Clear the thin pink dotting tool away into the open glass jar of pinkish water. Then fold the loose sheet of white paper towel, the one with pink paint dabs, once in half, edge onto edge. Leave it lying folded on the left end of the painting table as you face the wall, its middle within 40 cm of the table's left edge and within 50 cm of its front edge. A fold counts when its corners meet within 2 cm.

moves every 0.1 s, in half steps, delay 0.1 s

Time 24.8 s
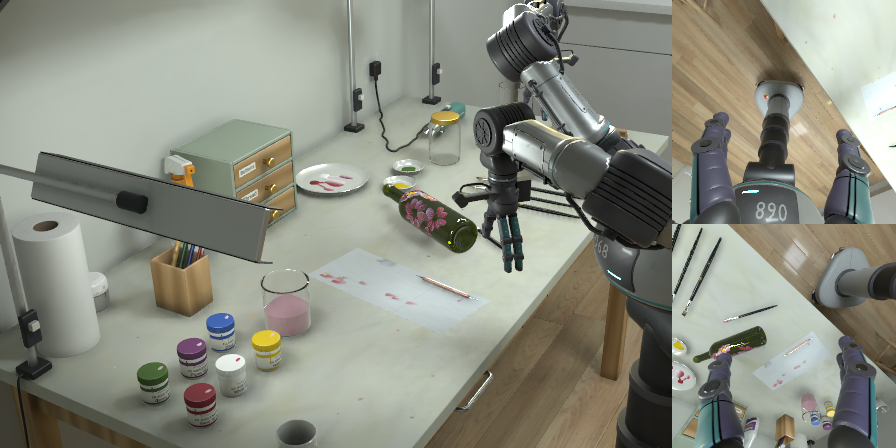C526 R590636646500600500522500403083t500450596i508549597m492549597e571594593 L554643523500600500477500597083t500550596i508451597m492451597e581604475

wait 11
R499504497496496498500
R497514496493488496500
R494522494488482493500
R492528489482474490500
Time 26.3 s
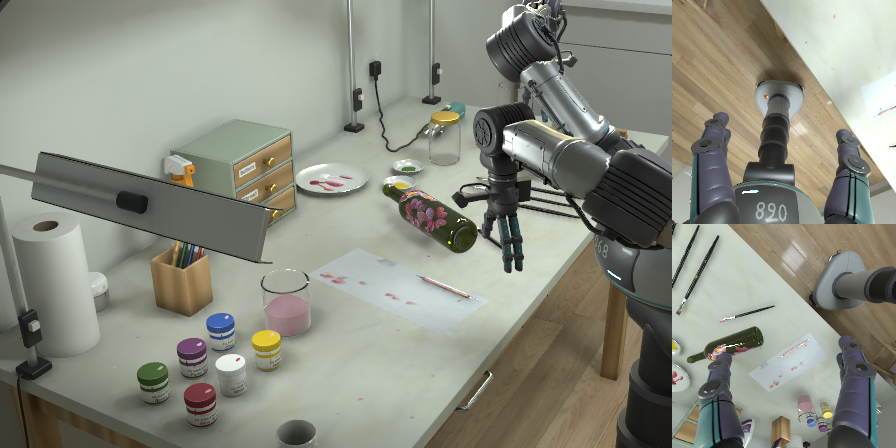C526 R590638645502600498526497404083t500450596i508549597m492549597e571594594 L554643523500600500477500597083t500550596i508451597m492451597e581604475

R491536486476466489500
R491544484470460488500
R491548479465452488500
R491552475460446490500
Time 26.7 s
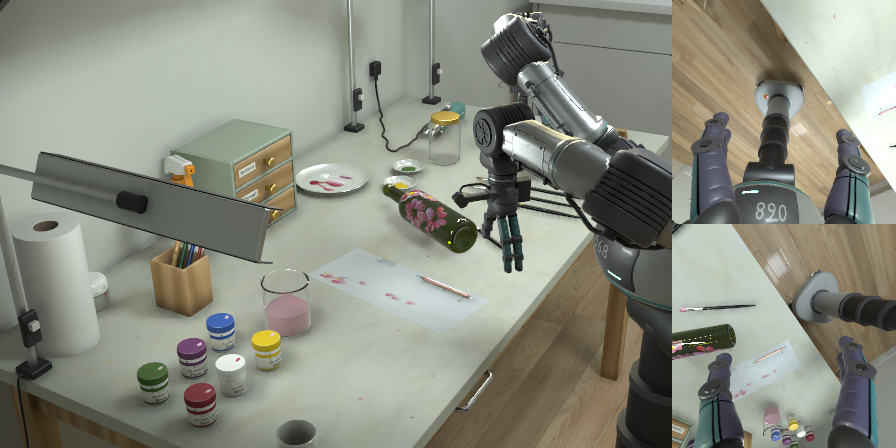C526 R588646642512597481548478415083t500450596i508549597m492549597e569597597 L554643523500600500477500597083t500550596i508451597m492451597e581604475

R493554471455440491500
R495556468449434493500
R495556463443430496500
R494556460436428500500
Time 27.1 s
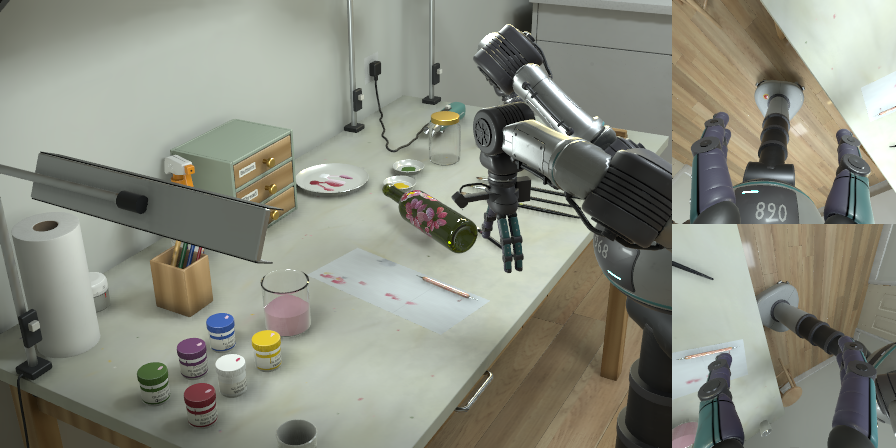C526 R586658636533585460576451457083t500450596i508549597m492549597e567601601 L554643523500600500477500597083t500550596i508451597m492451597e581604475

R496554461429424505500
R496552461425422509500
R494550460420422514500
R492548459413422519500
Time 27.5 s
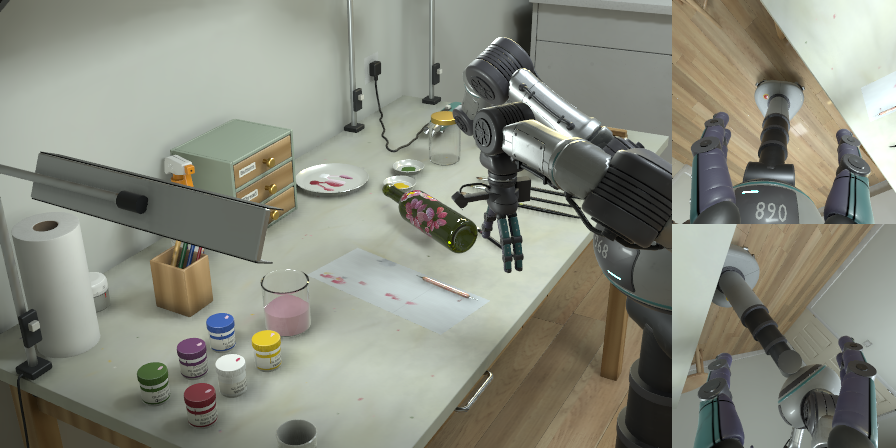C526 R586670627559561447580451534083t500450596i508549597m492549597e565608607 L554643523500600500477500597083t500550596i508451597m492451597e581604475

R489546462408424523500
R486544463405424528500
R481542464405426533500
R473540465404428534500
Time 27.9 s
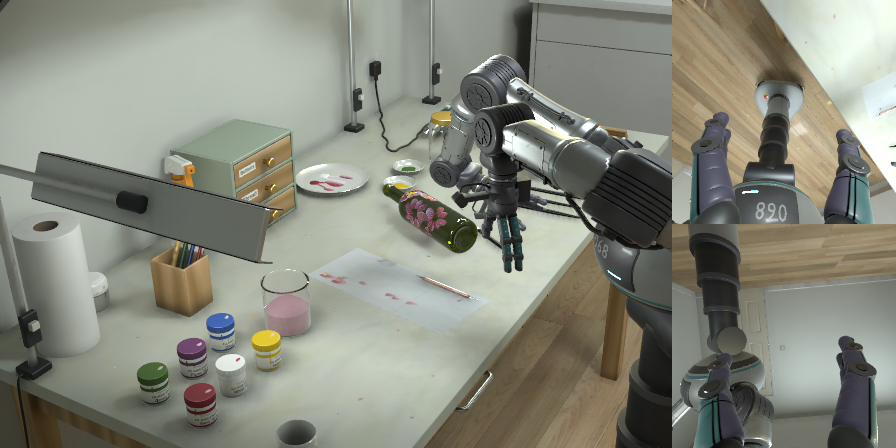C526 R584680618582538456544509589083t500450596i508549597m492549597e564616612 L554643523500600500477500597083t500550596i508451597m492451597e581604475

R468538467405428537500e501532519
R461536467406430540500e506530522
R454532468409432542500e508530523
R446526469415432543500e509528521
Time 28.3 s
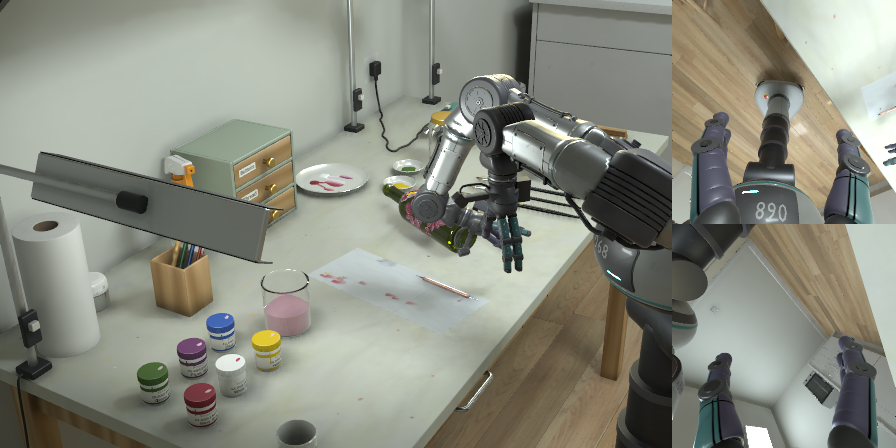C526 R577688611590537478485574565083t500450596i508549597m492549597e564623616 L554643523500600500477500597083t500550596i508451597m492451597e581604475

R440520472421434546500e512524520
R435512476427436547500e515520519
R434504480433438548500e516520520
R435498485442442548500e520520522
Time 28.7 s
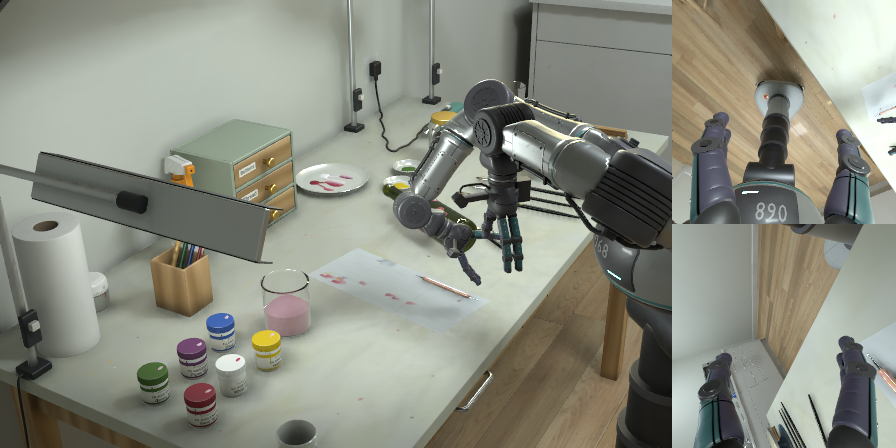C526 R563693606580559494440580494083t500450596i508549597m492549597e566629621 L554643523500600500477500597083t500550596i508451597m492451597e581604475

R438492493452448547500e523524524
R445488504461454547500e530524528
R454484518471464546500e538520530
R463482530479474543500e546522532
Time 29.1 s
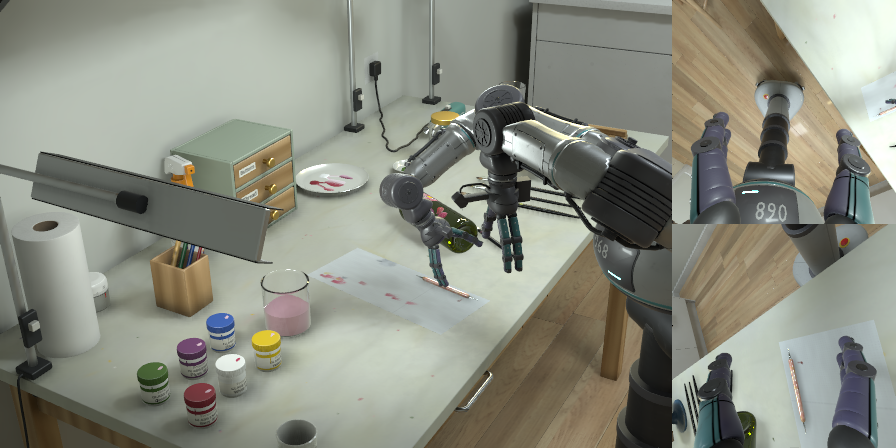C526 R549692604556583495431543442083t500450596i508549597m492549597e572634626 L554643523500600500477500597083t500550596i508451597m492451597e581604475

R472480539487482541500e549524531
R481480547493488537500e553522529
R490480552499492536500
R496478554503496531500
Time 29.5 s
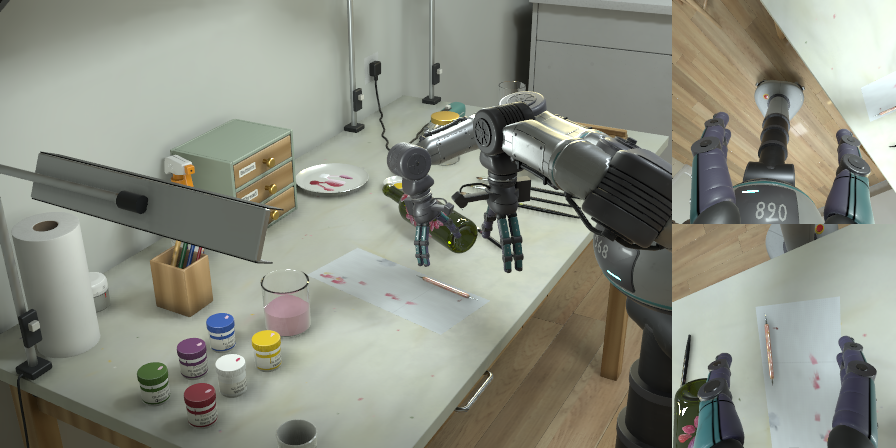C526 R542689613529595492432514428083t500450596i508549597m492549597e582638633 L554643523500600500477500597083t500550596i508451597m492451597e581604475

R501478553506500526500e547514514 Le500498500
R506480549507502520500
R507482542507502517500
R505484532506502515500
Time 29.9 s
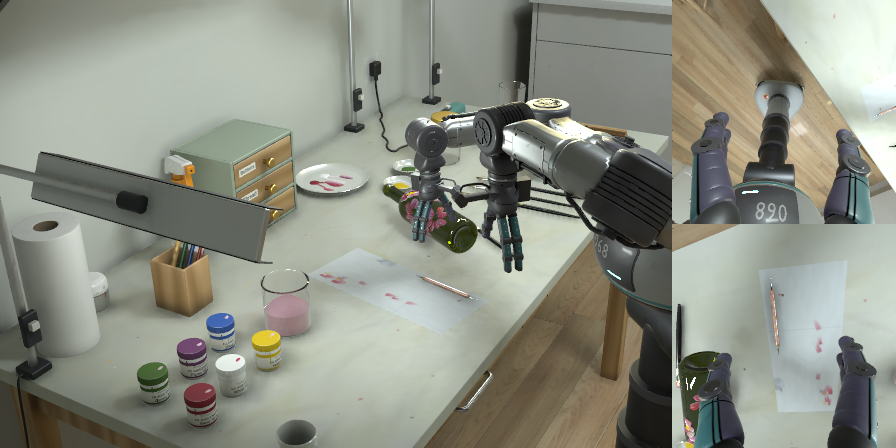C526 R542684625509600496431503427083t500450596i508549597m492549597e593642636 L554643523500600500477500597083t500550596i508451597m492451597e581603475

R505488525506502510500
R503492515
R503496506504500502500
R501500503502500501500
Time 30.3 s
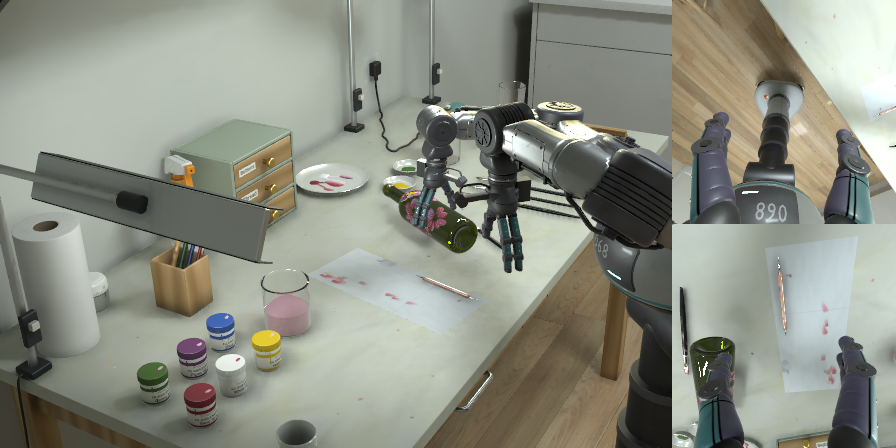C526 R543681630500600499431500428083t500450596i508549597m492549597e597644637 L554643523500600500477500597083t500550596i508451597m492451597e581604475

R500500500
hold
hold
R500502500t500504500i500496500m500496500 L503498495
R500508500t500505500i500495500m500495500 L506498489
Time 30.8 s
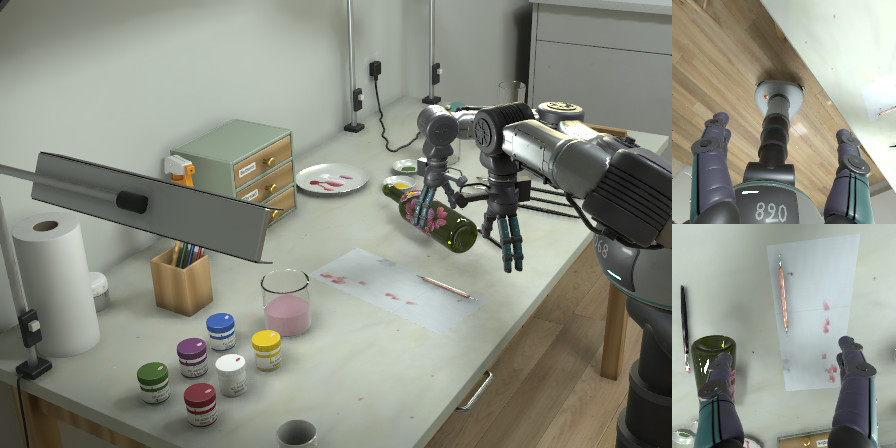C526 R543681631500600500431500428083t500450596i508549597m492549597e598644637 L554643523500600500477500597083t500550596i508451597m492451597e581604475

R500516500t500508499i500492499m500492499 L509500480
R497524501t500504500i500496500m500496500 L511500467
R496530503t500506497i500494497m500494497 L516500454
R496534503t500507494i500495495m500495495 L521500445
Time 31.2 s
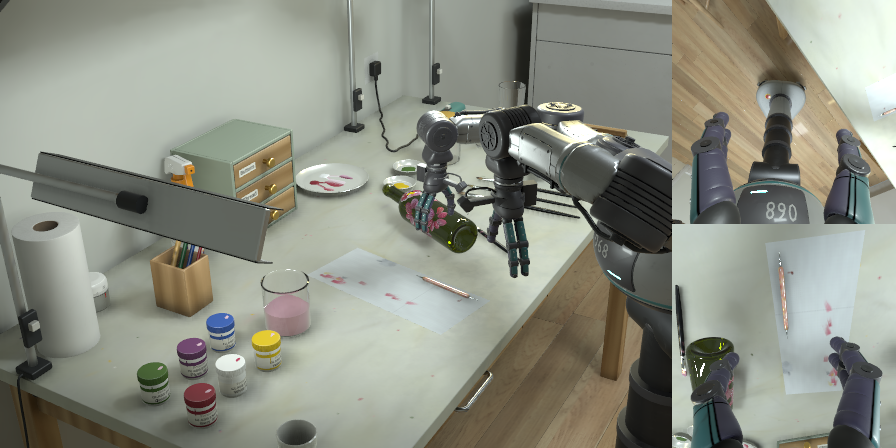C526 R542685631500600500431500428073t500457596i508541597m492542597e598644637 L555643519500600500477500597083t500550596i508451597m492451597e583603470

R496536503t500510491i500492492m500492492 L522500439
R496536503t500509490i500491491m500491491 L523498437
R496534503t500510493i500490492m500490492 L524498435
R498534504t500509496i500490495m500490495 L524500435
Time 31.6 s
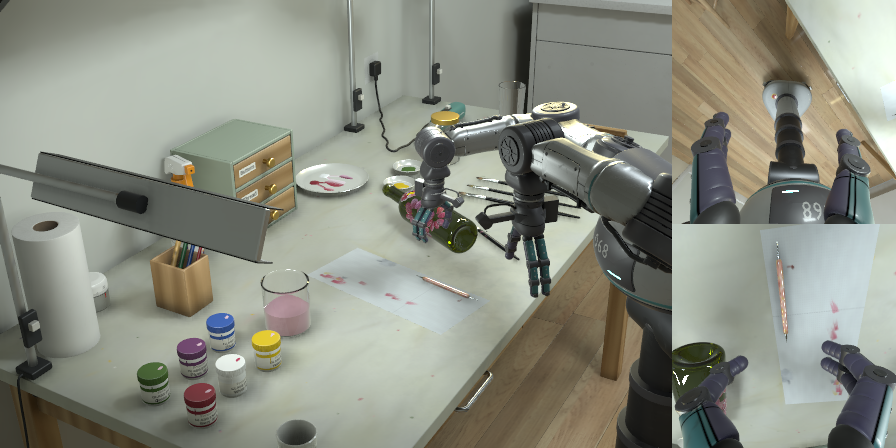C526 R541693632500600500431500428054t500467588i508532590m492532590e596644637 L560643506500600501477499597083t500550596i508451597m492451597e589604458

R496536503t500508498i500490497m500490497 L523500437
R495536504t500509499i500490499m500490499 L524500438
R496534503t500510500i500495500m500495500 L522500443
R496530503t500507500i500495500m500495500 L516500454
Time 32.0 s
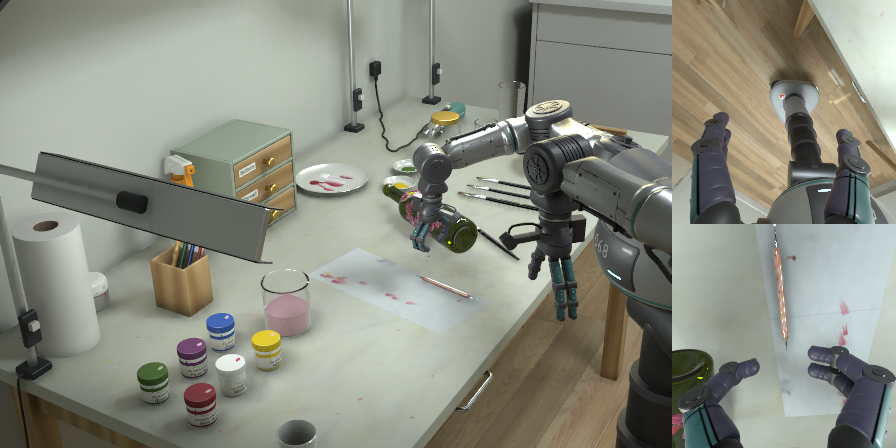C526 R541701632500600500431500428032t500477584i508521585m492521585e594644636 L565643492500600501477499597083t500550596i508451597m492451597e597607447

R498526504t500502500i500495500m500495500 L512498465
R499518502i500496500m500496500 L508498477
R498508499t500499500 L505500487
Rt500499500
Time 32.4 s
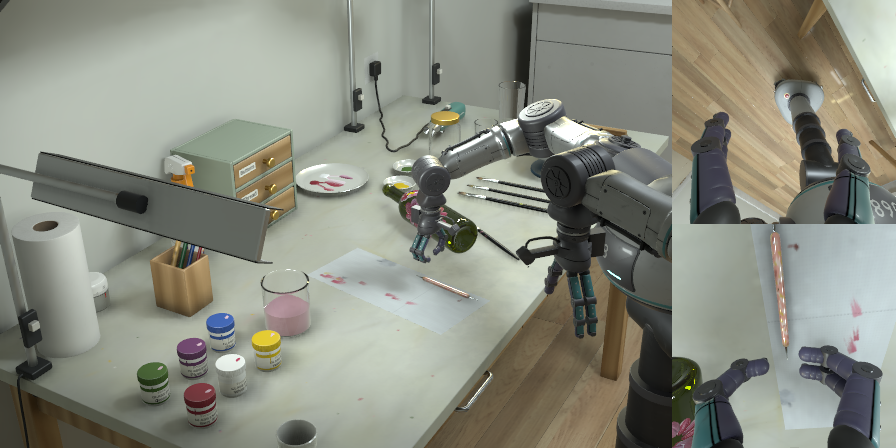C526 R540707633500600500431500428021t500483584i508515585m492515585e592643636 L568643484500600500477500597083t500550596i508451597m492451597e603610441

Rt500502499i500496499m500496499
R502500501t500501500i500499500m500499500
Rt500502500i500501500m500501500
R500506500i500502500m500502500
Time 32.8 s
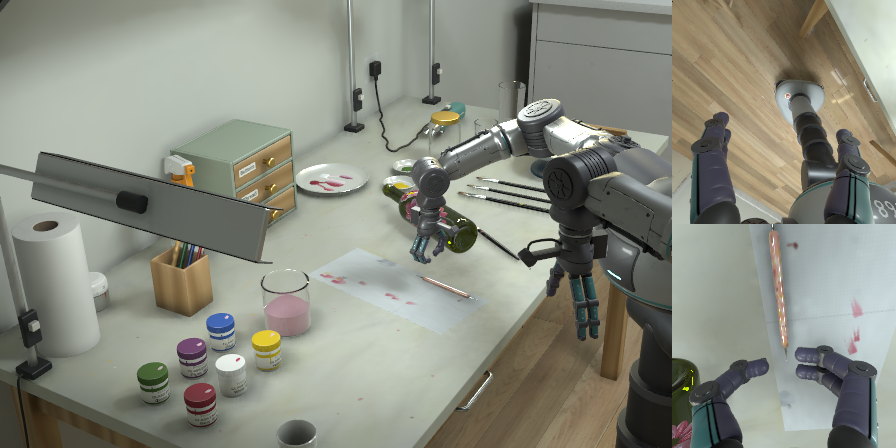C526 R540707633500600500431500428018t500484584i508513584m492513584e591643636 L568643483500600500477500597083t500550596i508451597m492451597e603610441

R500516500i500501500m500501500
R500530500
R498542499500498500500
R498542499500496500500
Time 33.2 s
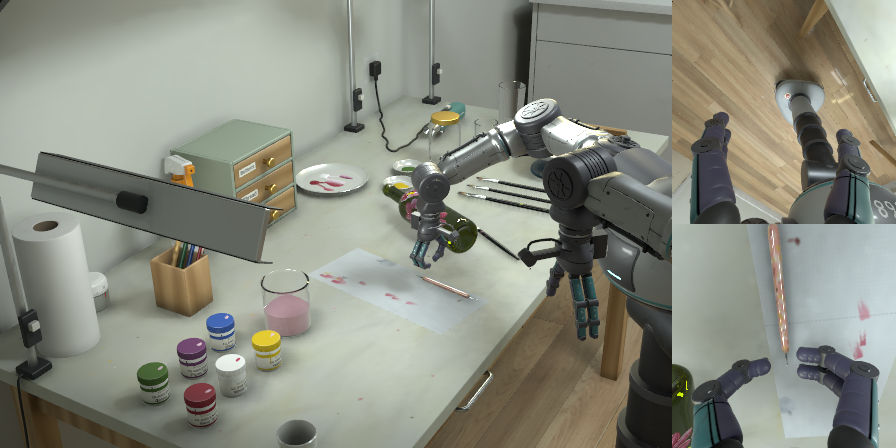C526 R540711633500600500431500428018t500485584i508514585m492514585e590643635 L568643483500600500477500597083t500550596i508451597m492451597e603610441

R500534500
R500524500
R500514500
R500506500
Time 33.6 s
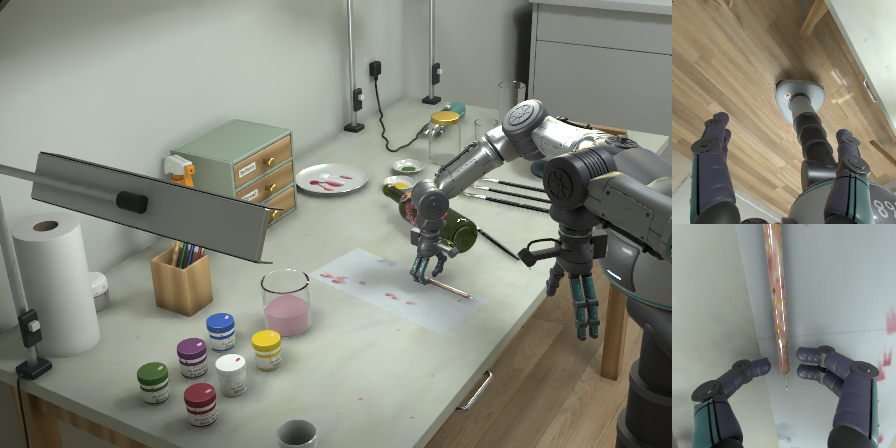C526 R540719633500600500432500427018t500485584i508514585m492514585e585643633 L568643483500600500477500597083t500550596i508451597m492451597e603610441

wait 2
Rt500501500
Rt500504500i500496500m500496500
Rt500502500i500499500m500499500
Rt500504498i500497499m500497499
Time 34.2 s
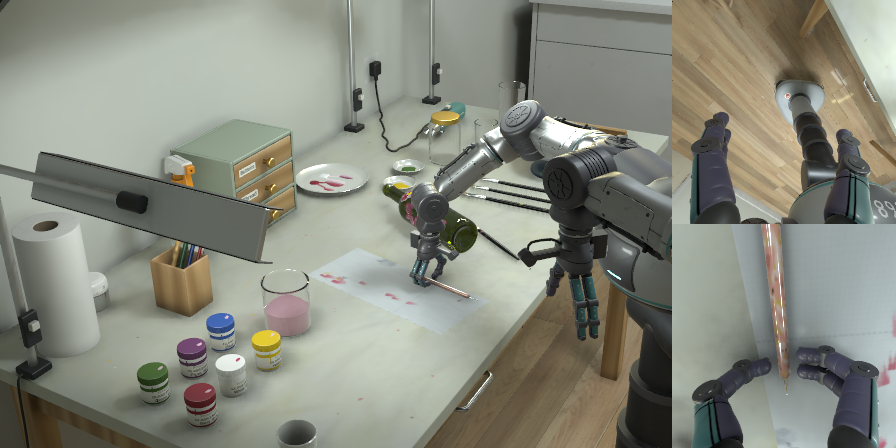C526 R540720633500600500432500427017t500486584i508514585m492514585e584643633 L568643483500600500477500597083t500550596i508451597m492451597e603610441

Rt500502500i500498500m500498500
Rt500500499i500499500m500499500
Rt500501499i500497499m500497499
Rt500501501i500498501m500498501
Rt500501500i500499500m500499500
Rt500503499i500498499m500498499
Rt500500501i500499500m500499500
R500502500t500500501i500500501m500500501
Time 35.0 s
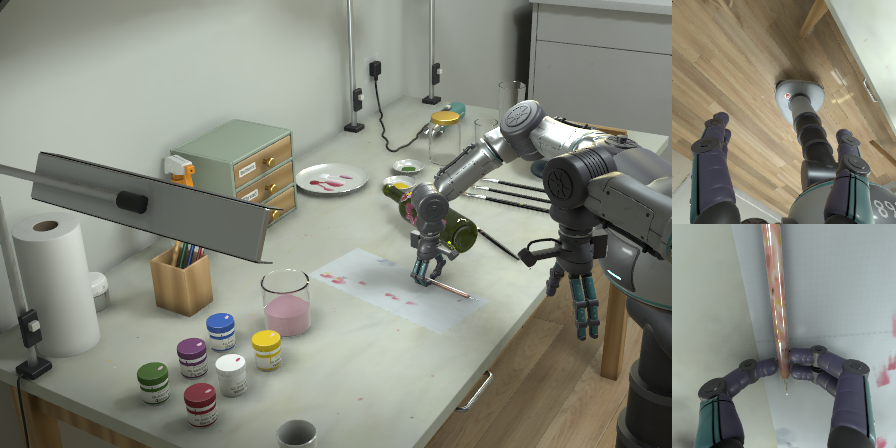C526 R540720633500600500432500427008t500490583i508509584m492509584e584643633 L568643483500600500477500597083t500550596i508451597m492451597e603610441

R500504500i500501501m500501501
R500504500
R502504501
hold
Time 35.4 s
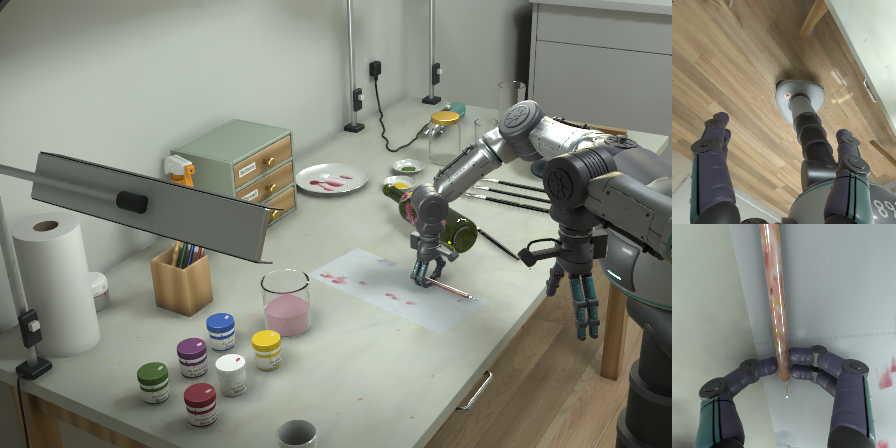C526 R540720633500600500432500427008t500490584i508509585m492509585e584643633 L568643483500600500477500597083t500550596i508451597m492451597e603610441

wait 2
R501500498
Rt500501501i500499501m500499501
R500500500t500505500i500495500m500495500
hold
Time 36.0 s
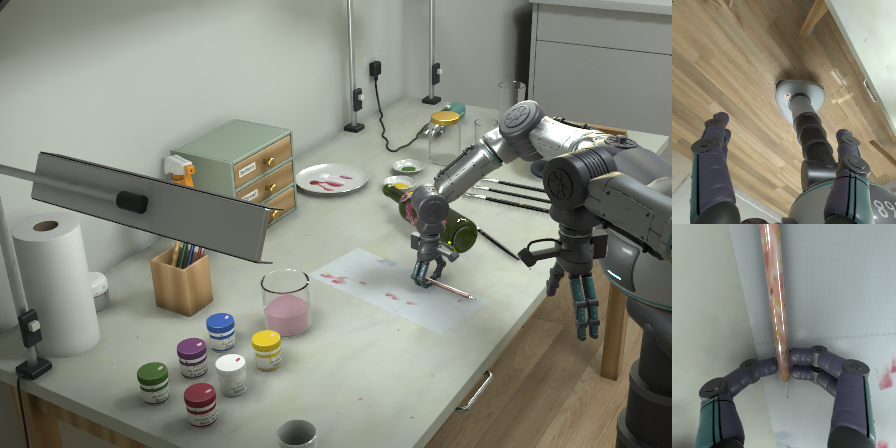C526 R540720633500600500432500427008t500490584i508509584m492509584e584643633 L568643483500600500477500597083t500550596i508451597m492451597e603610441

Rt500499500i500499500m500499500
Rt500502498i500498498m500498498
Rt500504497i500496498m500496498
hold
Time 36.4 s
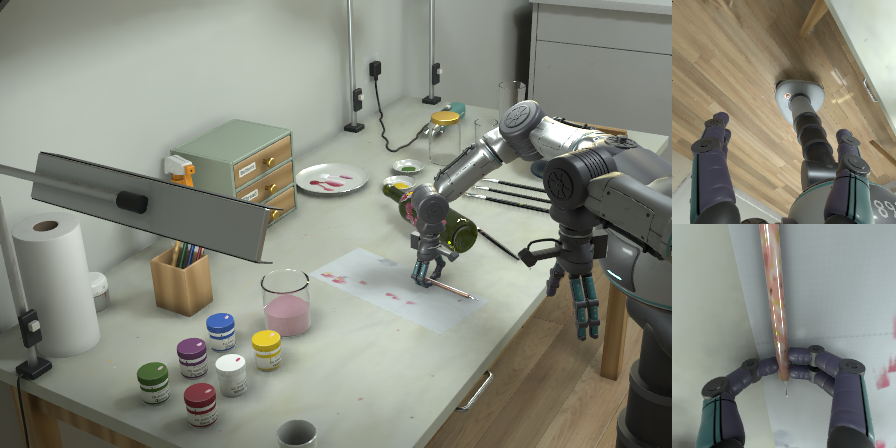C526 R540720633500600500432500427006t500491584i508508585m492508585e584643633 L568643483500600500477500597083t500550596i508451597m492451597e603610441

hold
hold
hold
R500496500
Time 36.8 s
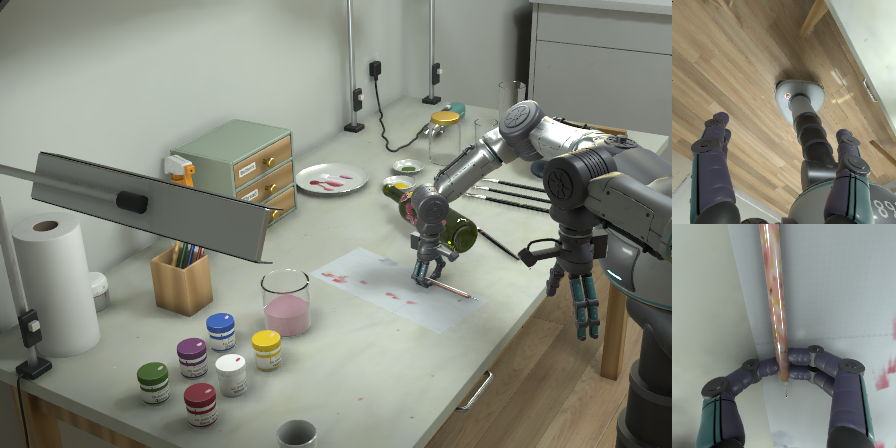C526 R540720633500600500432500427005t500491584i508507585m492507585e584643633 L568643483500600500477500597083t500550596i508451597m492451597e603610441

R500492500
R502488501
R503482499
R505470496
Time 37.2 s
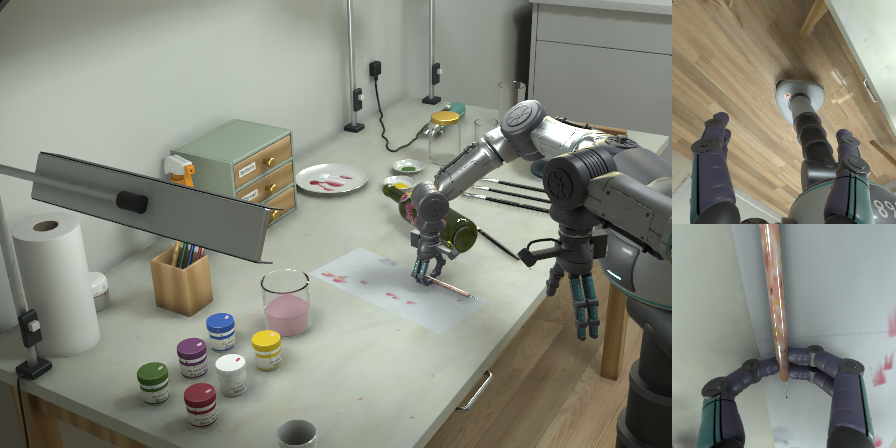C526 R540719633500600500432500427005t500491584i508507585m492507585e585643634 L568643483500600500477500597083t500550596i508451597m492451597e603610441

R509460491
R511460492
R508468493
R505482496
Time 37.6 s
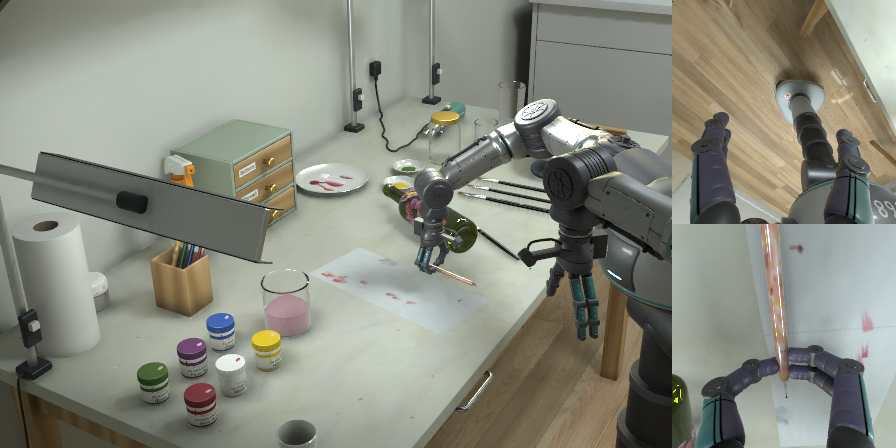C526 R542711632500600500432500427004t500491584i508507585m492507585e591644636 L568643483500600500477500597083t500550596i508451597m492451597e603610441

hold
hold
hold
R493492496503500504500
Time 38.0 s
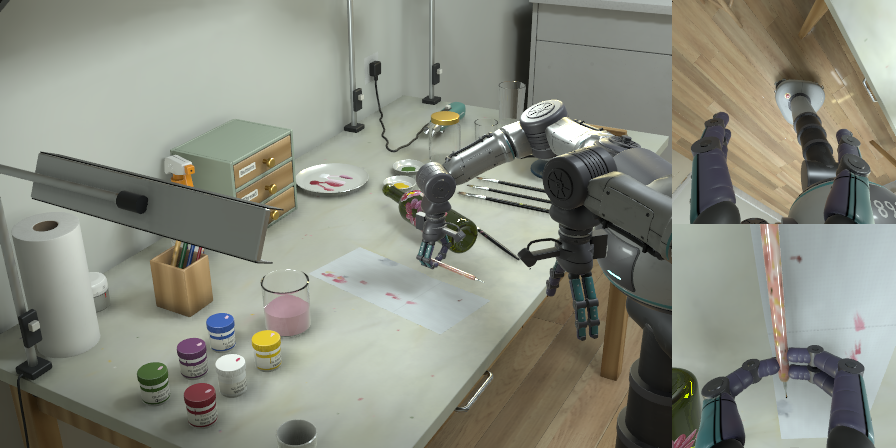C526 R542709631500600500432500427004t500491584i508507585m492507585e593644636 L568643483500600500477500597083t500550596i508451597m492451597e603610441

R486484492505498507500
R476474489509496514500
R466464484510494519500
R457452479514492524500
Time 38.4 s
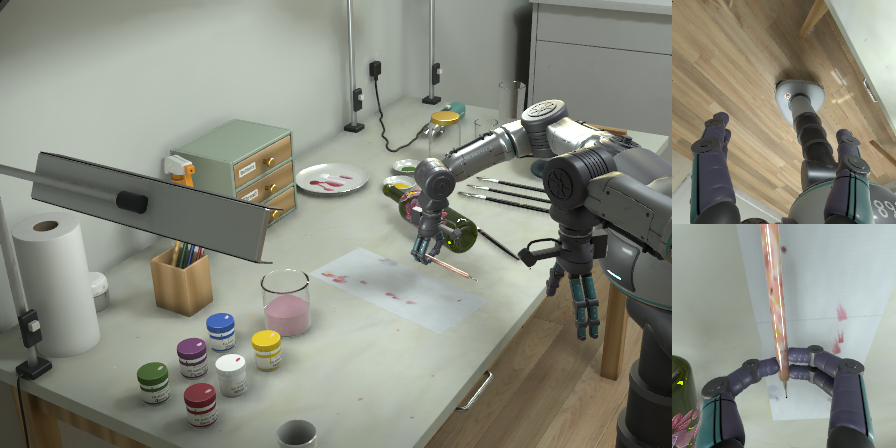C526 R538705629492600505434498425004t500491584i508507585m492507585e593644636 L568643483500600500477500597083t500550596i508451597m492451597e603610441

R449444477517490527500
R445444475516490529500
R444444474518490530500
R443446476518492530500
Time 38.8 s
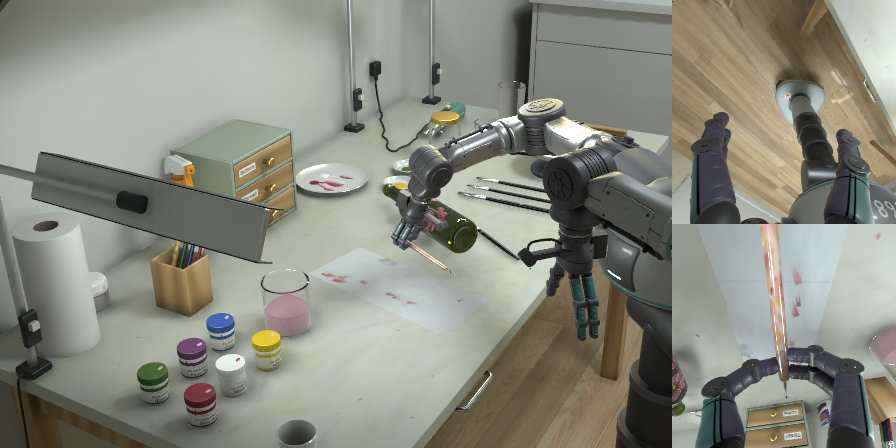C526 R526693624471594516440495420004t500491584i508507585m492507585e591642636 L568643483500600500477500597083t500550596i508451597m492451597e603610441

R441448475518492530500
R437450473518490530500
R436450472518490530500
R436452472518490530500
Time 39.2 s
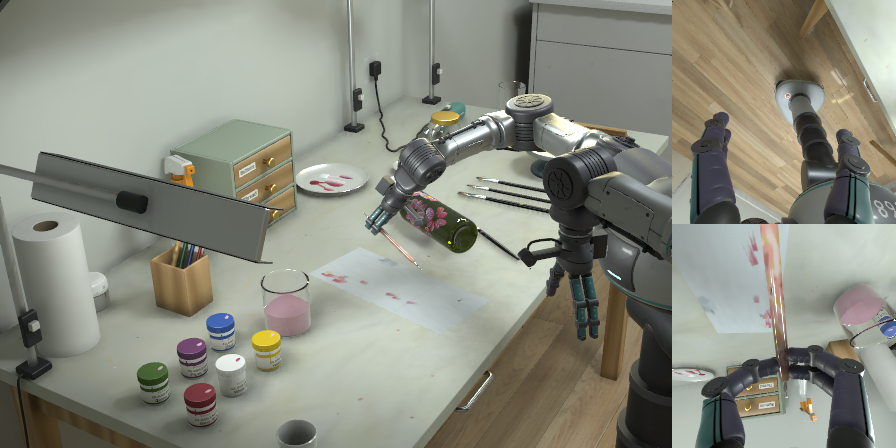C526 R512681619449582525447493415004t500491584i508507585m492507585e584639633 L568643483500600500477500597083t500550596i508451597m492451597e603610441

R434454471518490530500e459490480
R434454471516492529500e458496477
R434458471516490529500e460490474
R432462470518490530500e457490470
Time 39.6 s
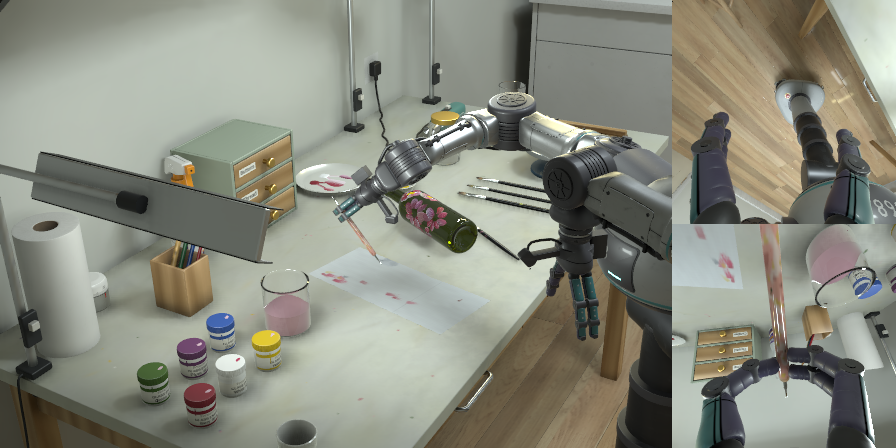C526 R497671612430565530455493411004t500491584i508507585m492507585e575637629 L568643483500600500477500597083t500550596i508451597m492451597e603611441

R428468470518492530500
R422480467518490530500
R422488467519490528500
R429492471516492525500
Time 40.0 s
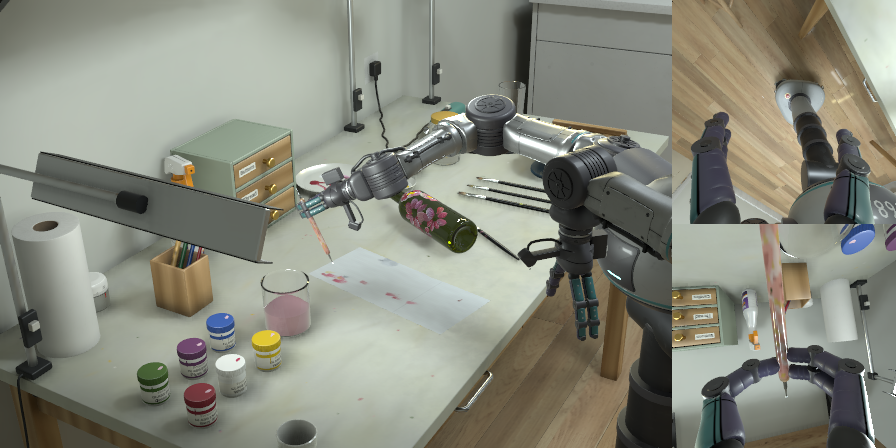C526 R480665605416543532463497407004t500491584i508507585m492507585e565635620 L568643483500600500477500597083t500550596i508451597m492451597e603610441

R441496475511494522500
R458500482508496515500
R473500487506496510500
R487498495
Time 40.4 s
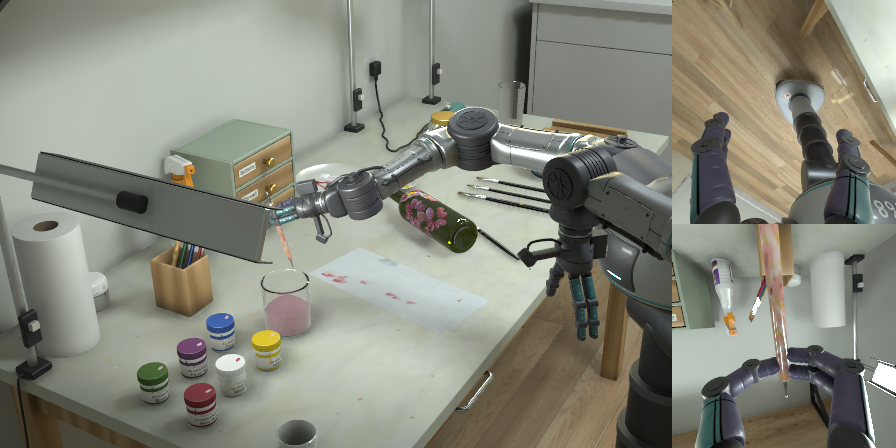C526 R468664600409528532467500406004t500491584i508507585m492507585e556637610 L568643483500600500477500597083t500550596i508451597m492451597e603610441

hold
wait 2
R500500500
R500502500
R503512499e495492493
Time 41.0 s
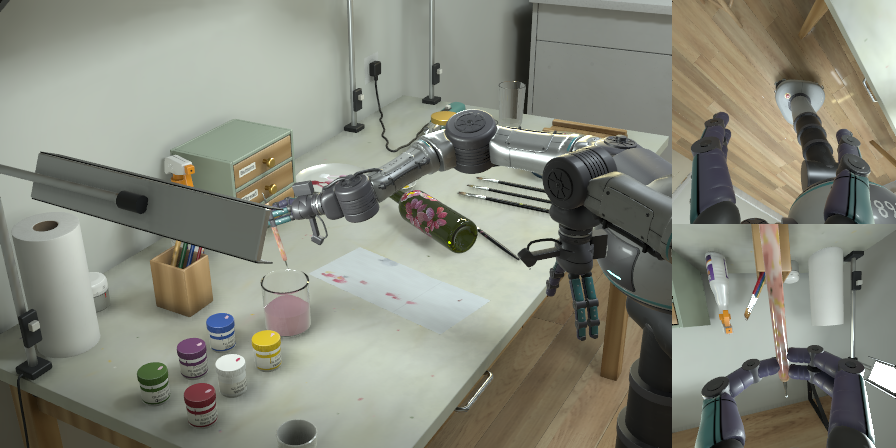C526 R467664600409526531468500405004t500491584i508507585m492507585e555638609 L568643483500600500477500597083t500550596i508451597m492451597e603610441

R504526497e491482484
R505544496e487480473
R506558497e481478456
R507562499e476486444
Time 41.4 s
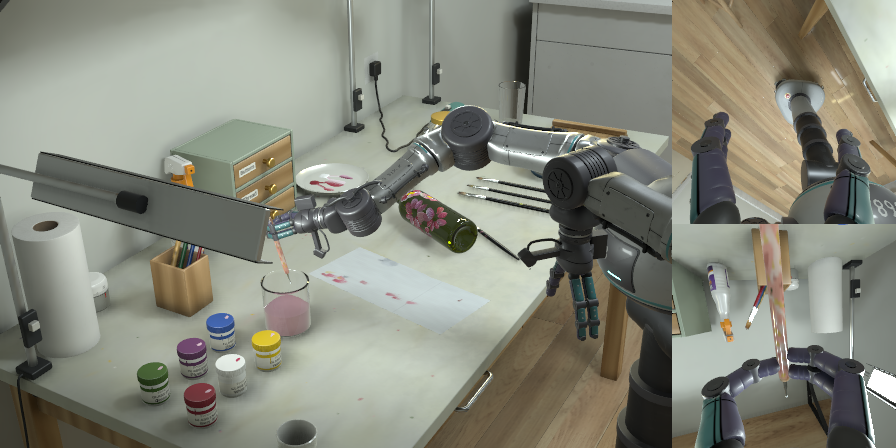C526 R468672599409526531468500405004t500491584i508507585m492507585e553635605 L568643483500600500477500597083t500550596i508451597m492451597e603611441

R509562500e478502445
R507558499e483516452
R505552498500500500500e486528463
R504544500e494526477
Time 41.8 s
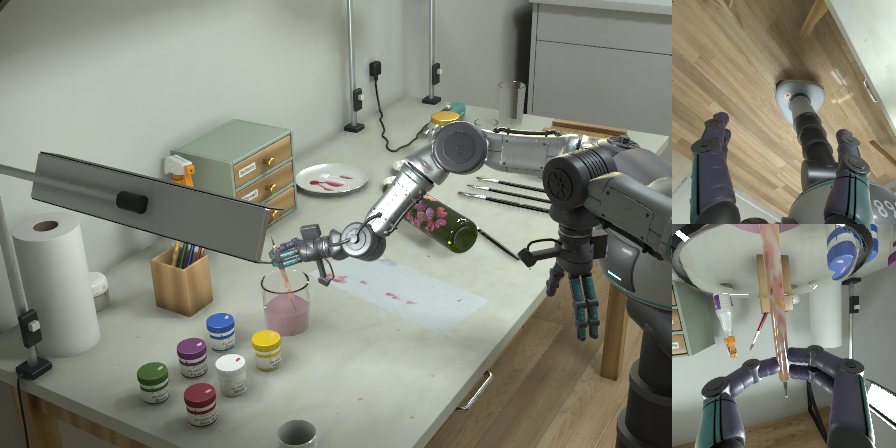C526 R469684599409526531468500405004t500491584i508507585m492507585e549635594 L568643483500600500477500597083t500550596i508451597m492451597e603611441

R504532500e493524483
R504522500
R503514499
hold
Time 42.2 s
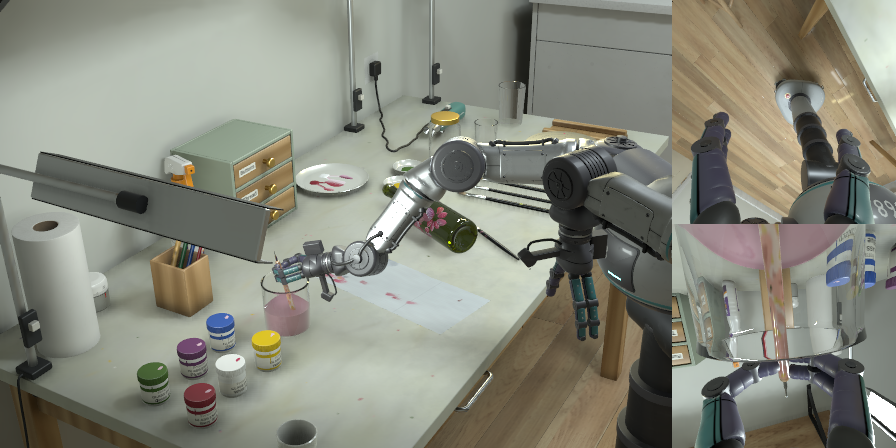C526 R470691599409526531468500405004t500491584i508507585m492507585e548640590 L568643483500600500477500597083t500550596i508451597m492451597e603611441

hold
Rt500504498i500497498m500497498
Rt500499504i500502504m500501503
Rt500486512i500515511m500515511
Rt500472514i500532513m500532513
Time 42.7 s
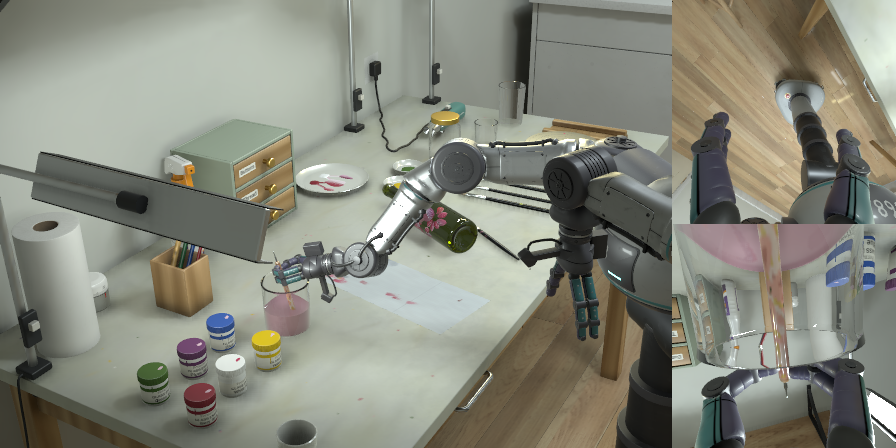C526 R470691599409526531468500405005t500491585i508508586m492508585e548640589 L568643483500600500477500597083t500550596i508451597m492451597e603611441

R500500500t500464509i500537508m500538509
Rt500471502m500528502
Rt500483498
Rt500492498i500507498m500507498
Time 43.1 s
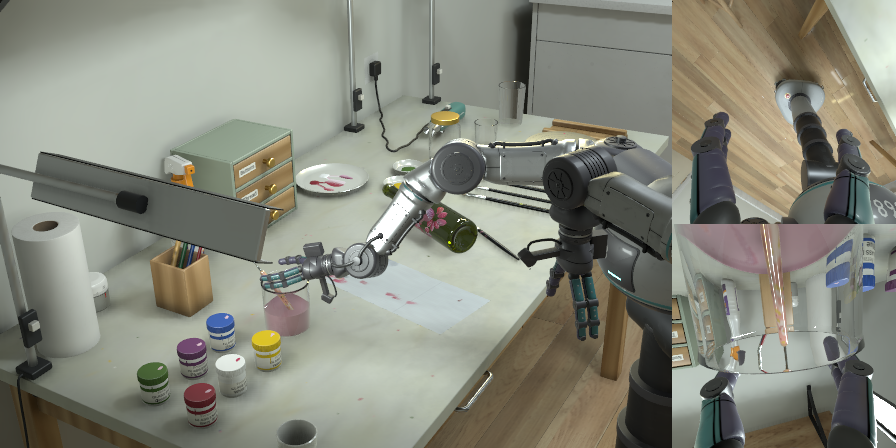C526 R470692599409526531468500405073t500458598i508542598m492543599e548641589 L568643483500600500477500597083t500550596i508451597m492451597e603611441

Ri500504499
R502498501
R505492498499500497500
R511486497498500492500
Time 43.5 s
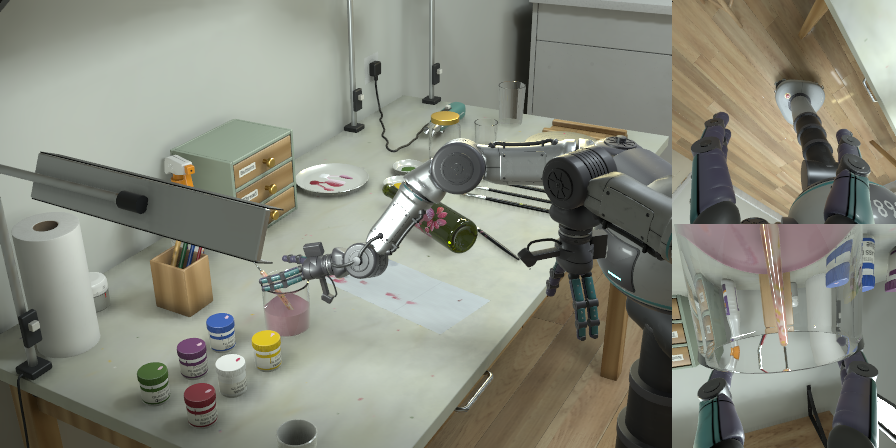C526 R470692599409526531468500405083t500450596i508549597m492549597e548640589 L568643483500600500477500597083t500550596i508451597m492451597e603611441

R519476494494500485500
R527466492494500478500
R533462493494498474500
R538464498496494470500
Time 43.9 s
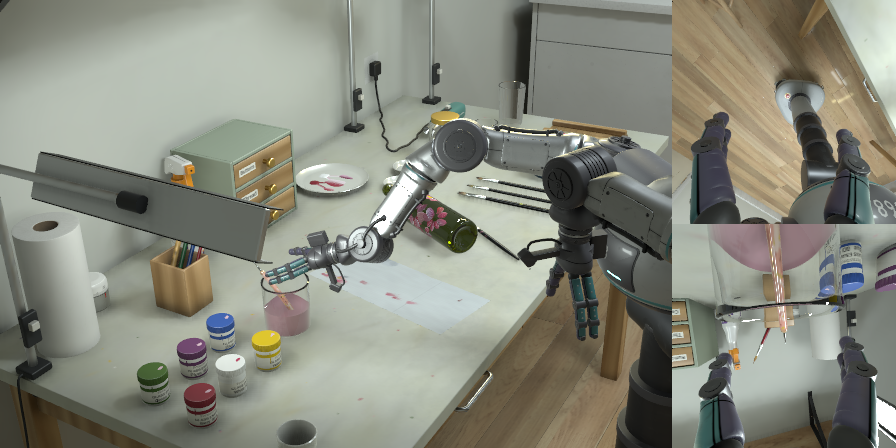C526 R474687598412537530468500405083t500450596i508550597m492550597e549630592 L568643483500600500477500597083t500550596i508451597m492451597e603611441

R538476505498488470500
R539488512499484472500
R538498518503480474500
R538506523507478474500
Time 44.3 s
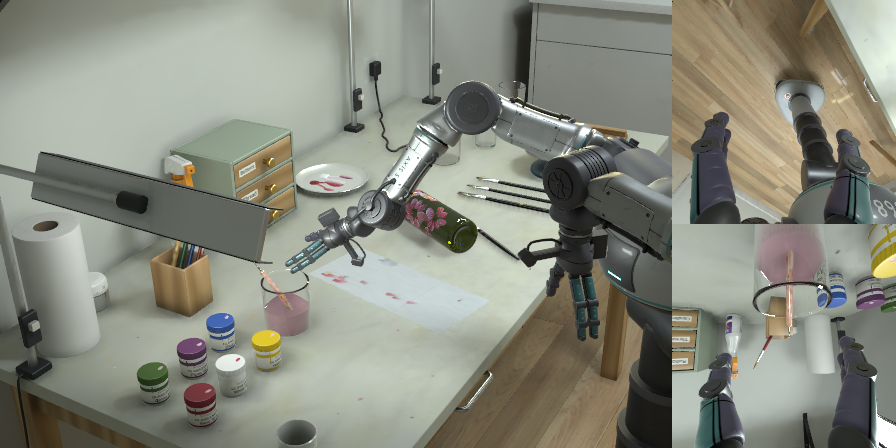C526 R482682598420556522476504403083t500450596i508550597m492550597e554617595 L568643483500600500477500597083t500550596i508451597m492451597e603611441

R537510524507476474500
R537510524505476473500e520486527
R537510524504476475500
R538510523506476476500
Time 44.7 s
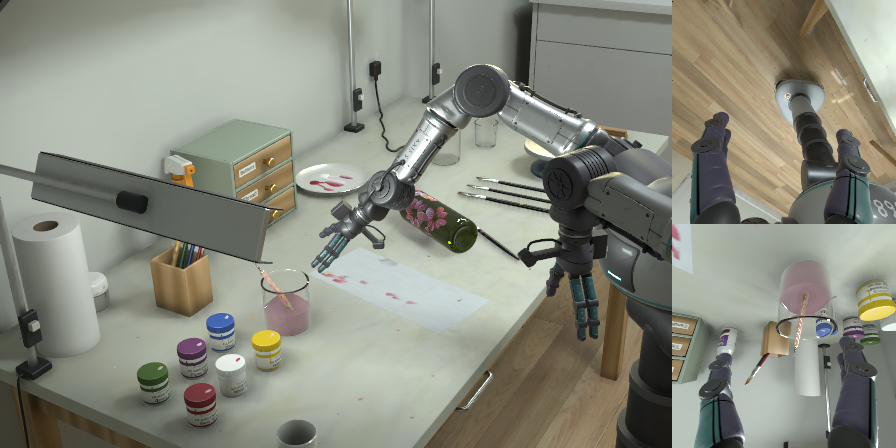C526 R491684603430570512496512401083t500450596i508550597m492550597e558612601 L568643483500600500477500597083t500550596i508451597m492451597e603611441

R538510523507476474500
R537510524507476474500
R537510524506476476500
R538512523506476476500e497494485
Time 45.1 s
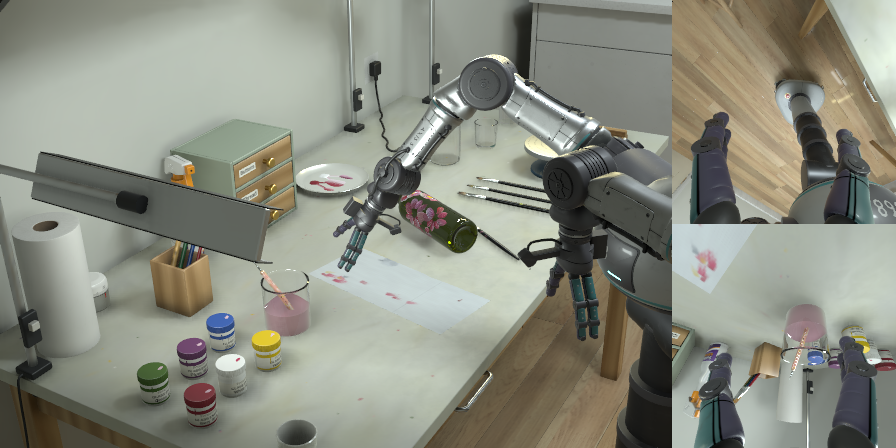C526 R500686609443582503517515403083t500450596i508550597m492550597e561610602 L568643483500600500477500597083t500550596i508451597m492451597e603611441

R540516522507476474500e491498479
R541520520505478473500e490504485
R543528521505478473500e488510489
R546534520507476474500e484516487
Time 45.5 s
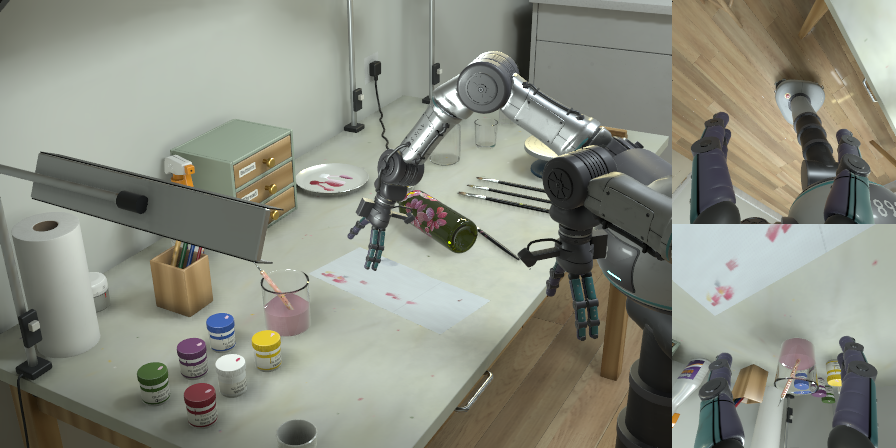C526 R509690613460592498537514408083t500450596i508550597m492550597e560609599 L568643483500600500477500597083t500550596i508451597m492451597e603610441

R549536519506476476500e485520490
R549536519506476476500e484522491
R549536519507476474500e482526490
R547536519506476476500e482528488
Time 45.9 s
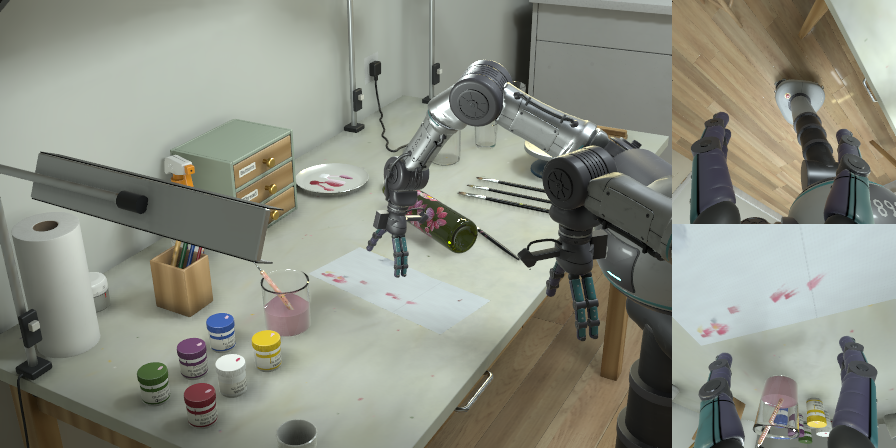C526 R519698618479598497556509417083t500450596i508550597m492550597e556613597 L568643483500600500477500597083t500550596i508451597m492451597e603611441

R542532516505480478500
R536528513503484481500
R527520510502488488500
R517512507502492492500
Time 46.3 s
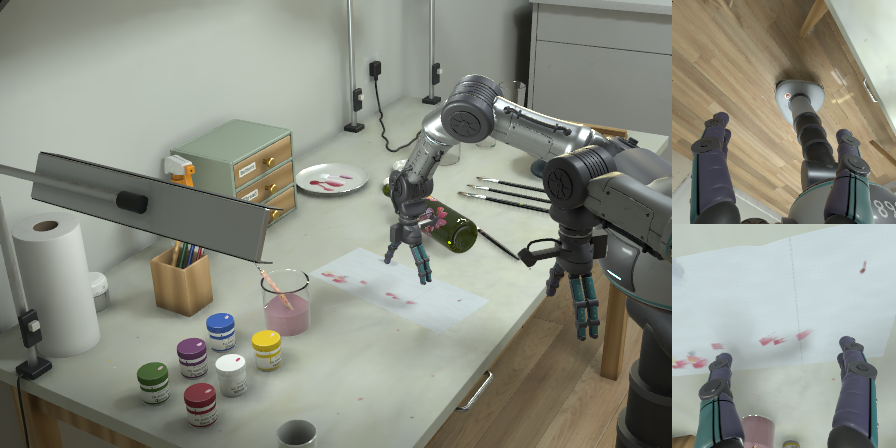C526 R529705621496600499569502427083t500450596i508550597m492550597e553619595 L568643483500600500477500597083t500550596i508451597m492451597e603610441

hold
R502500501501498498500
R500500500
hold
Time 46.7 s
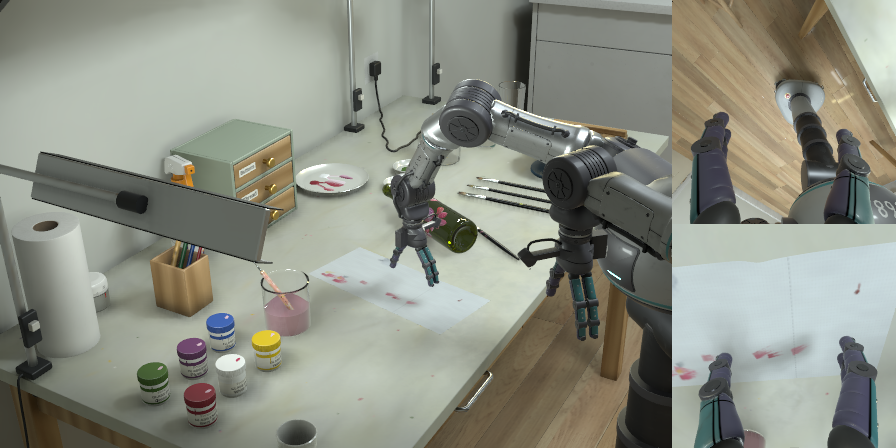C526 R531707622500600500572500430083t500450596i508550597m492550597e552620595 L568643483500600500477500597083t500550596i508451597m492451597e603610441

R500502500
R500518500
R500534500
R500540500
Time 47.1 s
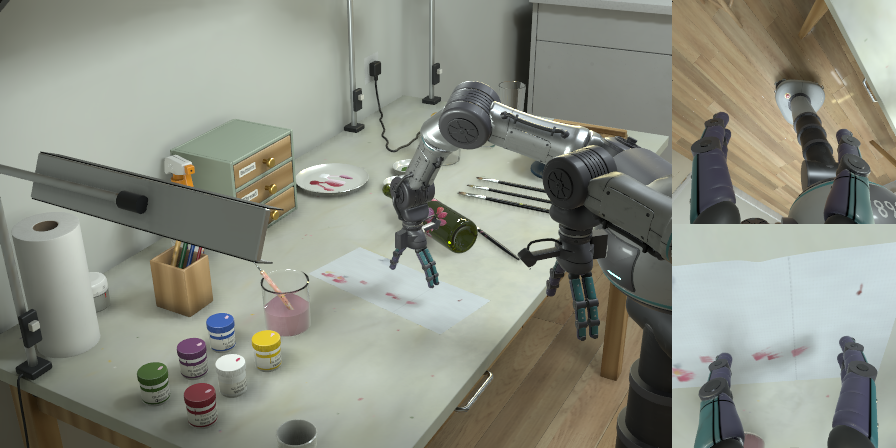C526 R531709622500600500572500430083t500450596i508550597m492550597e552622595 L568643483500600500477500597083t500550596i508451597m492451597e603610441

R499536502
R500526500
R501516498
R502508492
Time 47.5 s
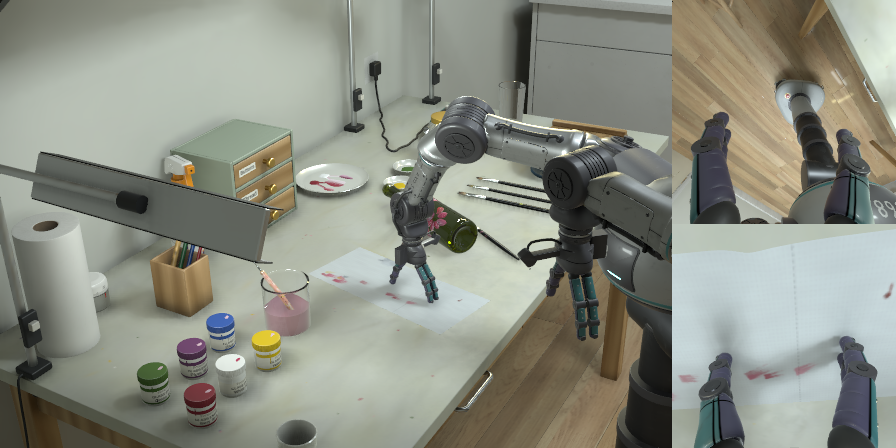C526 R531716622500600500572500430083t500450596i508550597m492550597e551628597 L568643483500600500477500597083t500550596i508451597m492451597e603610441

R505502482500498500500
R508502468500494500500
R511502454500492500500m500499500
R514502444500492500500
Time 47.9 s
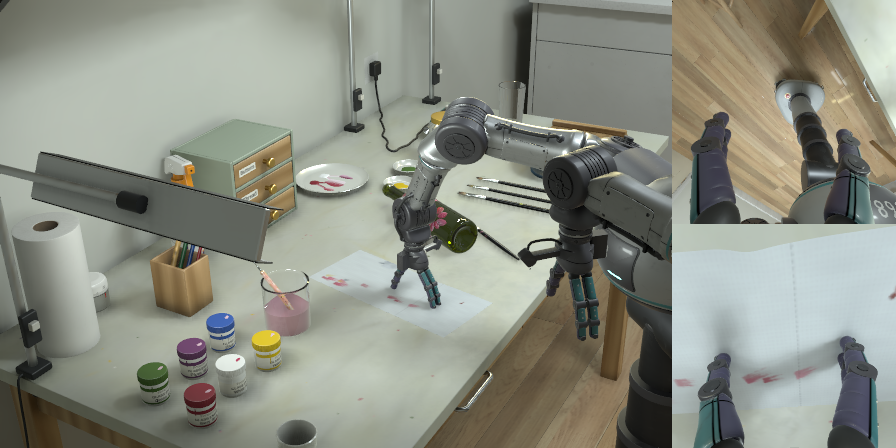C526 R532717618500600500573500432083t500449596i508550596m492550596e551627595 L568643483500600500477500597083t500550596i508451597m492451597e603610441

R516502441500492500500
R517502439500490500500i500499501
R517502439500490500500
R517502439500490500500t500502501m500500501
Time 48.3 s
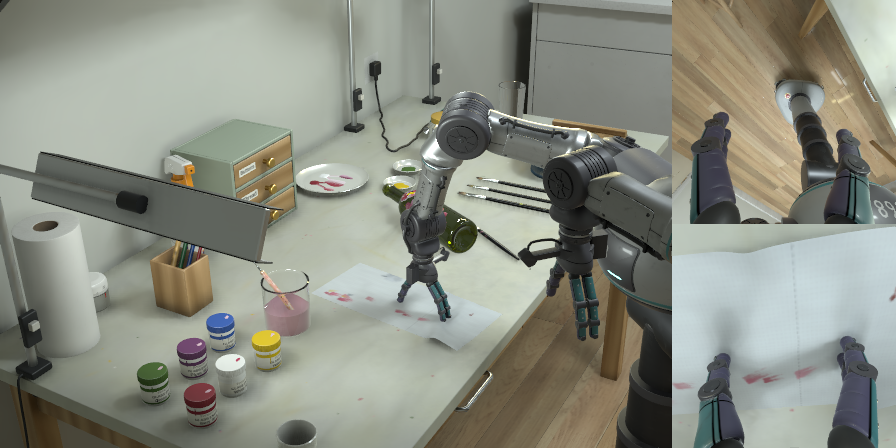C526 R535717606500600500578500437083t500449596i508550596m492549596e550623590 L568643483500600500477500597083t500550596i508451597m492451597e603610441

R517502439500490500500i500498501
R514502440500490500500m500499501
R513502439500492500500i500497501
R507502440500492500500t500502500i500497500
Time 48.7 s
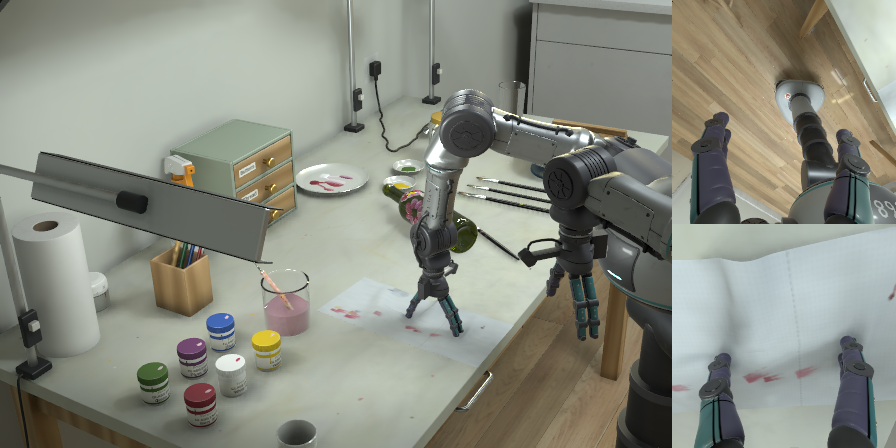C526 R538717593500600500582500443083t500450596i508550597m492550597e550621584 L568643483500600500477500597083t500550596i508451597m492451597e603610441

R497502442500494500500
R485502444
R477502446
R472502451
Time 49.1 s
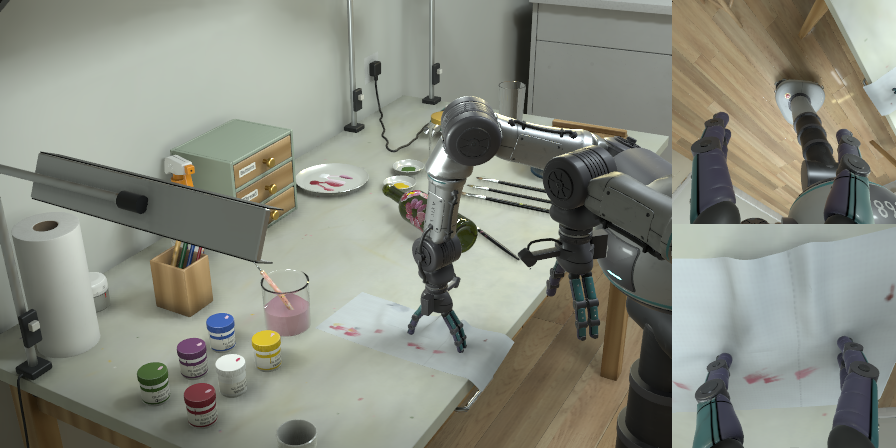C526 R538717580500600500584500446083t500451596i508548597m492550597e550621573 L568643483500600500477500597083t500550596i508451597m492451597e603610441

R472502455t500501501i500500501
R480502466m500498501
R487502477i500500501
R493502487m500497501
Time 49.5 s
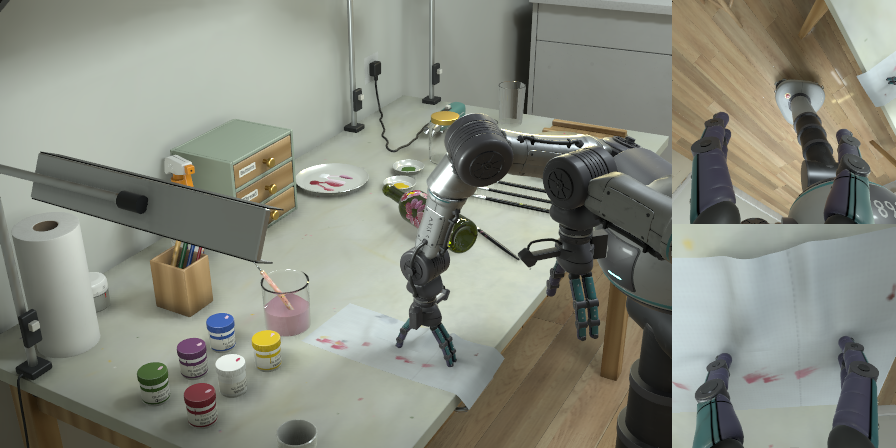C526 R532717571500600500584500446083t500450596i508549597m492550597e551623561 L568643483500600500477500597083t500550596i508451597m492451597e603610441

hold
Ri500499500m500497500
hold
hold
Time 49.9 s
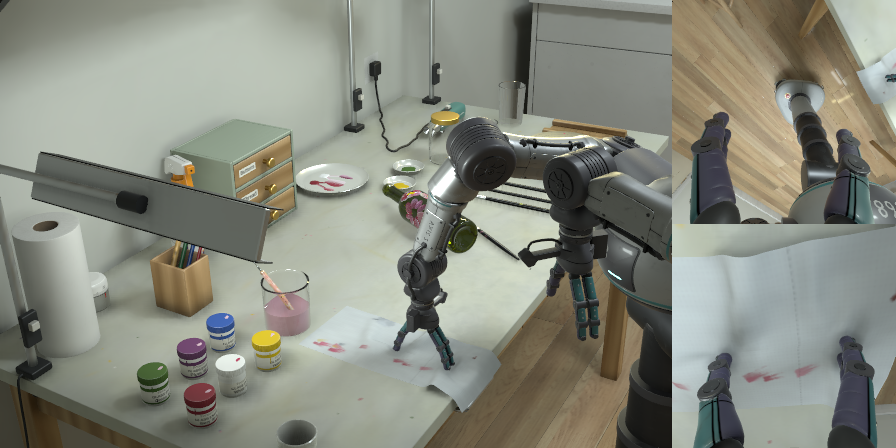C526 R531717570500600500584500446083t500450596i508550597m492549597e552624559 L568643483500600500477500597083t500550596i508451597m492451597e603610441

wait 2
Rm500499501
hold
Ri500499501m500499501
Rt500501501
Rm500500501
hold
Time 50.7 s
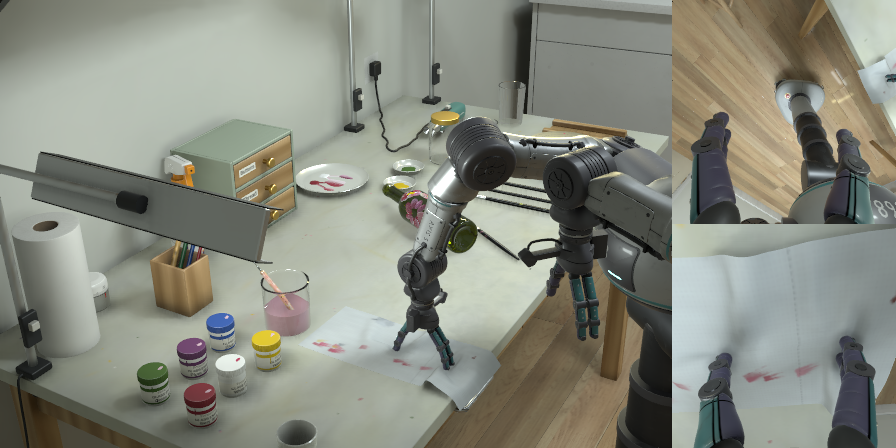C526 R531717569500600500584500446083t500450596i508550597m492548597e552624559 L568643483500600500477500597083t500550596i508451597m492451597e603610441

Rt500501500i500498500
Rm500499500
hold
hold
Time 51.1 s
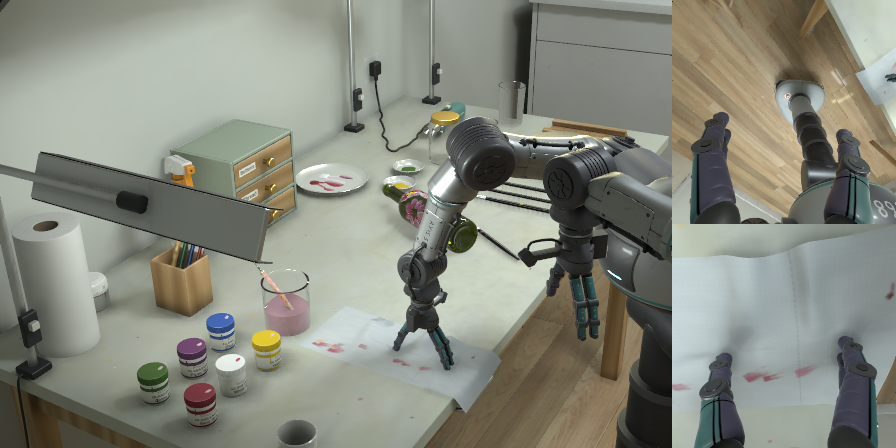C526 R531717569500600500584500446083t500450596i508549597m492550597e552623559 L568643483500600500477500597083t500550596i508451597m492451597e603610441

hold
Rt500501500
Ri500500501
hold
R498502504
R495502504m500498500
R495502504e496502512
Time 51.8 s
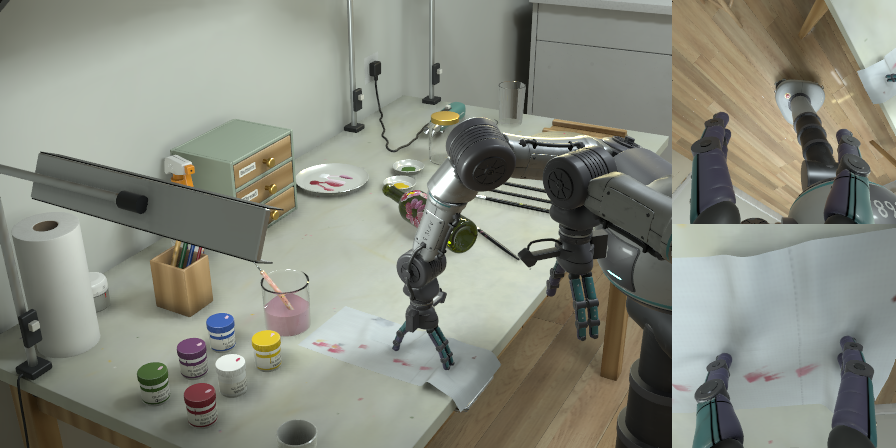C526 R531717570500600500584500446083t500451596i508550597m492550597e552624560 L568643483500600500477500597083t500550596i508451597m492451597e603610441

Ri500497500m500497500e497500510
R499494502t500501501i500496501
R503486499501498503500t500502500i500496500m500497500
R510478494505498507500t500504501i500498501m500497501
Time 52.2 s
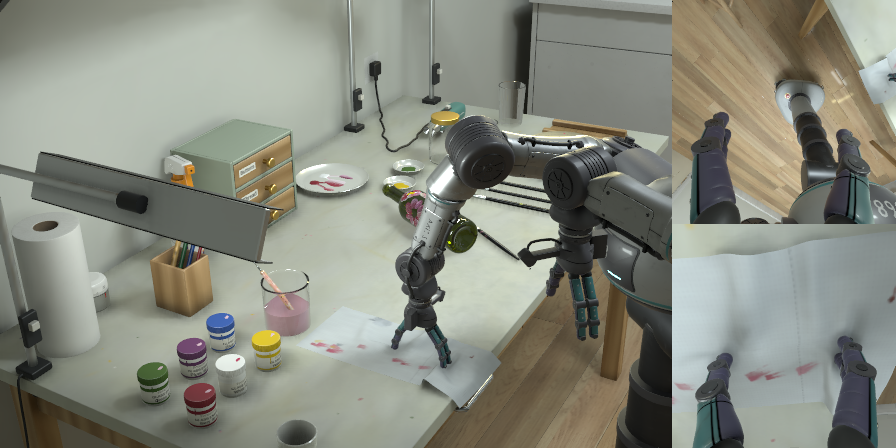C526 R531716570500600500584500446083t500451596i508548597m492547597e551623561 L568643483500600500477500597083t500550596i508451597m492451597e603610441

R517470489507500513500t500513503i500492503m500490503
R524472486511500517500t500500499i500500499m500499500
R530478482514502521500t500501499i500498499m500498499
R537484477516500525500t500499498i500500498m500500498
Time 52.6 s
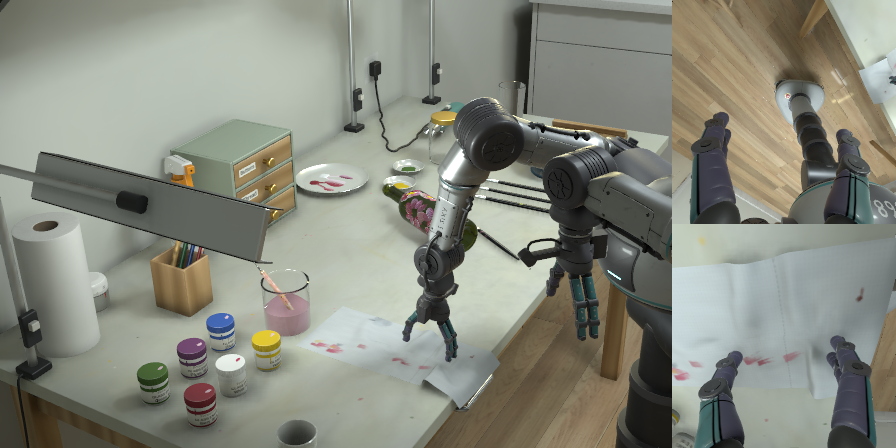C526 R535711567489599507584513447073t500458597i508543598m492541598e554616560 L568643483500600500477500597083t500550596i508451597m492451597e603610441

R544488474518500526500t500503499i500498499m500497499
R547494471519500528500t500504500i500496500m500496500
R551498469518500530500t500504500i500496500m500496500
R551500469518500530500t500503500i500496500m500495500
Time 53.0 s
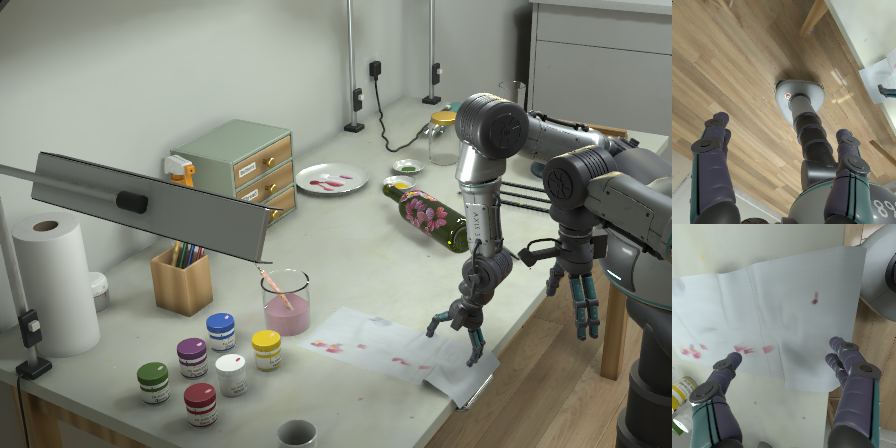C526 R544709562469593520579537450069t500459596i508541597m492539597e556613560 L568643483500600500477500597083t500550596i508451597m492451597e603610441

R548504469518500530500t500503500i500496500m500495500e509542441
R541516474515500526500i500496500m500495500e498556458
R527526483514500521500t500502500i500496500m500496500e498566467
R514538491509500514500t500503500i500496500m500496500e493570483
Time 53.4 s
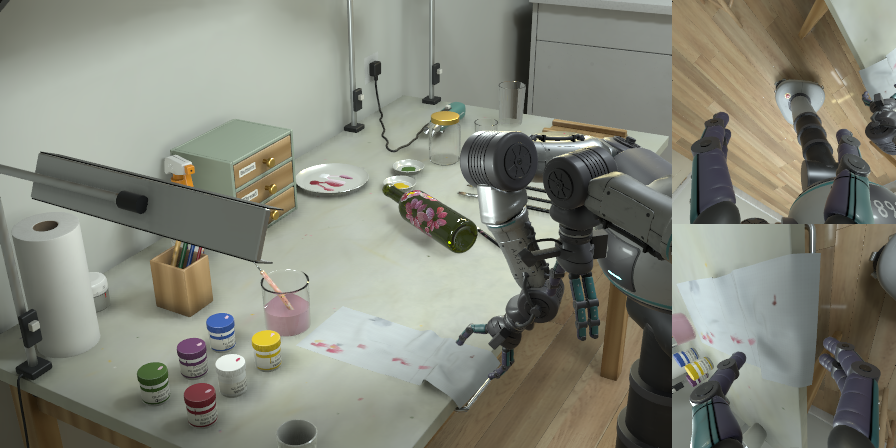C526 R554711556451581531569558456061t500463596i508537597m492534597e557622549 L568643483500600500477500597083t500550596i508451597m492451597e603610441

R504546497505500507500t500503500i500496500m500496500e485566503
R492540507504500505500t500503500i500496500e482552517
R482528513503500504500t500504500i500496500m500496500e484538525
R478514515i500496500m500496500e487514525
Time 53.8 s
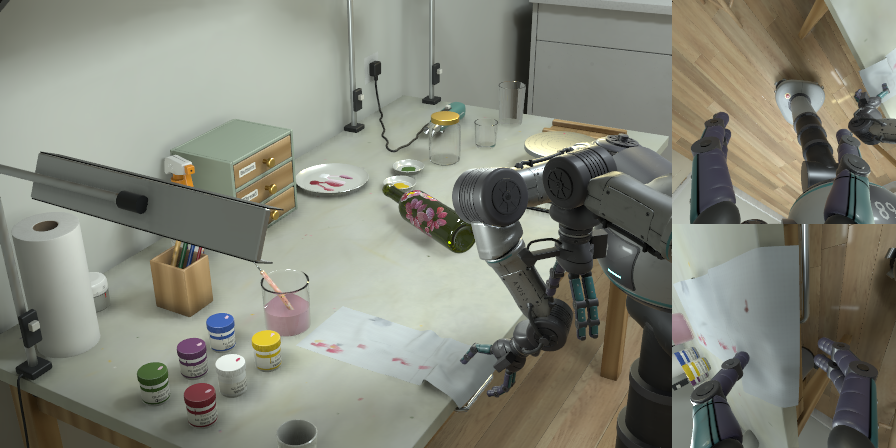C526 R553720556446577534565564459054t500466596i508532597m492530597e554636549 L568643483500600500477500597083t500550596i508451597m492451597e603610441

R479504514t500505500i500495500m500496500e492502519
R487498507i500495500m500496500
R497496501t500504500i500495500m500495500
R504494497t500506500i500495500m500495500
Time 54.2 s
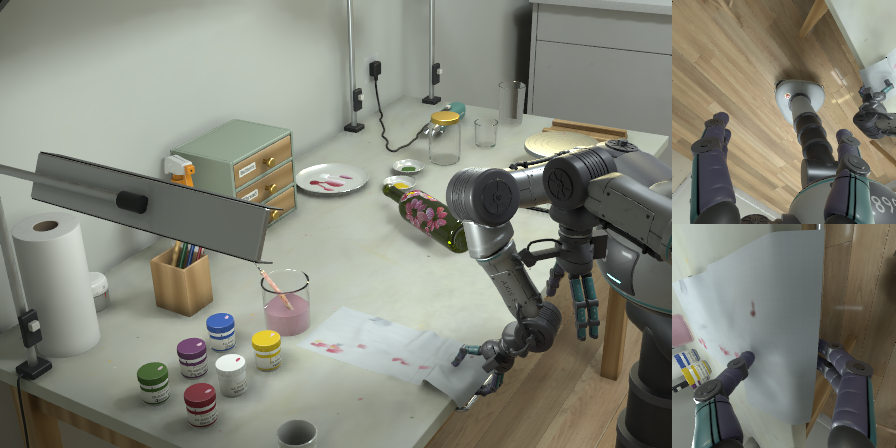C526 R550721558446577534565564459045t500470596i508527597m492525597e552637553 L568643483500600500477500597083t500550596i508451597m492451597e603611441

R506494497t500504500i500495500m500495500
R506494497t500505500i500495500m500495500
R506494497t500505500i500495500m500495500
R506494497t500505500i500495500m500495500
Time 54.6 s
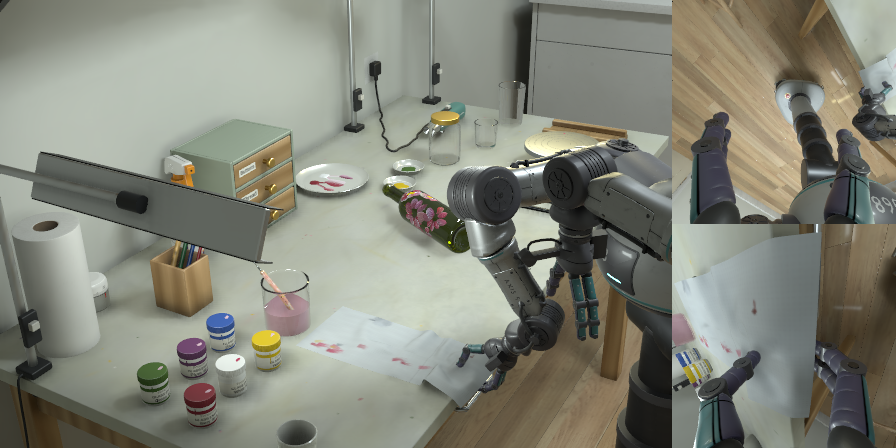C526 R551719557446577534565564459034t500475596i508522597m492520597e552637552 L568643483500600500477500597083t500550596i508451597m492451597e603611441

R506496497t500505500i500495500m500495500
R506496497t500505500i500495500m500495500
R506494497t500505500i500494500m500495500
R506494497t500506500i500494500
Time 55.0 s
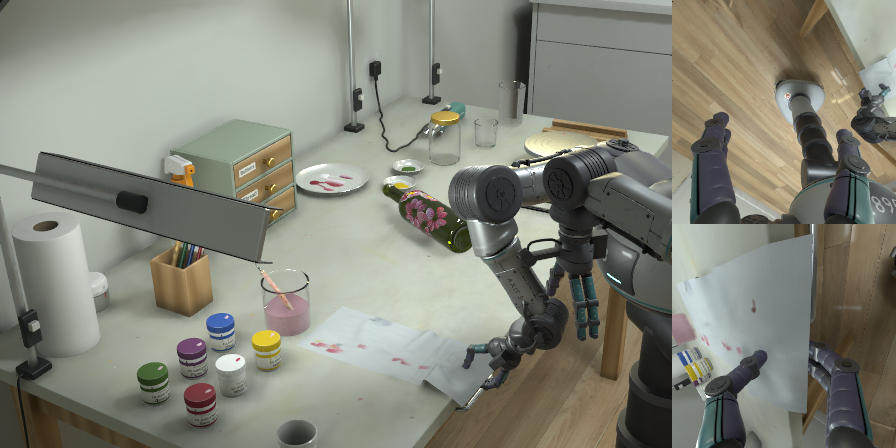C526 R552718556446577535565564459023t500481596i508516597m492514597e553636551 L568643483500600500477500597083t500550596i508451597m492451597e603611441

R506496497t500506500
R504496497t500508497i500494498m500495498
Rt500513494i500489496m500489496
Rt500501500i500499500m500500501
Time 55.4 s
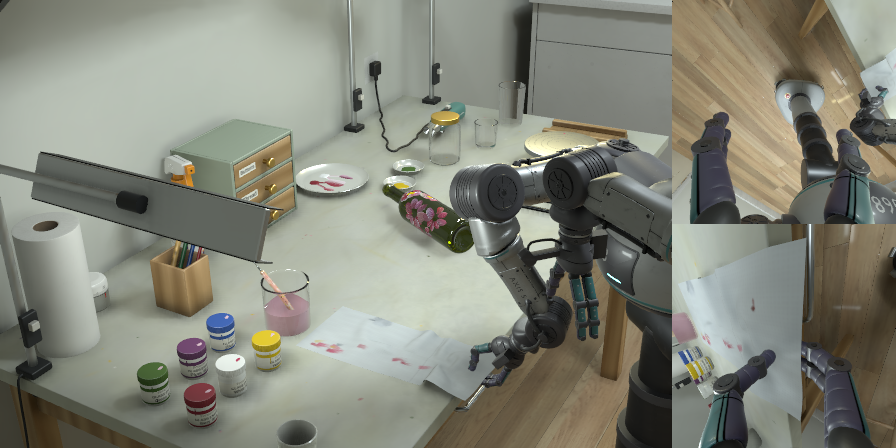C526 R553718556446577534565564459010t500489595i508510596m492510596e553635551 L568643483500600500477500597083t500550596i508451597m492451597e603611441

Rt500497502i500503501m500503501
hold
hold
hold
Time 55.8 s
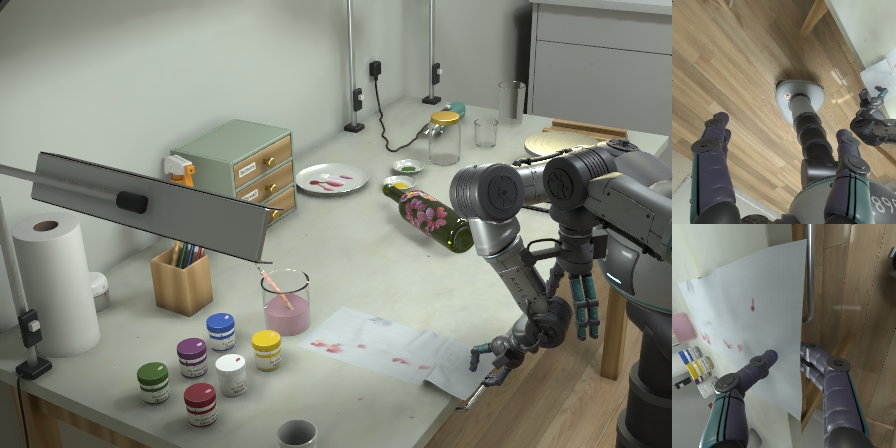C526 R553718556446577534565564459010t500489596i508510596m492511596e553635551 L568643483500600500477500597083t500550596i508451597m492451597e603611441

hold
R503500499
Rt500501500i500499500
Rt500505500i500496500m500496500
R500498500
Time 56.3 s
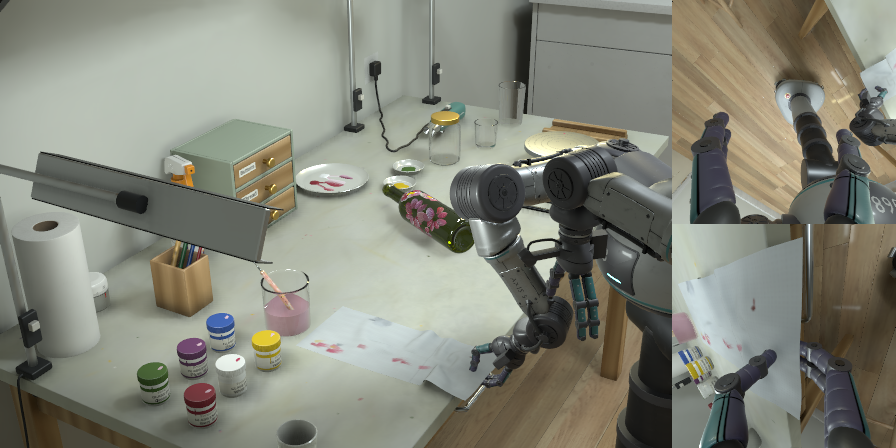C526 R554718556446577534565564459011t500489596i508511597m492511596e553635551 L568643483500600500477500597083t500550596i508451597m492451597e603611441

Rt500505500i500495500
Rt500505500i500495500m500496500
Rt500505500i500495500m500496500
Rt500505500i500495500m500496500
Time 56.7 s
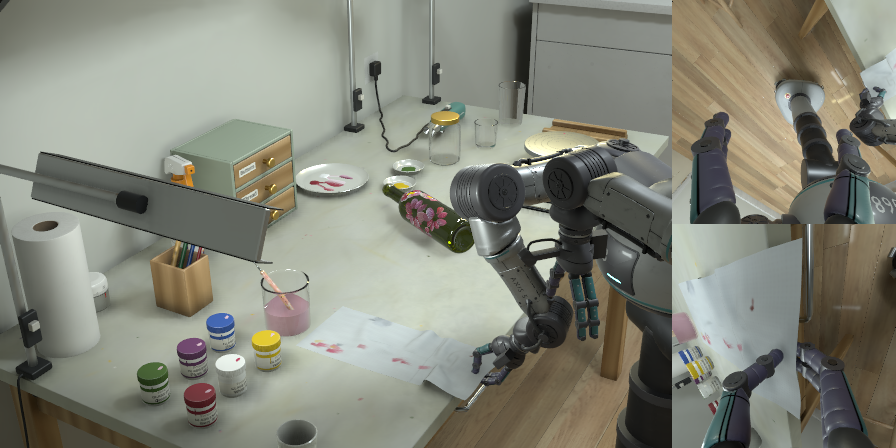C526 R554717556446577534565564459000t500495596i508506597m492507596e553635551 L568643483500600500477500597083t500550596i508451597m492451597e603611441

Rt500505500i500495500m500496500
Rt500505500i500495500m500495500
Rt500505499i500494499m500495500
Ri500494499m500494500
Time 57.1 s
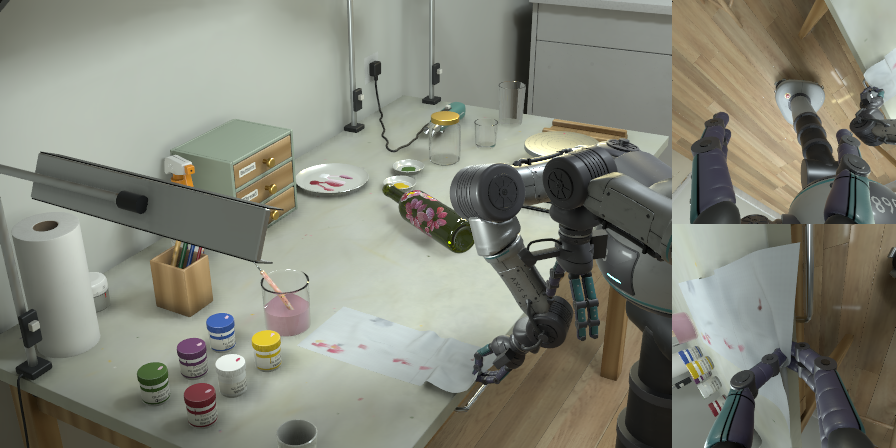C526 R554717556446577534565564459000t500497598i508503598m492504598e553635551 L568643483500600500477500597083t500550596i508451597m492451597e603611441

Ri500496498m500497499
Rt500506498i500495498m500497498
Rm500497498
R503500499
hold
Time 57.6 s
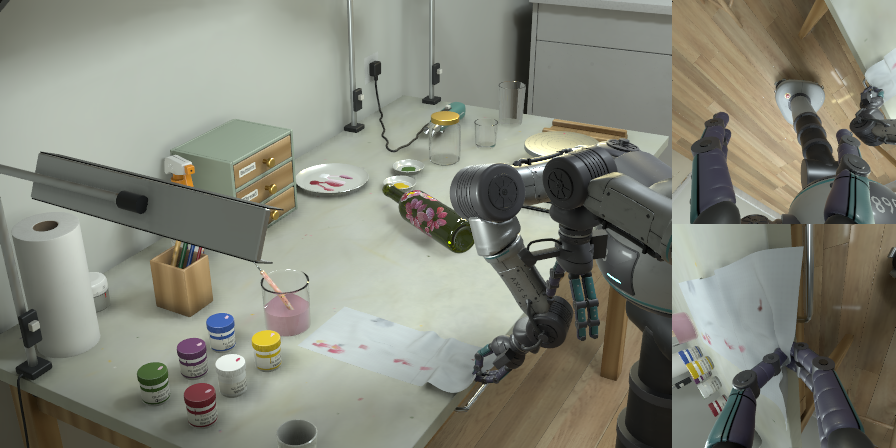C526 R554717556446577534565564459000t500498598i508503598m492504598e553635551 L568643483500600500477500597083t500550596i508451597m492451597e603611441

R503498499e495504509
Rm500496498e494504511
R503498499
R503494499
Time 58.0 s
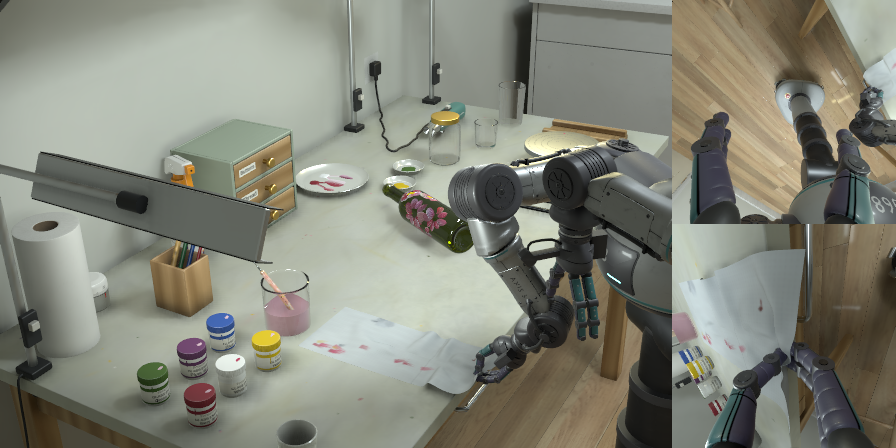C526 R554717555446577534565564459000t500498598i508503598m492504598e553636552 L568643483500600500477500597083t500550596i508451597m492451597e603611441

R500488500
R500478500497500496500
R500468500497500494500
R503454499495500493500
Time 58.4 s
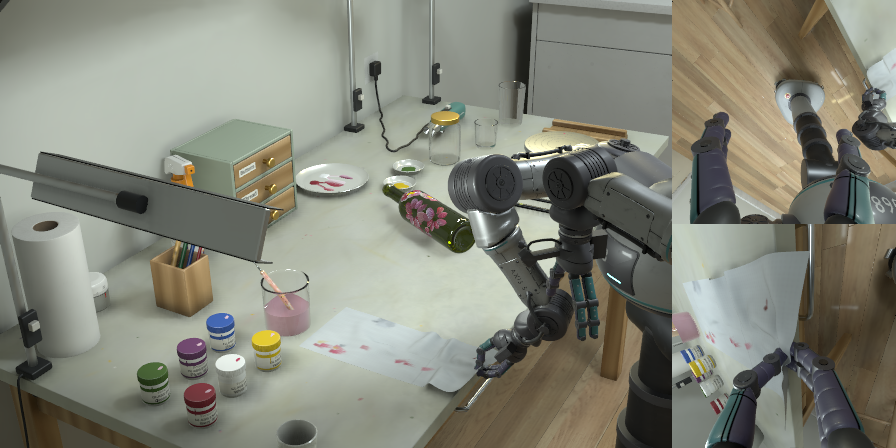C526 R554714555447578534566562458000t500498598i508503599m492504598e553633553 L568643483500600500477500597083t500550596i508451597m492451597e603611441

R503442499492500489500
R504434497490500485500
R506428497489500483500e516420563
R506426497488500480500e522424573
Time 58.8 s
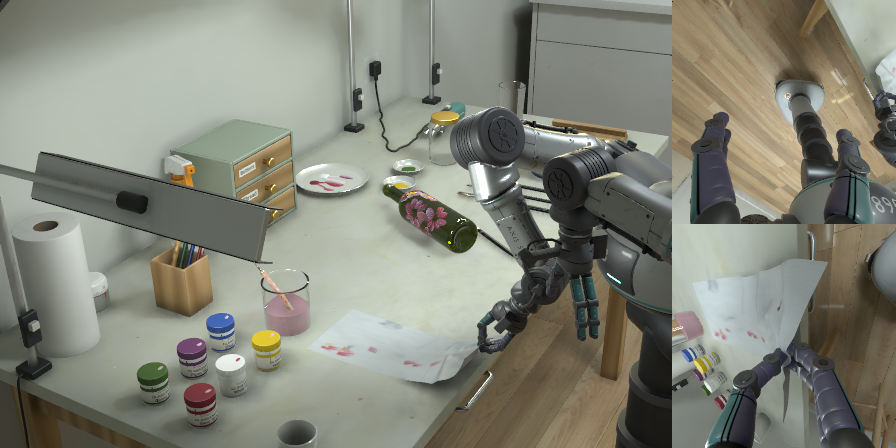C526 R555701555455585528571553454000t500498598i508503598m492504598e554618560 L568643483500600500477500597083t500550596i508451597m492451597e603611441

R505430498487500477500e530430580
R503436499486500476500e532446583
R501444498484500475500
R501458498486500479500
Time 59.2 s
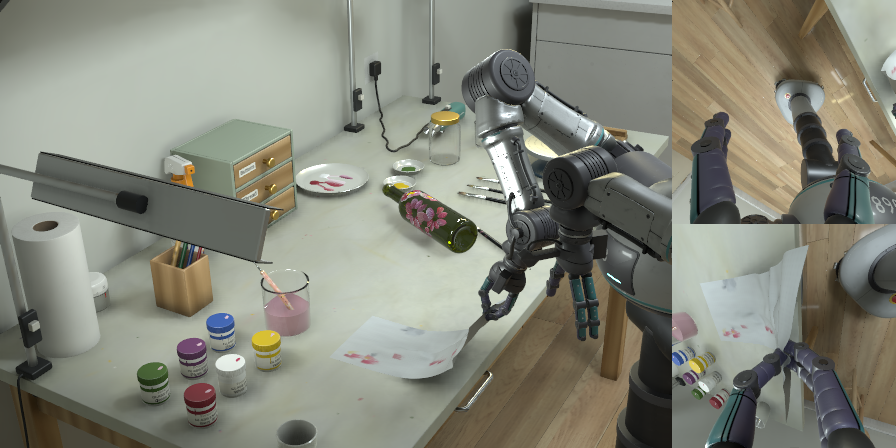C526 R556686554471594519579535450000t500498598i508503598m492504598e560603577 L568643483500600500477500597083t500550596i508451597m492451597e603611441

R501472498491500486500
R500484500495500493500
hold
hold
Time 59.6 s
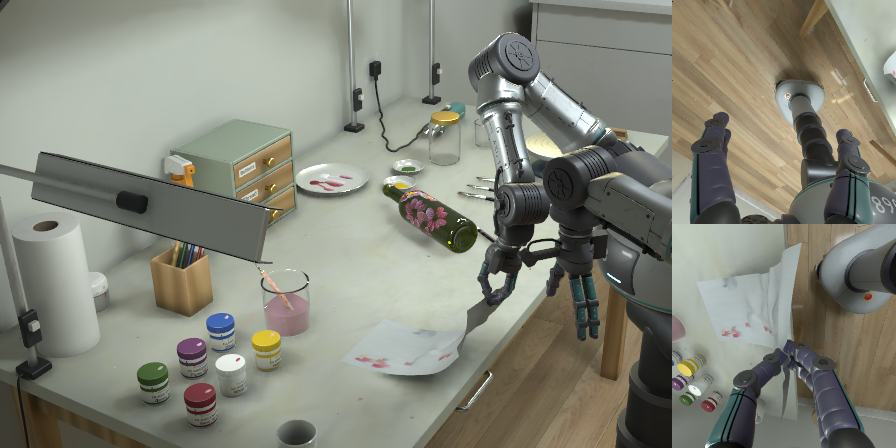C526 R557680554479597512582524448000t500498598i508503598m492504598e564600588 L568643483500600500477500597083t500550596i508451597m492451597e603611441

hold
hold
hold
hold
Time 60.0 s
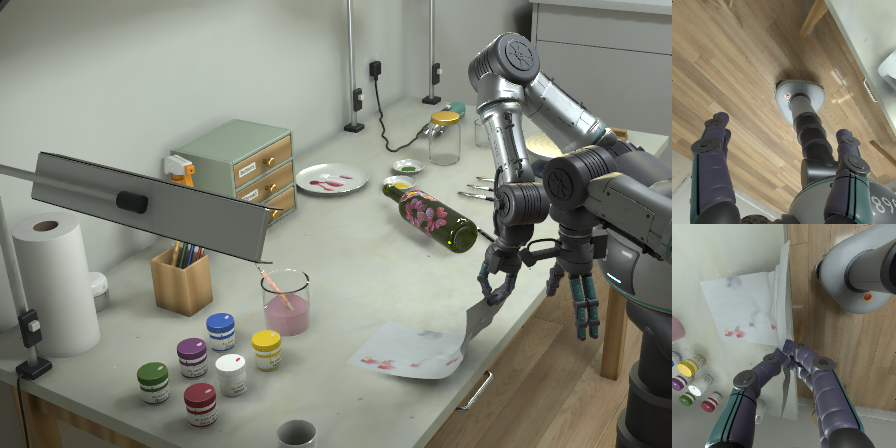C526 R557681554479597513582524448000t500498598i508503598m492504598e564600588 L568643483500600500477500597083t500550596i508451597m492451597e603611441

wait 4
R492502507497500496500
R479508514496500491500
R464516524492498485500
R451524532487498482500
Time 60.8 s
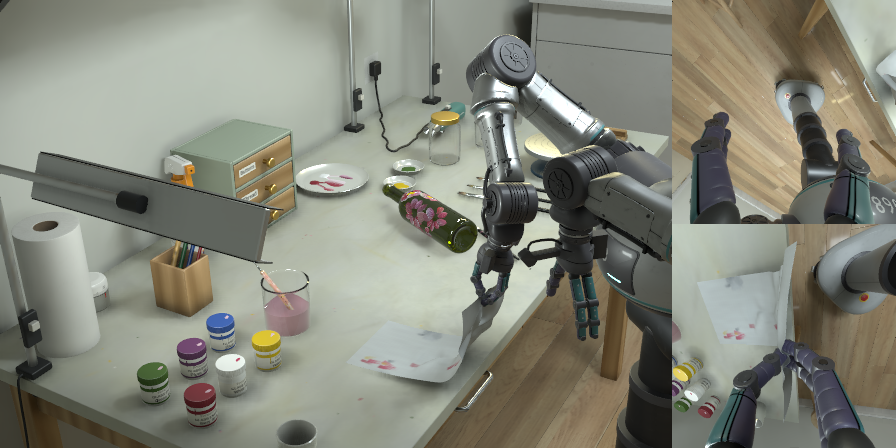C526 R553682556484598510583519448000t500498598i508503598m492504598e563602591 L568643483500600500477500597083t500550596i508451597m492451597e603611441

R442532537485500481500
R440536540488500480500
R441540538490500481500
R442544535489500483500
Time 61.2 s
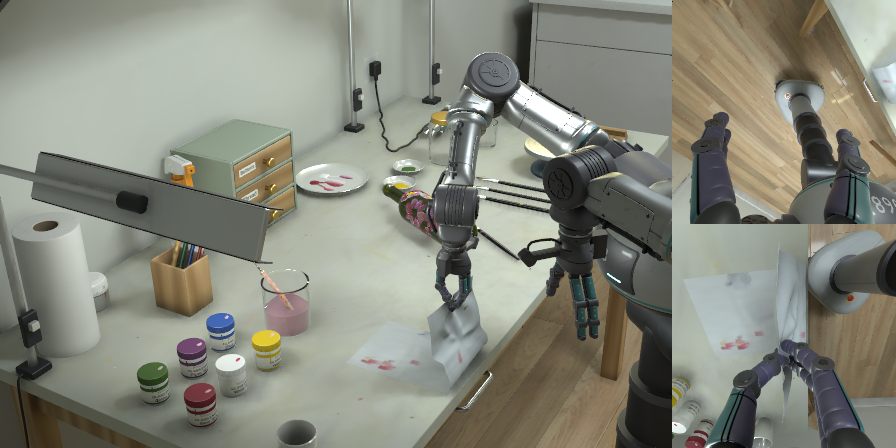C526 R541689564500600501585501447000t500498598i508503598m492504598e561612603 L568643483500600500477500597083t500550596i508451597m492451597e603611441

R445544534490498485500
R447542535491498486500
R450538534491500486500
R452536531492500489500
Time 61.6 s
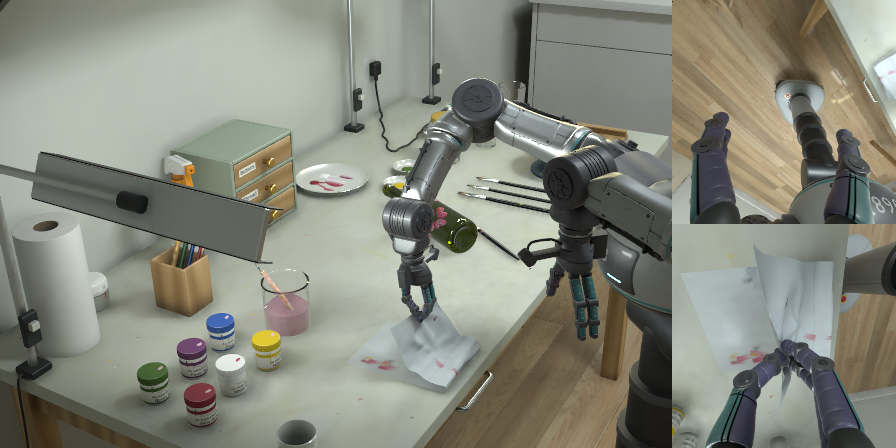C526 R529699572512599493584486447000t500498598i508503598m492504598e557624607 L568643483500600500477500597083t500550596i508451597m492451597e603611441

R456536526493500492500
R464532521496500495500
R469526520
R474522515500500500500
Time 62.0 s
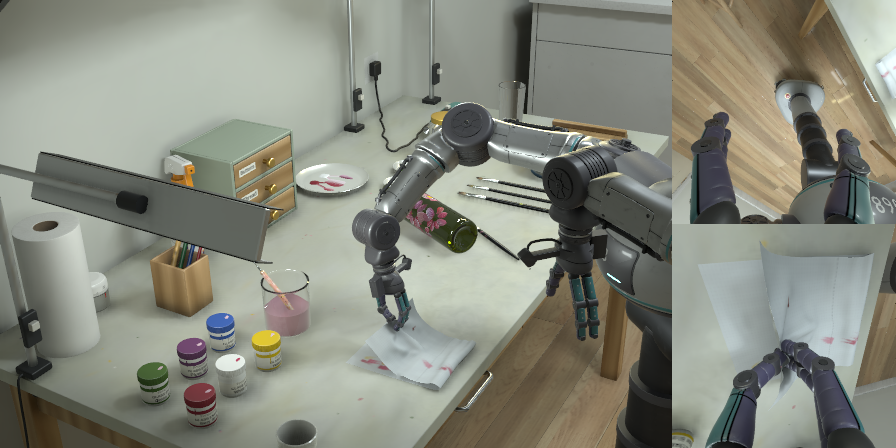C526 R520707577518598489583479448000t500497598i508503598m492504598e554633605 L568643483500600500477500597083t500550596i508451597m492451597e603611441

R483518511
R489510508
R494504503
hold
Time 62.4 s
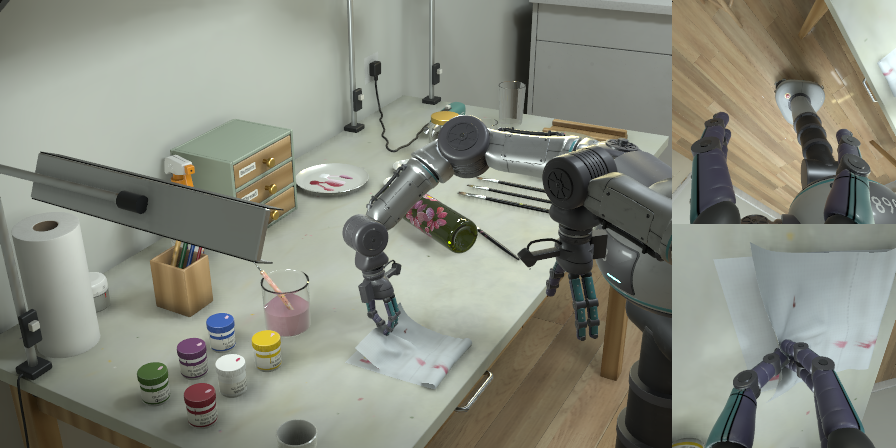C526 R516710579518598489583479448000t500497598i508503598m492504598e552638602 L568643483500600500477500597083t500550596i508451597m492451597e603611441

hold
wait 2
R496500503
R493500505
R494500503t500502498i500498498m500499499
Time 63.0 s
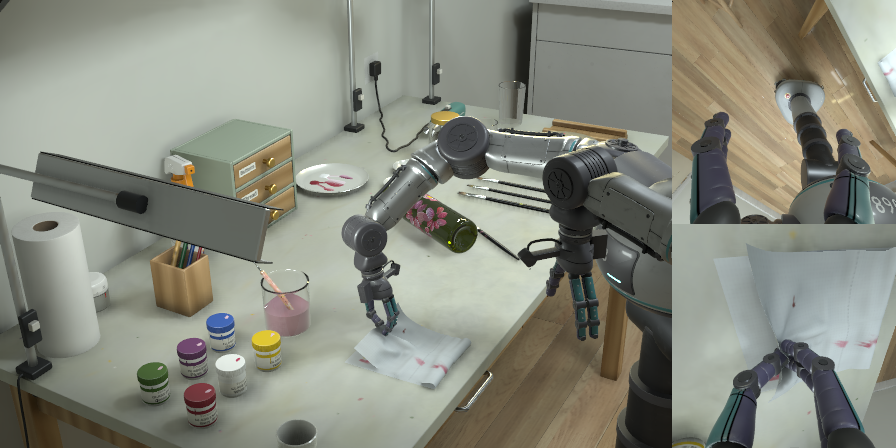C526 R516710580517598489583479448000t500497598i508503598m492504598e552638602 L568643483500600500477500597083t500550596i508451597m492451597e603611441

Rt500495498i500504498m500504499
Rt500491498i500508498m500507499
Rt500491498i500509499m500508499
Ri500507500m500505500
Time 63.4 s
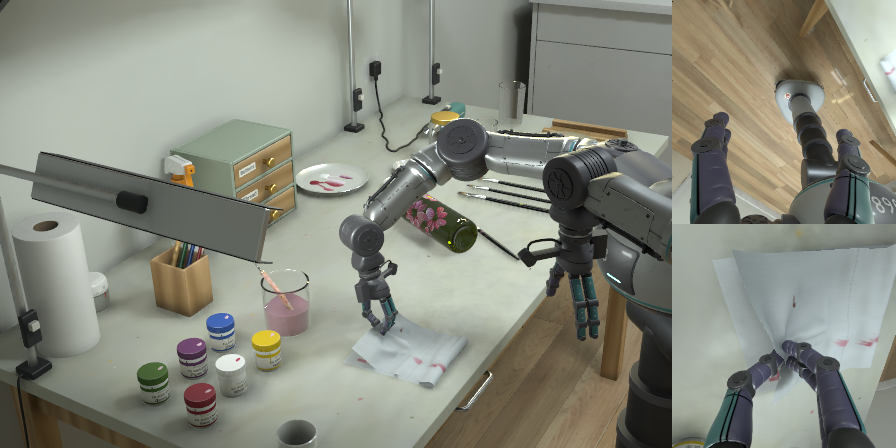C526 R515710580518598489583479448000t500494596i508505597m492506597e552639601 L568643483500600500477500597083t500550596i508451597m492451597e603611441

Rt500497500i500503500
hold
Rt500498500i500502500m500503500
R502498501t500496500i500504500m500504500
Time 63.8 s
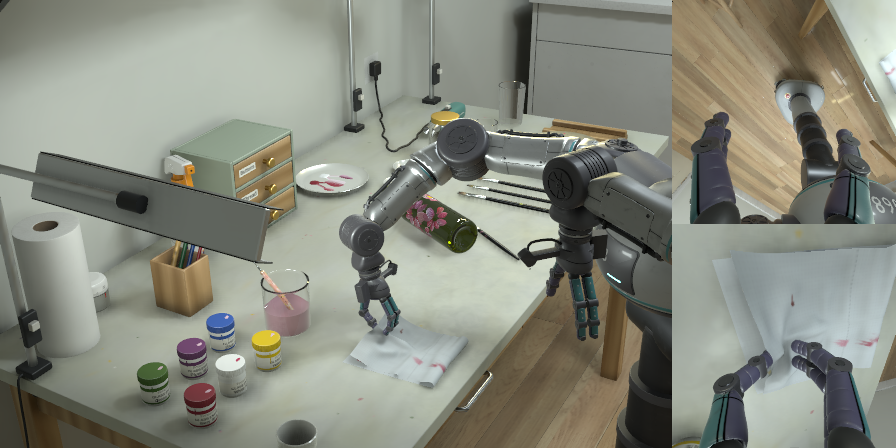C526 R515710580517598489583479448012t500488596i508511596m492511597e552639601 L568643483500600500477500597083t500550596i508451597m492451597e603611441

R502496501t500498500i500502500m500502500
R502494501t500496500i500504500m500504500
R503494499t500495500i500505500m500506500
Ri500505500
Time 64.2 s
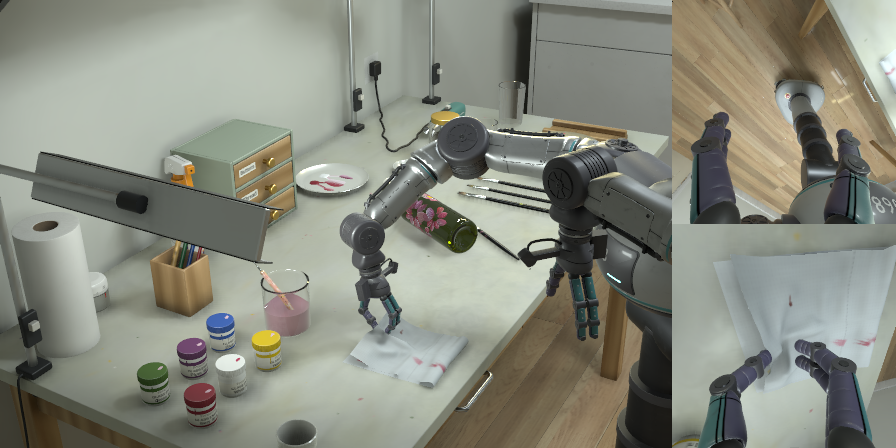C526 R515709580517598489583479448019t500484596i508515597m492515597e552638602 L568643483500600500477500597083t500550596i508451597m492451597e603611441

hold
hold
hold
R504490497t500498500i500502500m500501500
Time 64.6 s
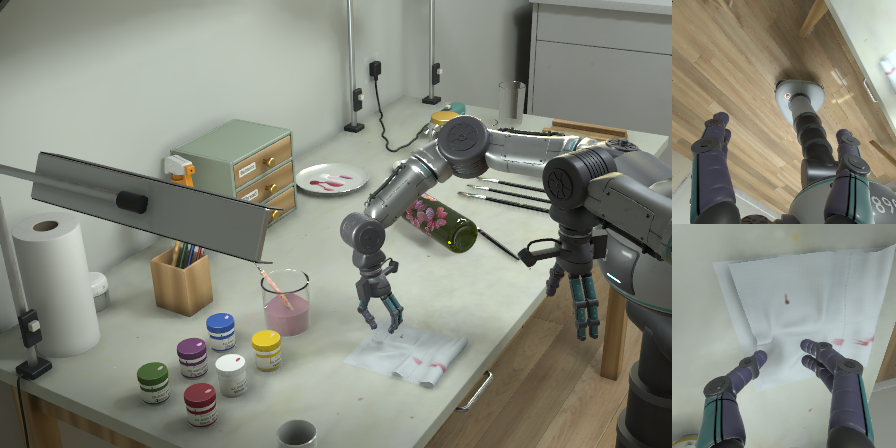C526 R515709580517598489583479448027t500480596i508519597m492519597e552638602 L568643483500600500477500597083t500550596i508451597m492451597e603611441

R506480497i500502500m500502500
R512468495t500494500i500505500m500505500
R522458498502500501500t500498500i500502500m500502500
R536450506504500505500t500496500i500504500m500504500e532460542
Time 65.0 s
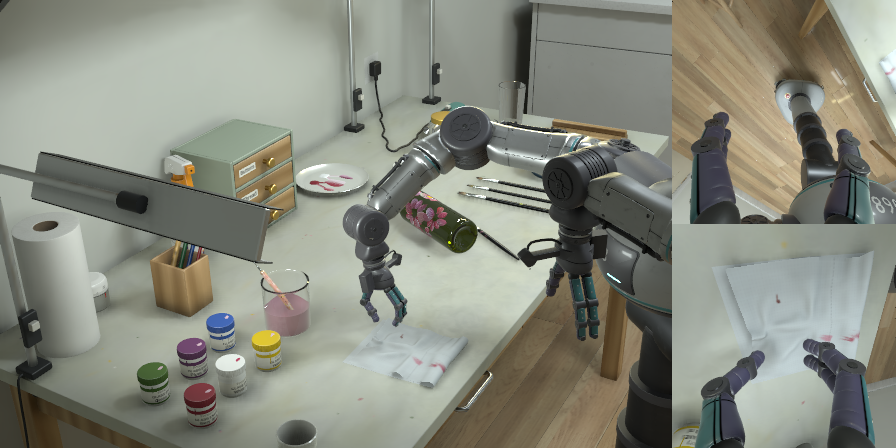C526 R517704579517598489583480448033t500477596i508522597m492522597e553634603 L568643483500600500477500597083t500550596i508451597m492451597e603611441

R551448514506500510500t500499500i500502500m500502500
R567450523507500513500t500495500i500505500m500505500
R579452527509500514500t500498500i500502500m500501500
R577456526509500512500t500496500i500505500m500504500
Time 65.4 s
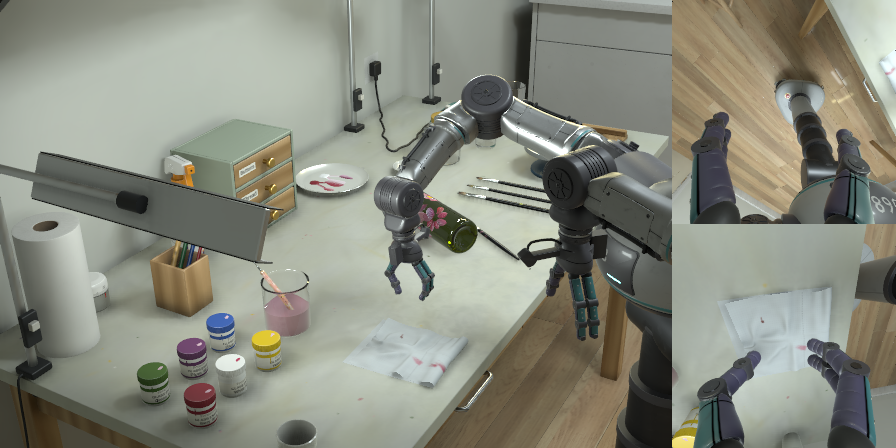C526 R530693583509599494584489447040t500474596i508525597m492525597e562625615 L568643483500600500477500597083t500550596i508451597m492451597e603611441

R571460525509500512500t500494500i500507500m500506500
R552470517506500510500t500490500i500510500m500510500
R533480511503500506500t500488500i500511500m500512500
R515490506t500488500i500512500m500512500
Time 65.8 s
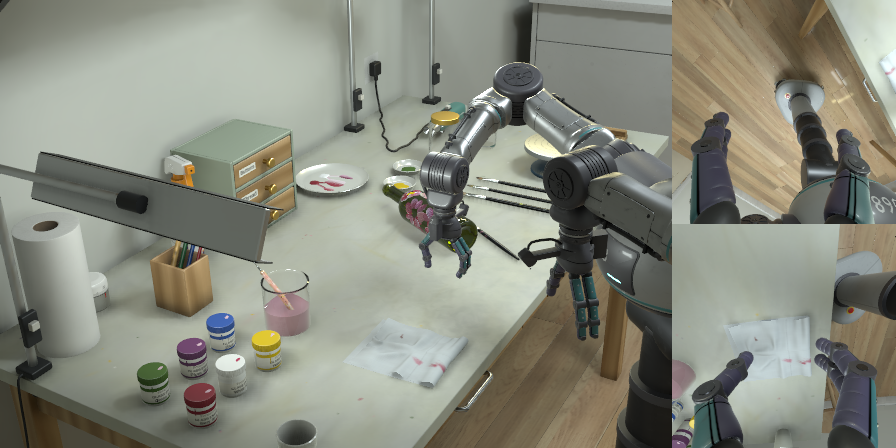C526 R543685588500600499585499447054t500467596i508533597m492532597e577624627 L568643483500600500477500597083t500550596i508451597m492451597e603611441

Rm500509500
hold
hold
hold
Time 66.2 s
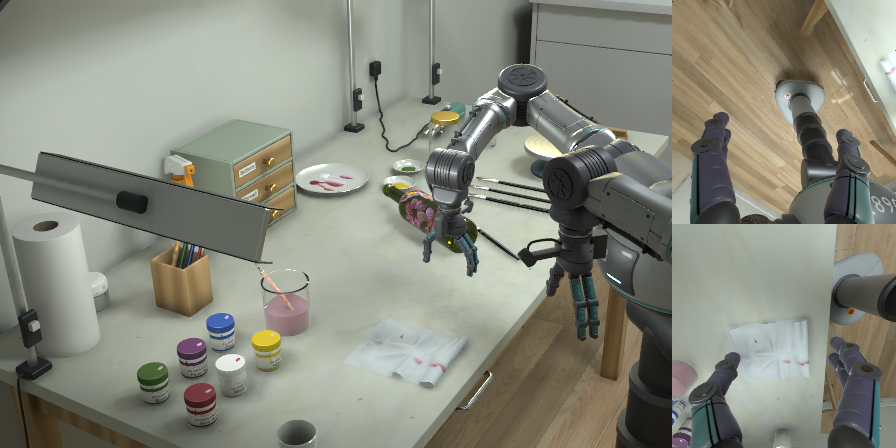C526 R544684588500600500585500447074t500457596i508542597m492542597e579625628 L568643483500600500477500597083t500550596i508451597m492451597e603611441

hold
hold
hold
hold
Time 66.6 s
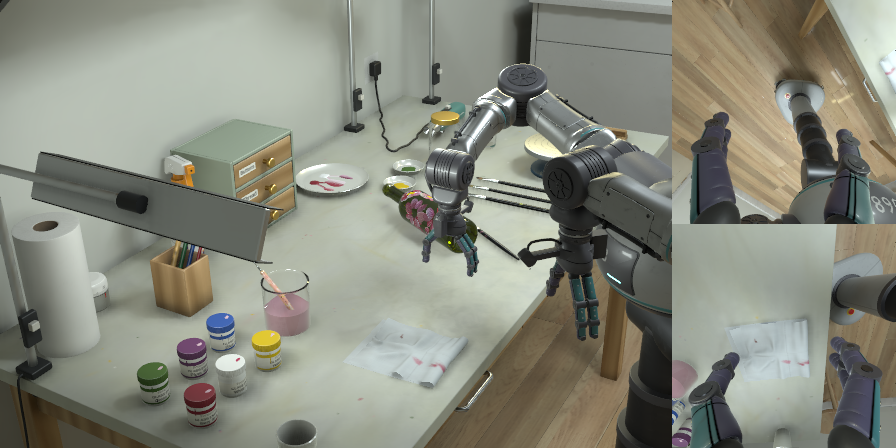C526 R544684588500600500585500447075t500457596i508543597m492543597e579625628 L568643483500600500477500597083t500550596i508451597m492451597e603611441

hold
hold
hold
hold
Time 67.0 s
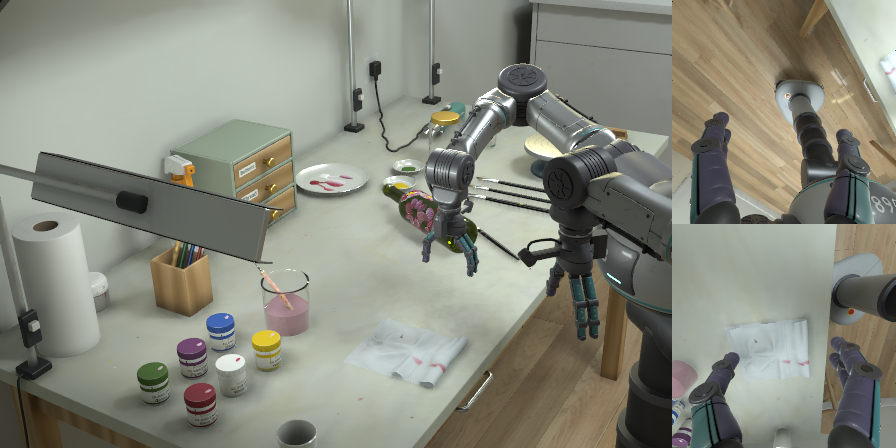C526 R544684588500600500585500447075t500457596i508543597m492543597e579625628 L568643483500600500477500597083t500550596i508451597m492451597e603611441

done
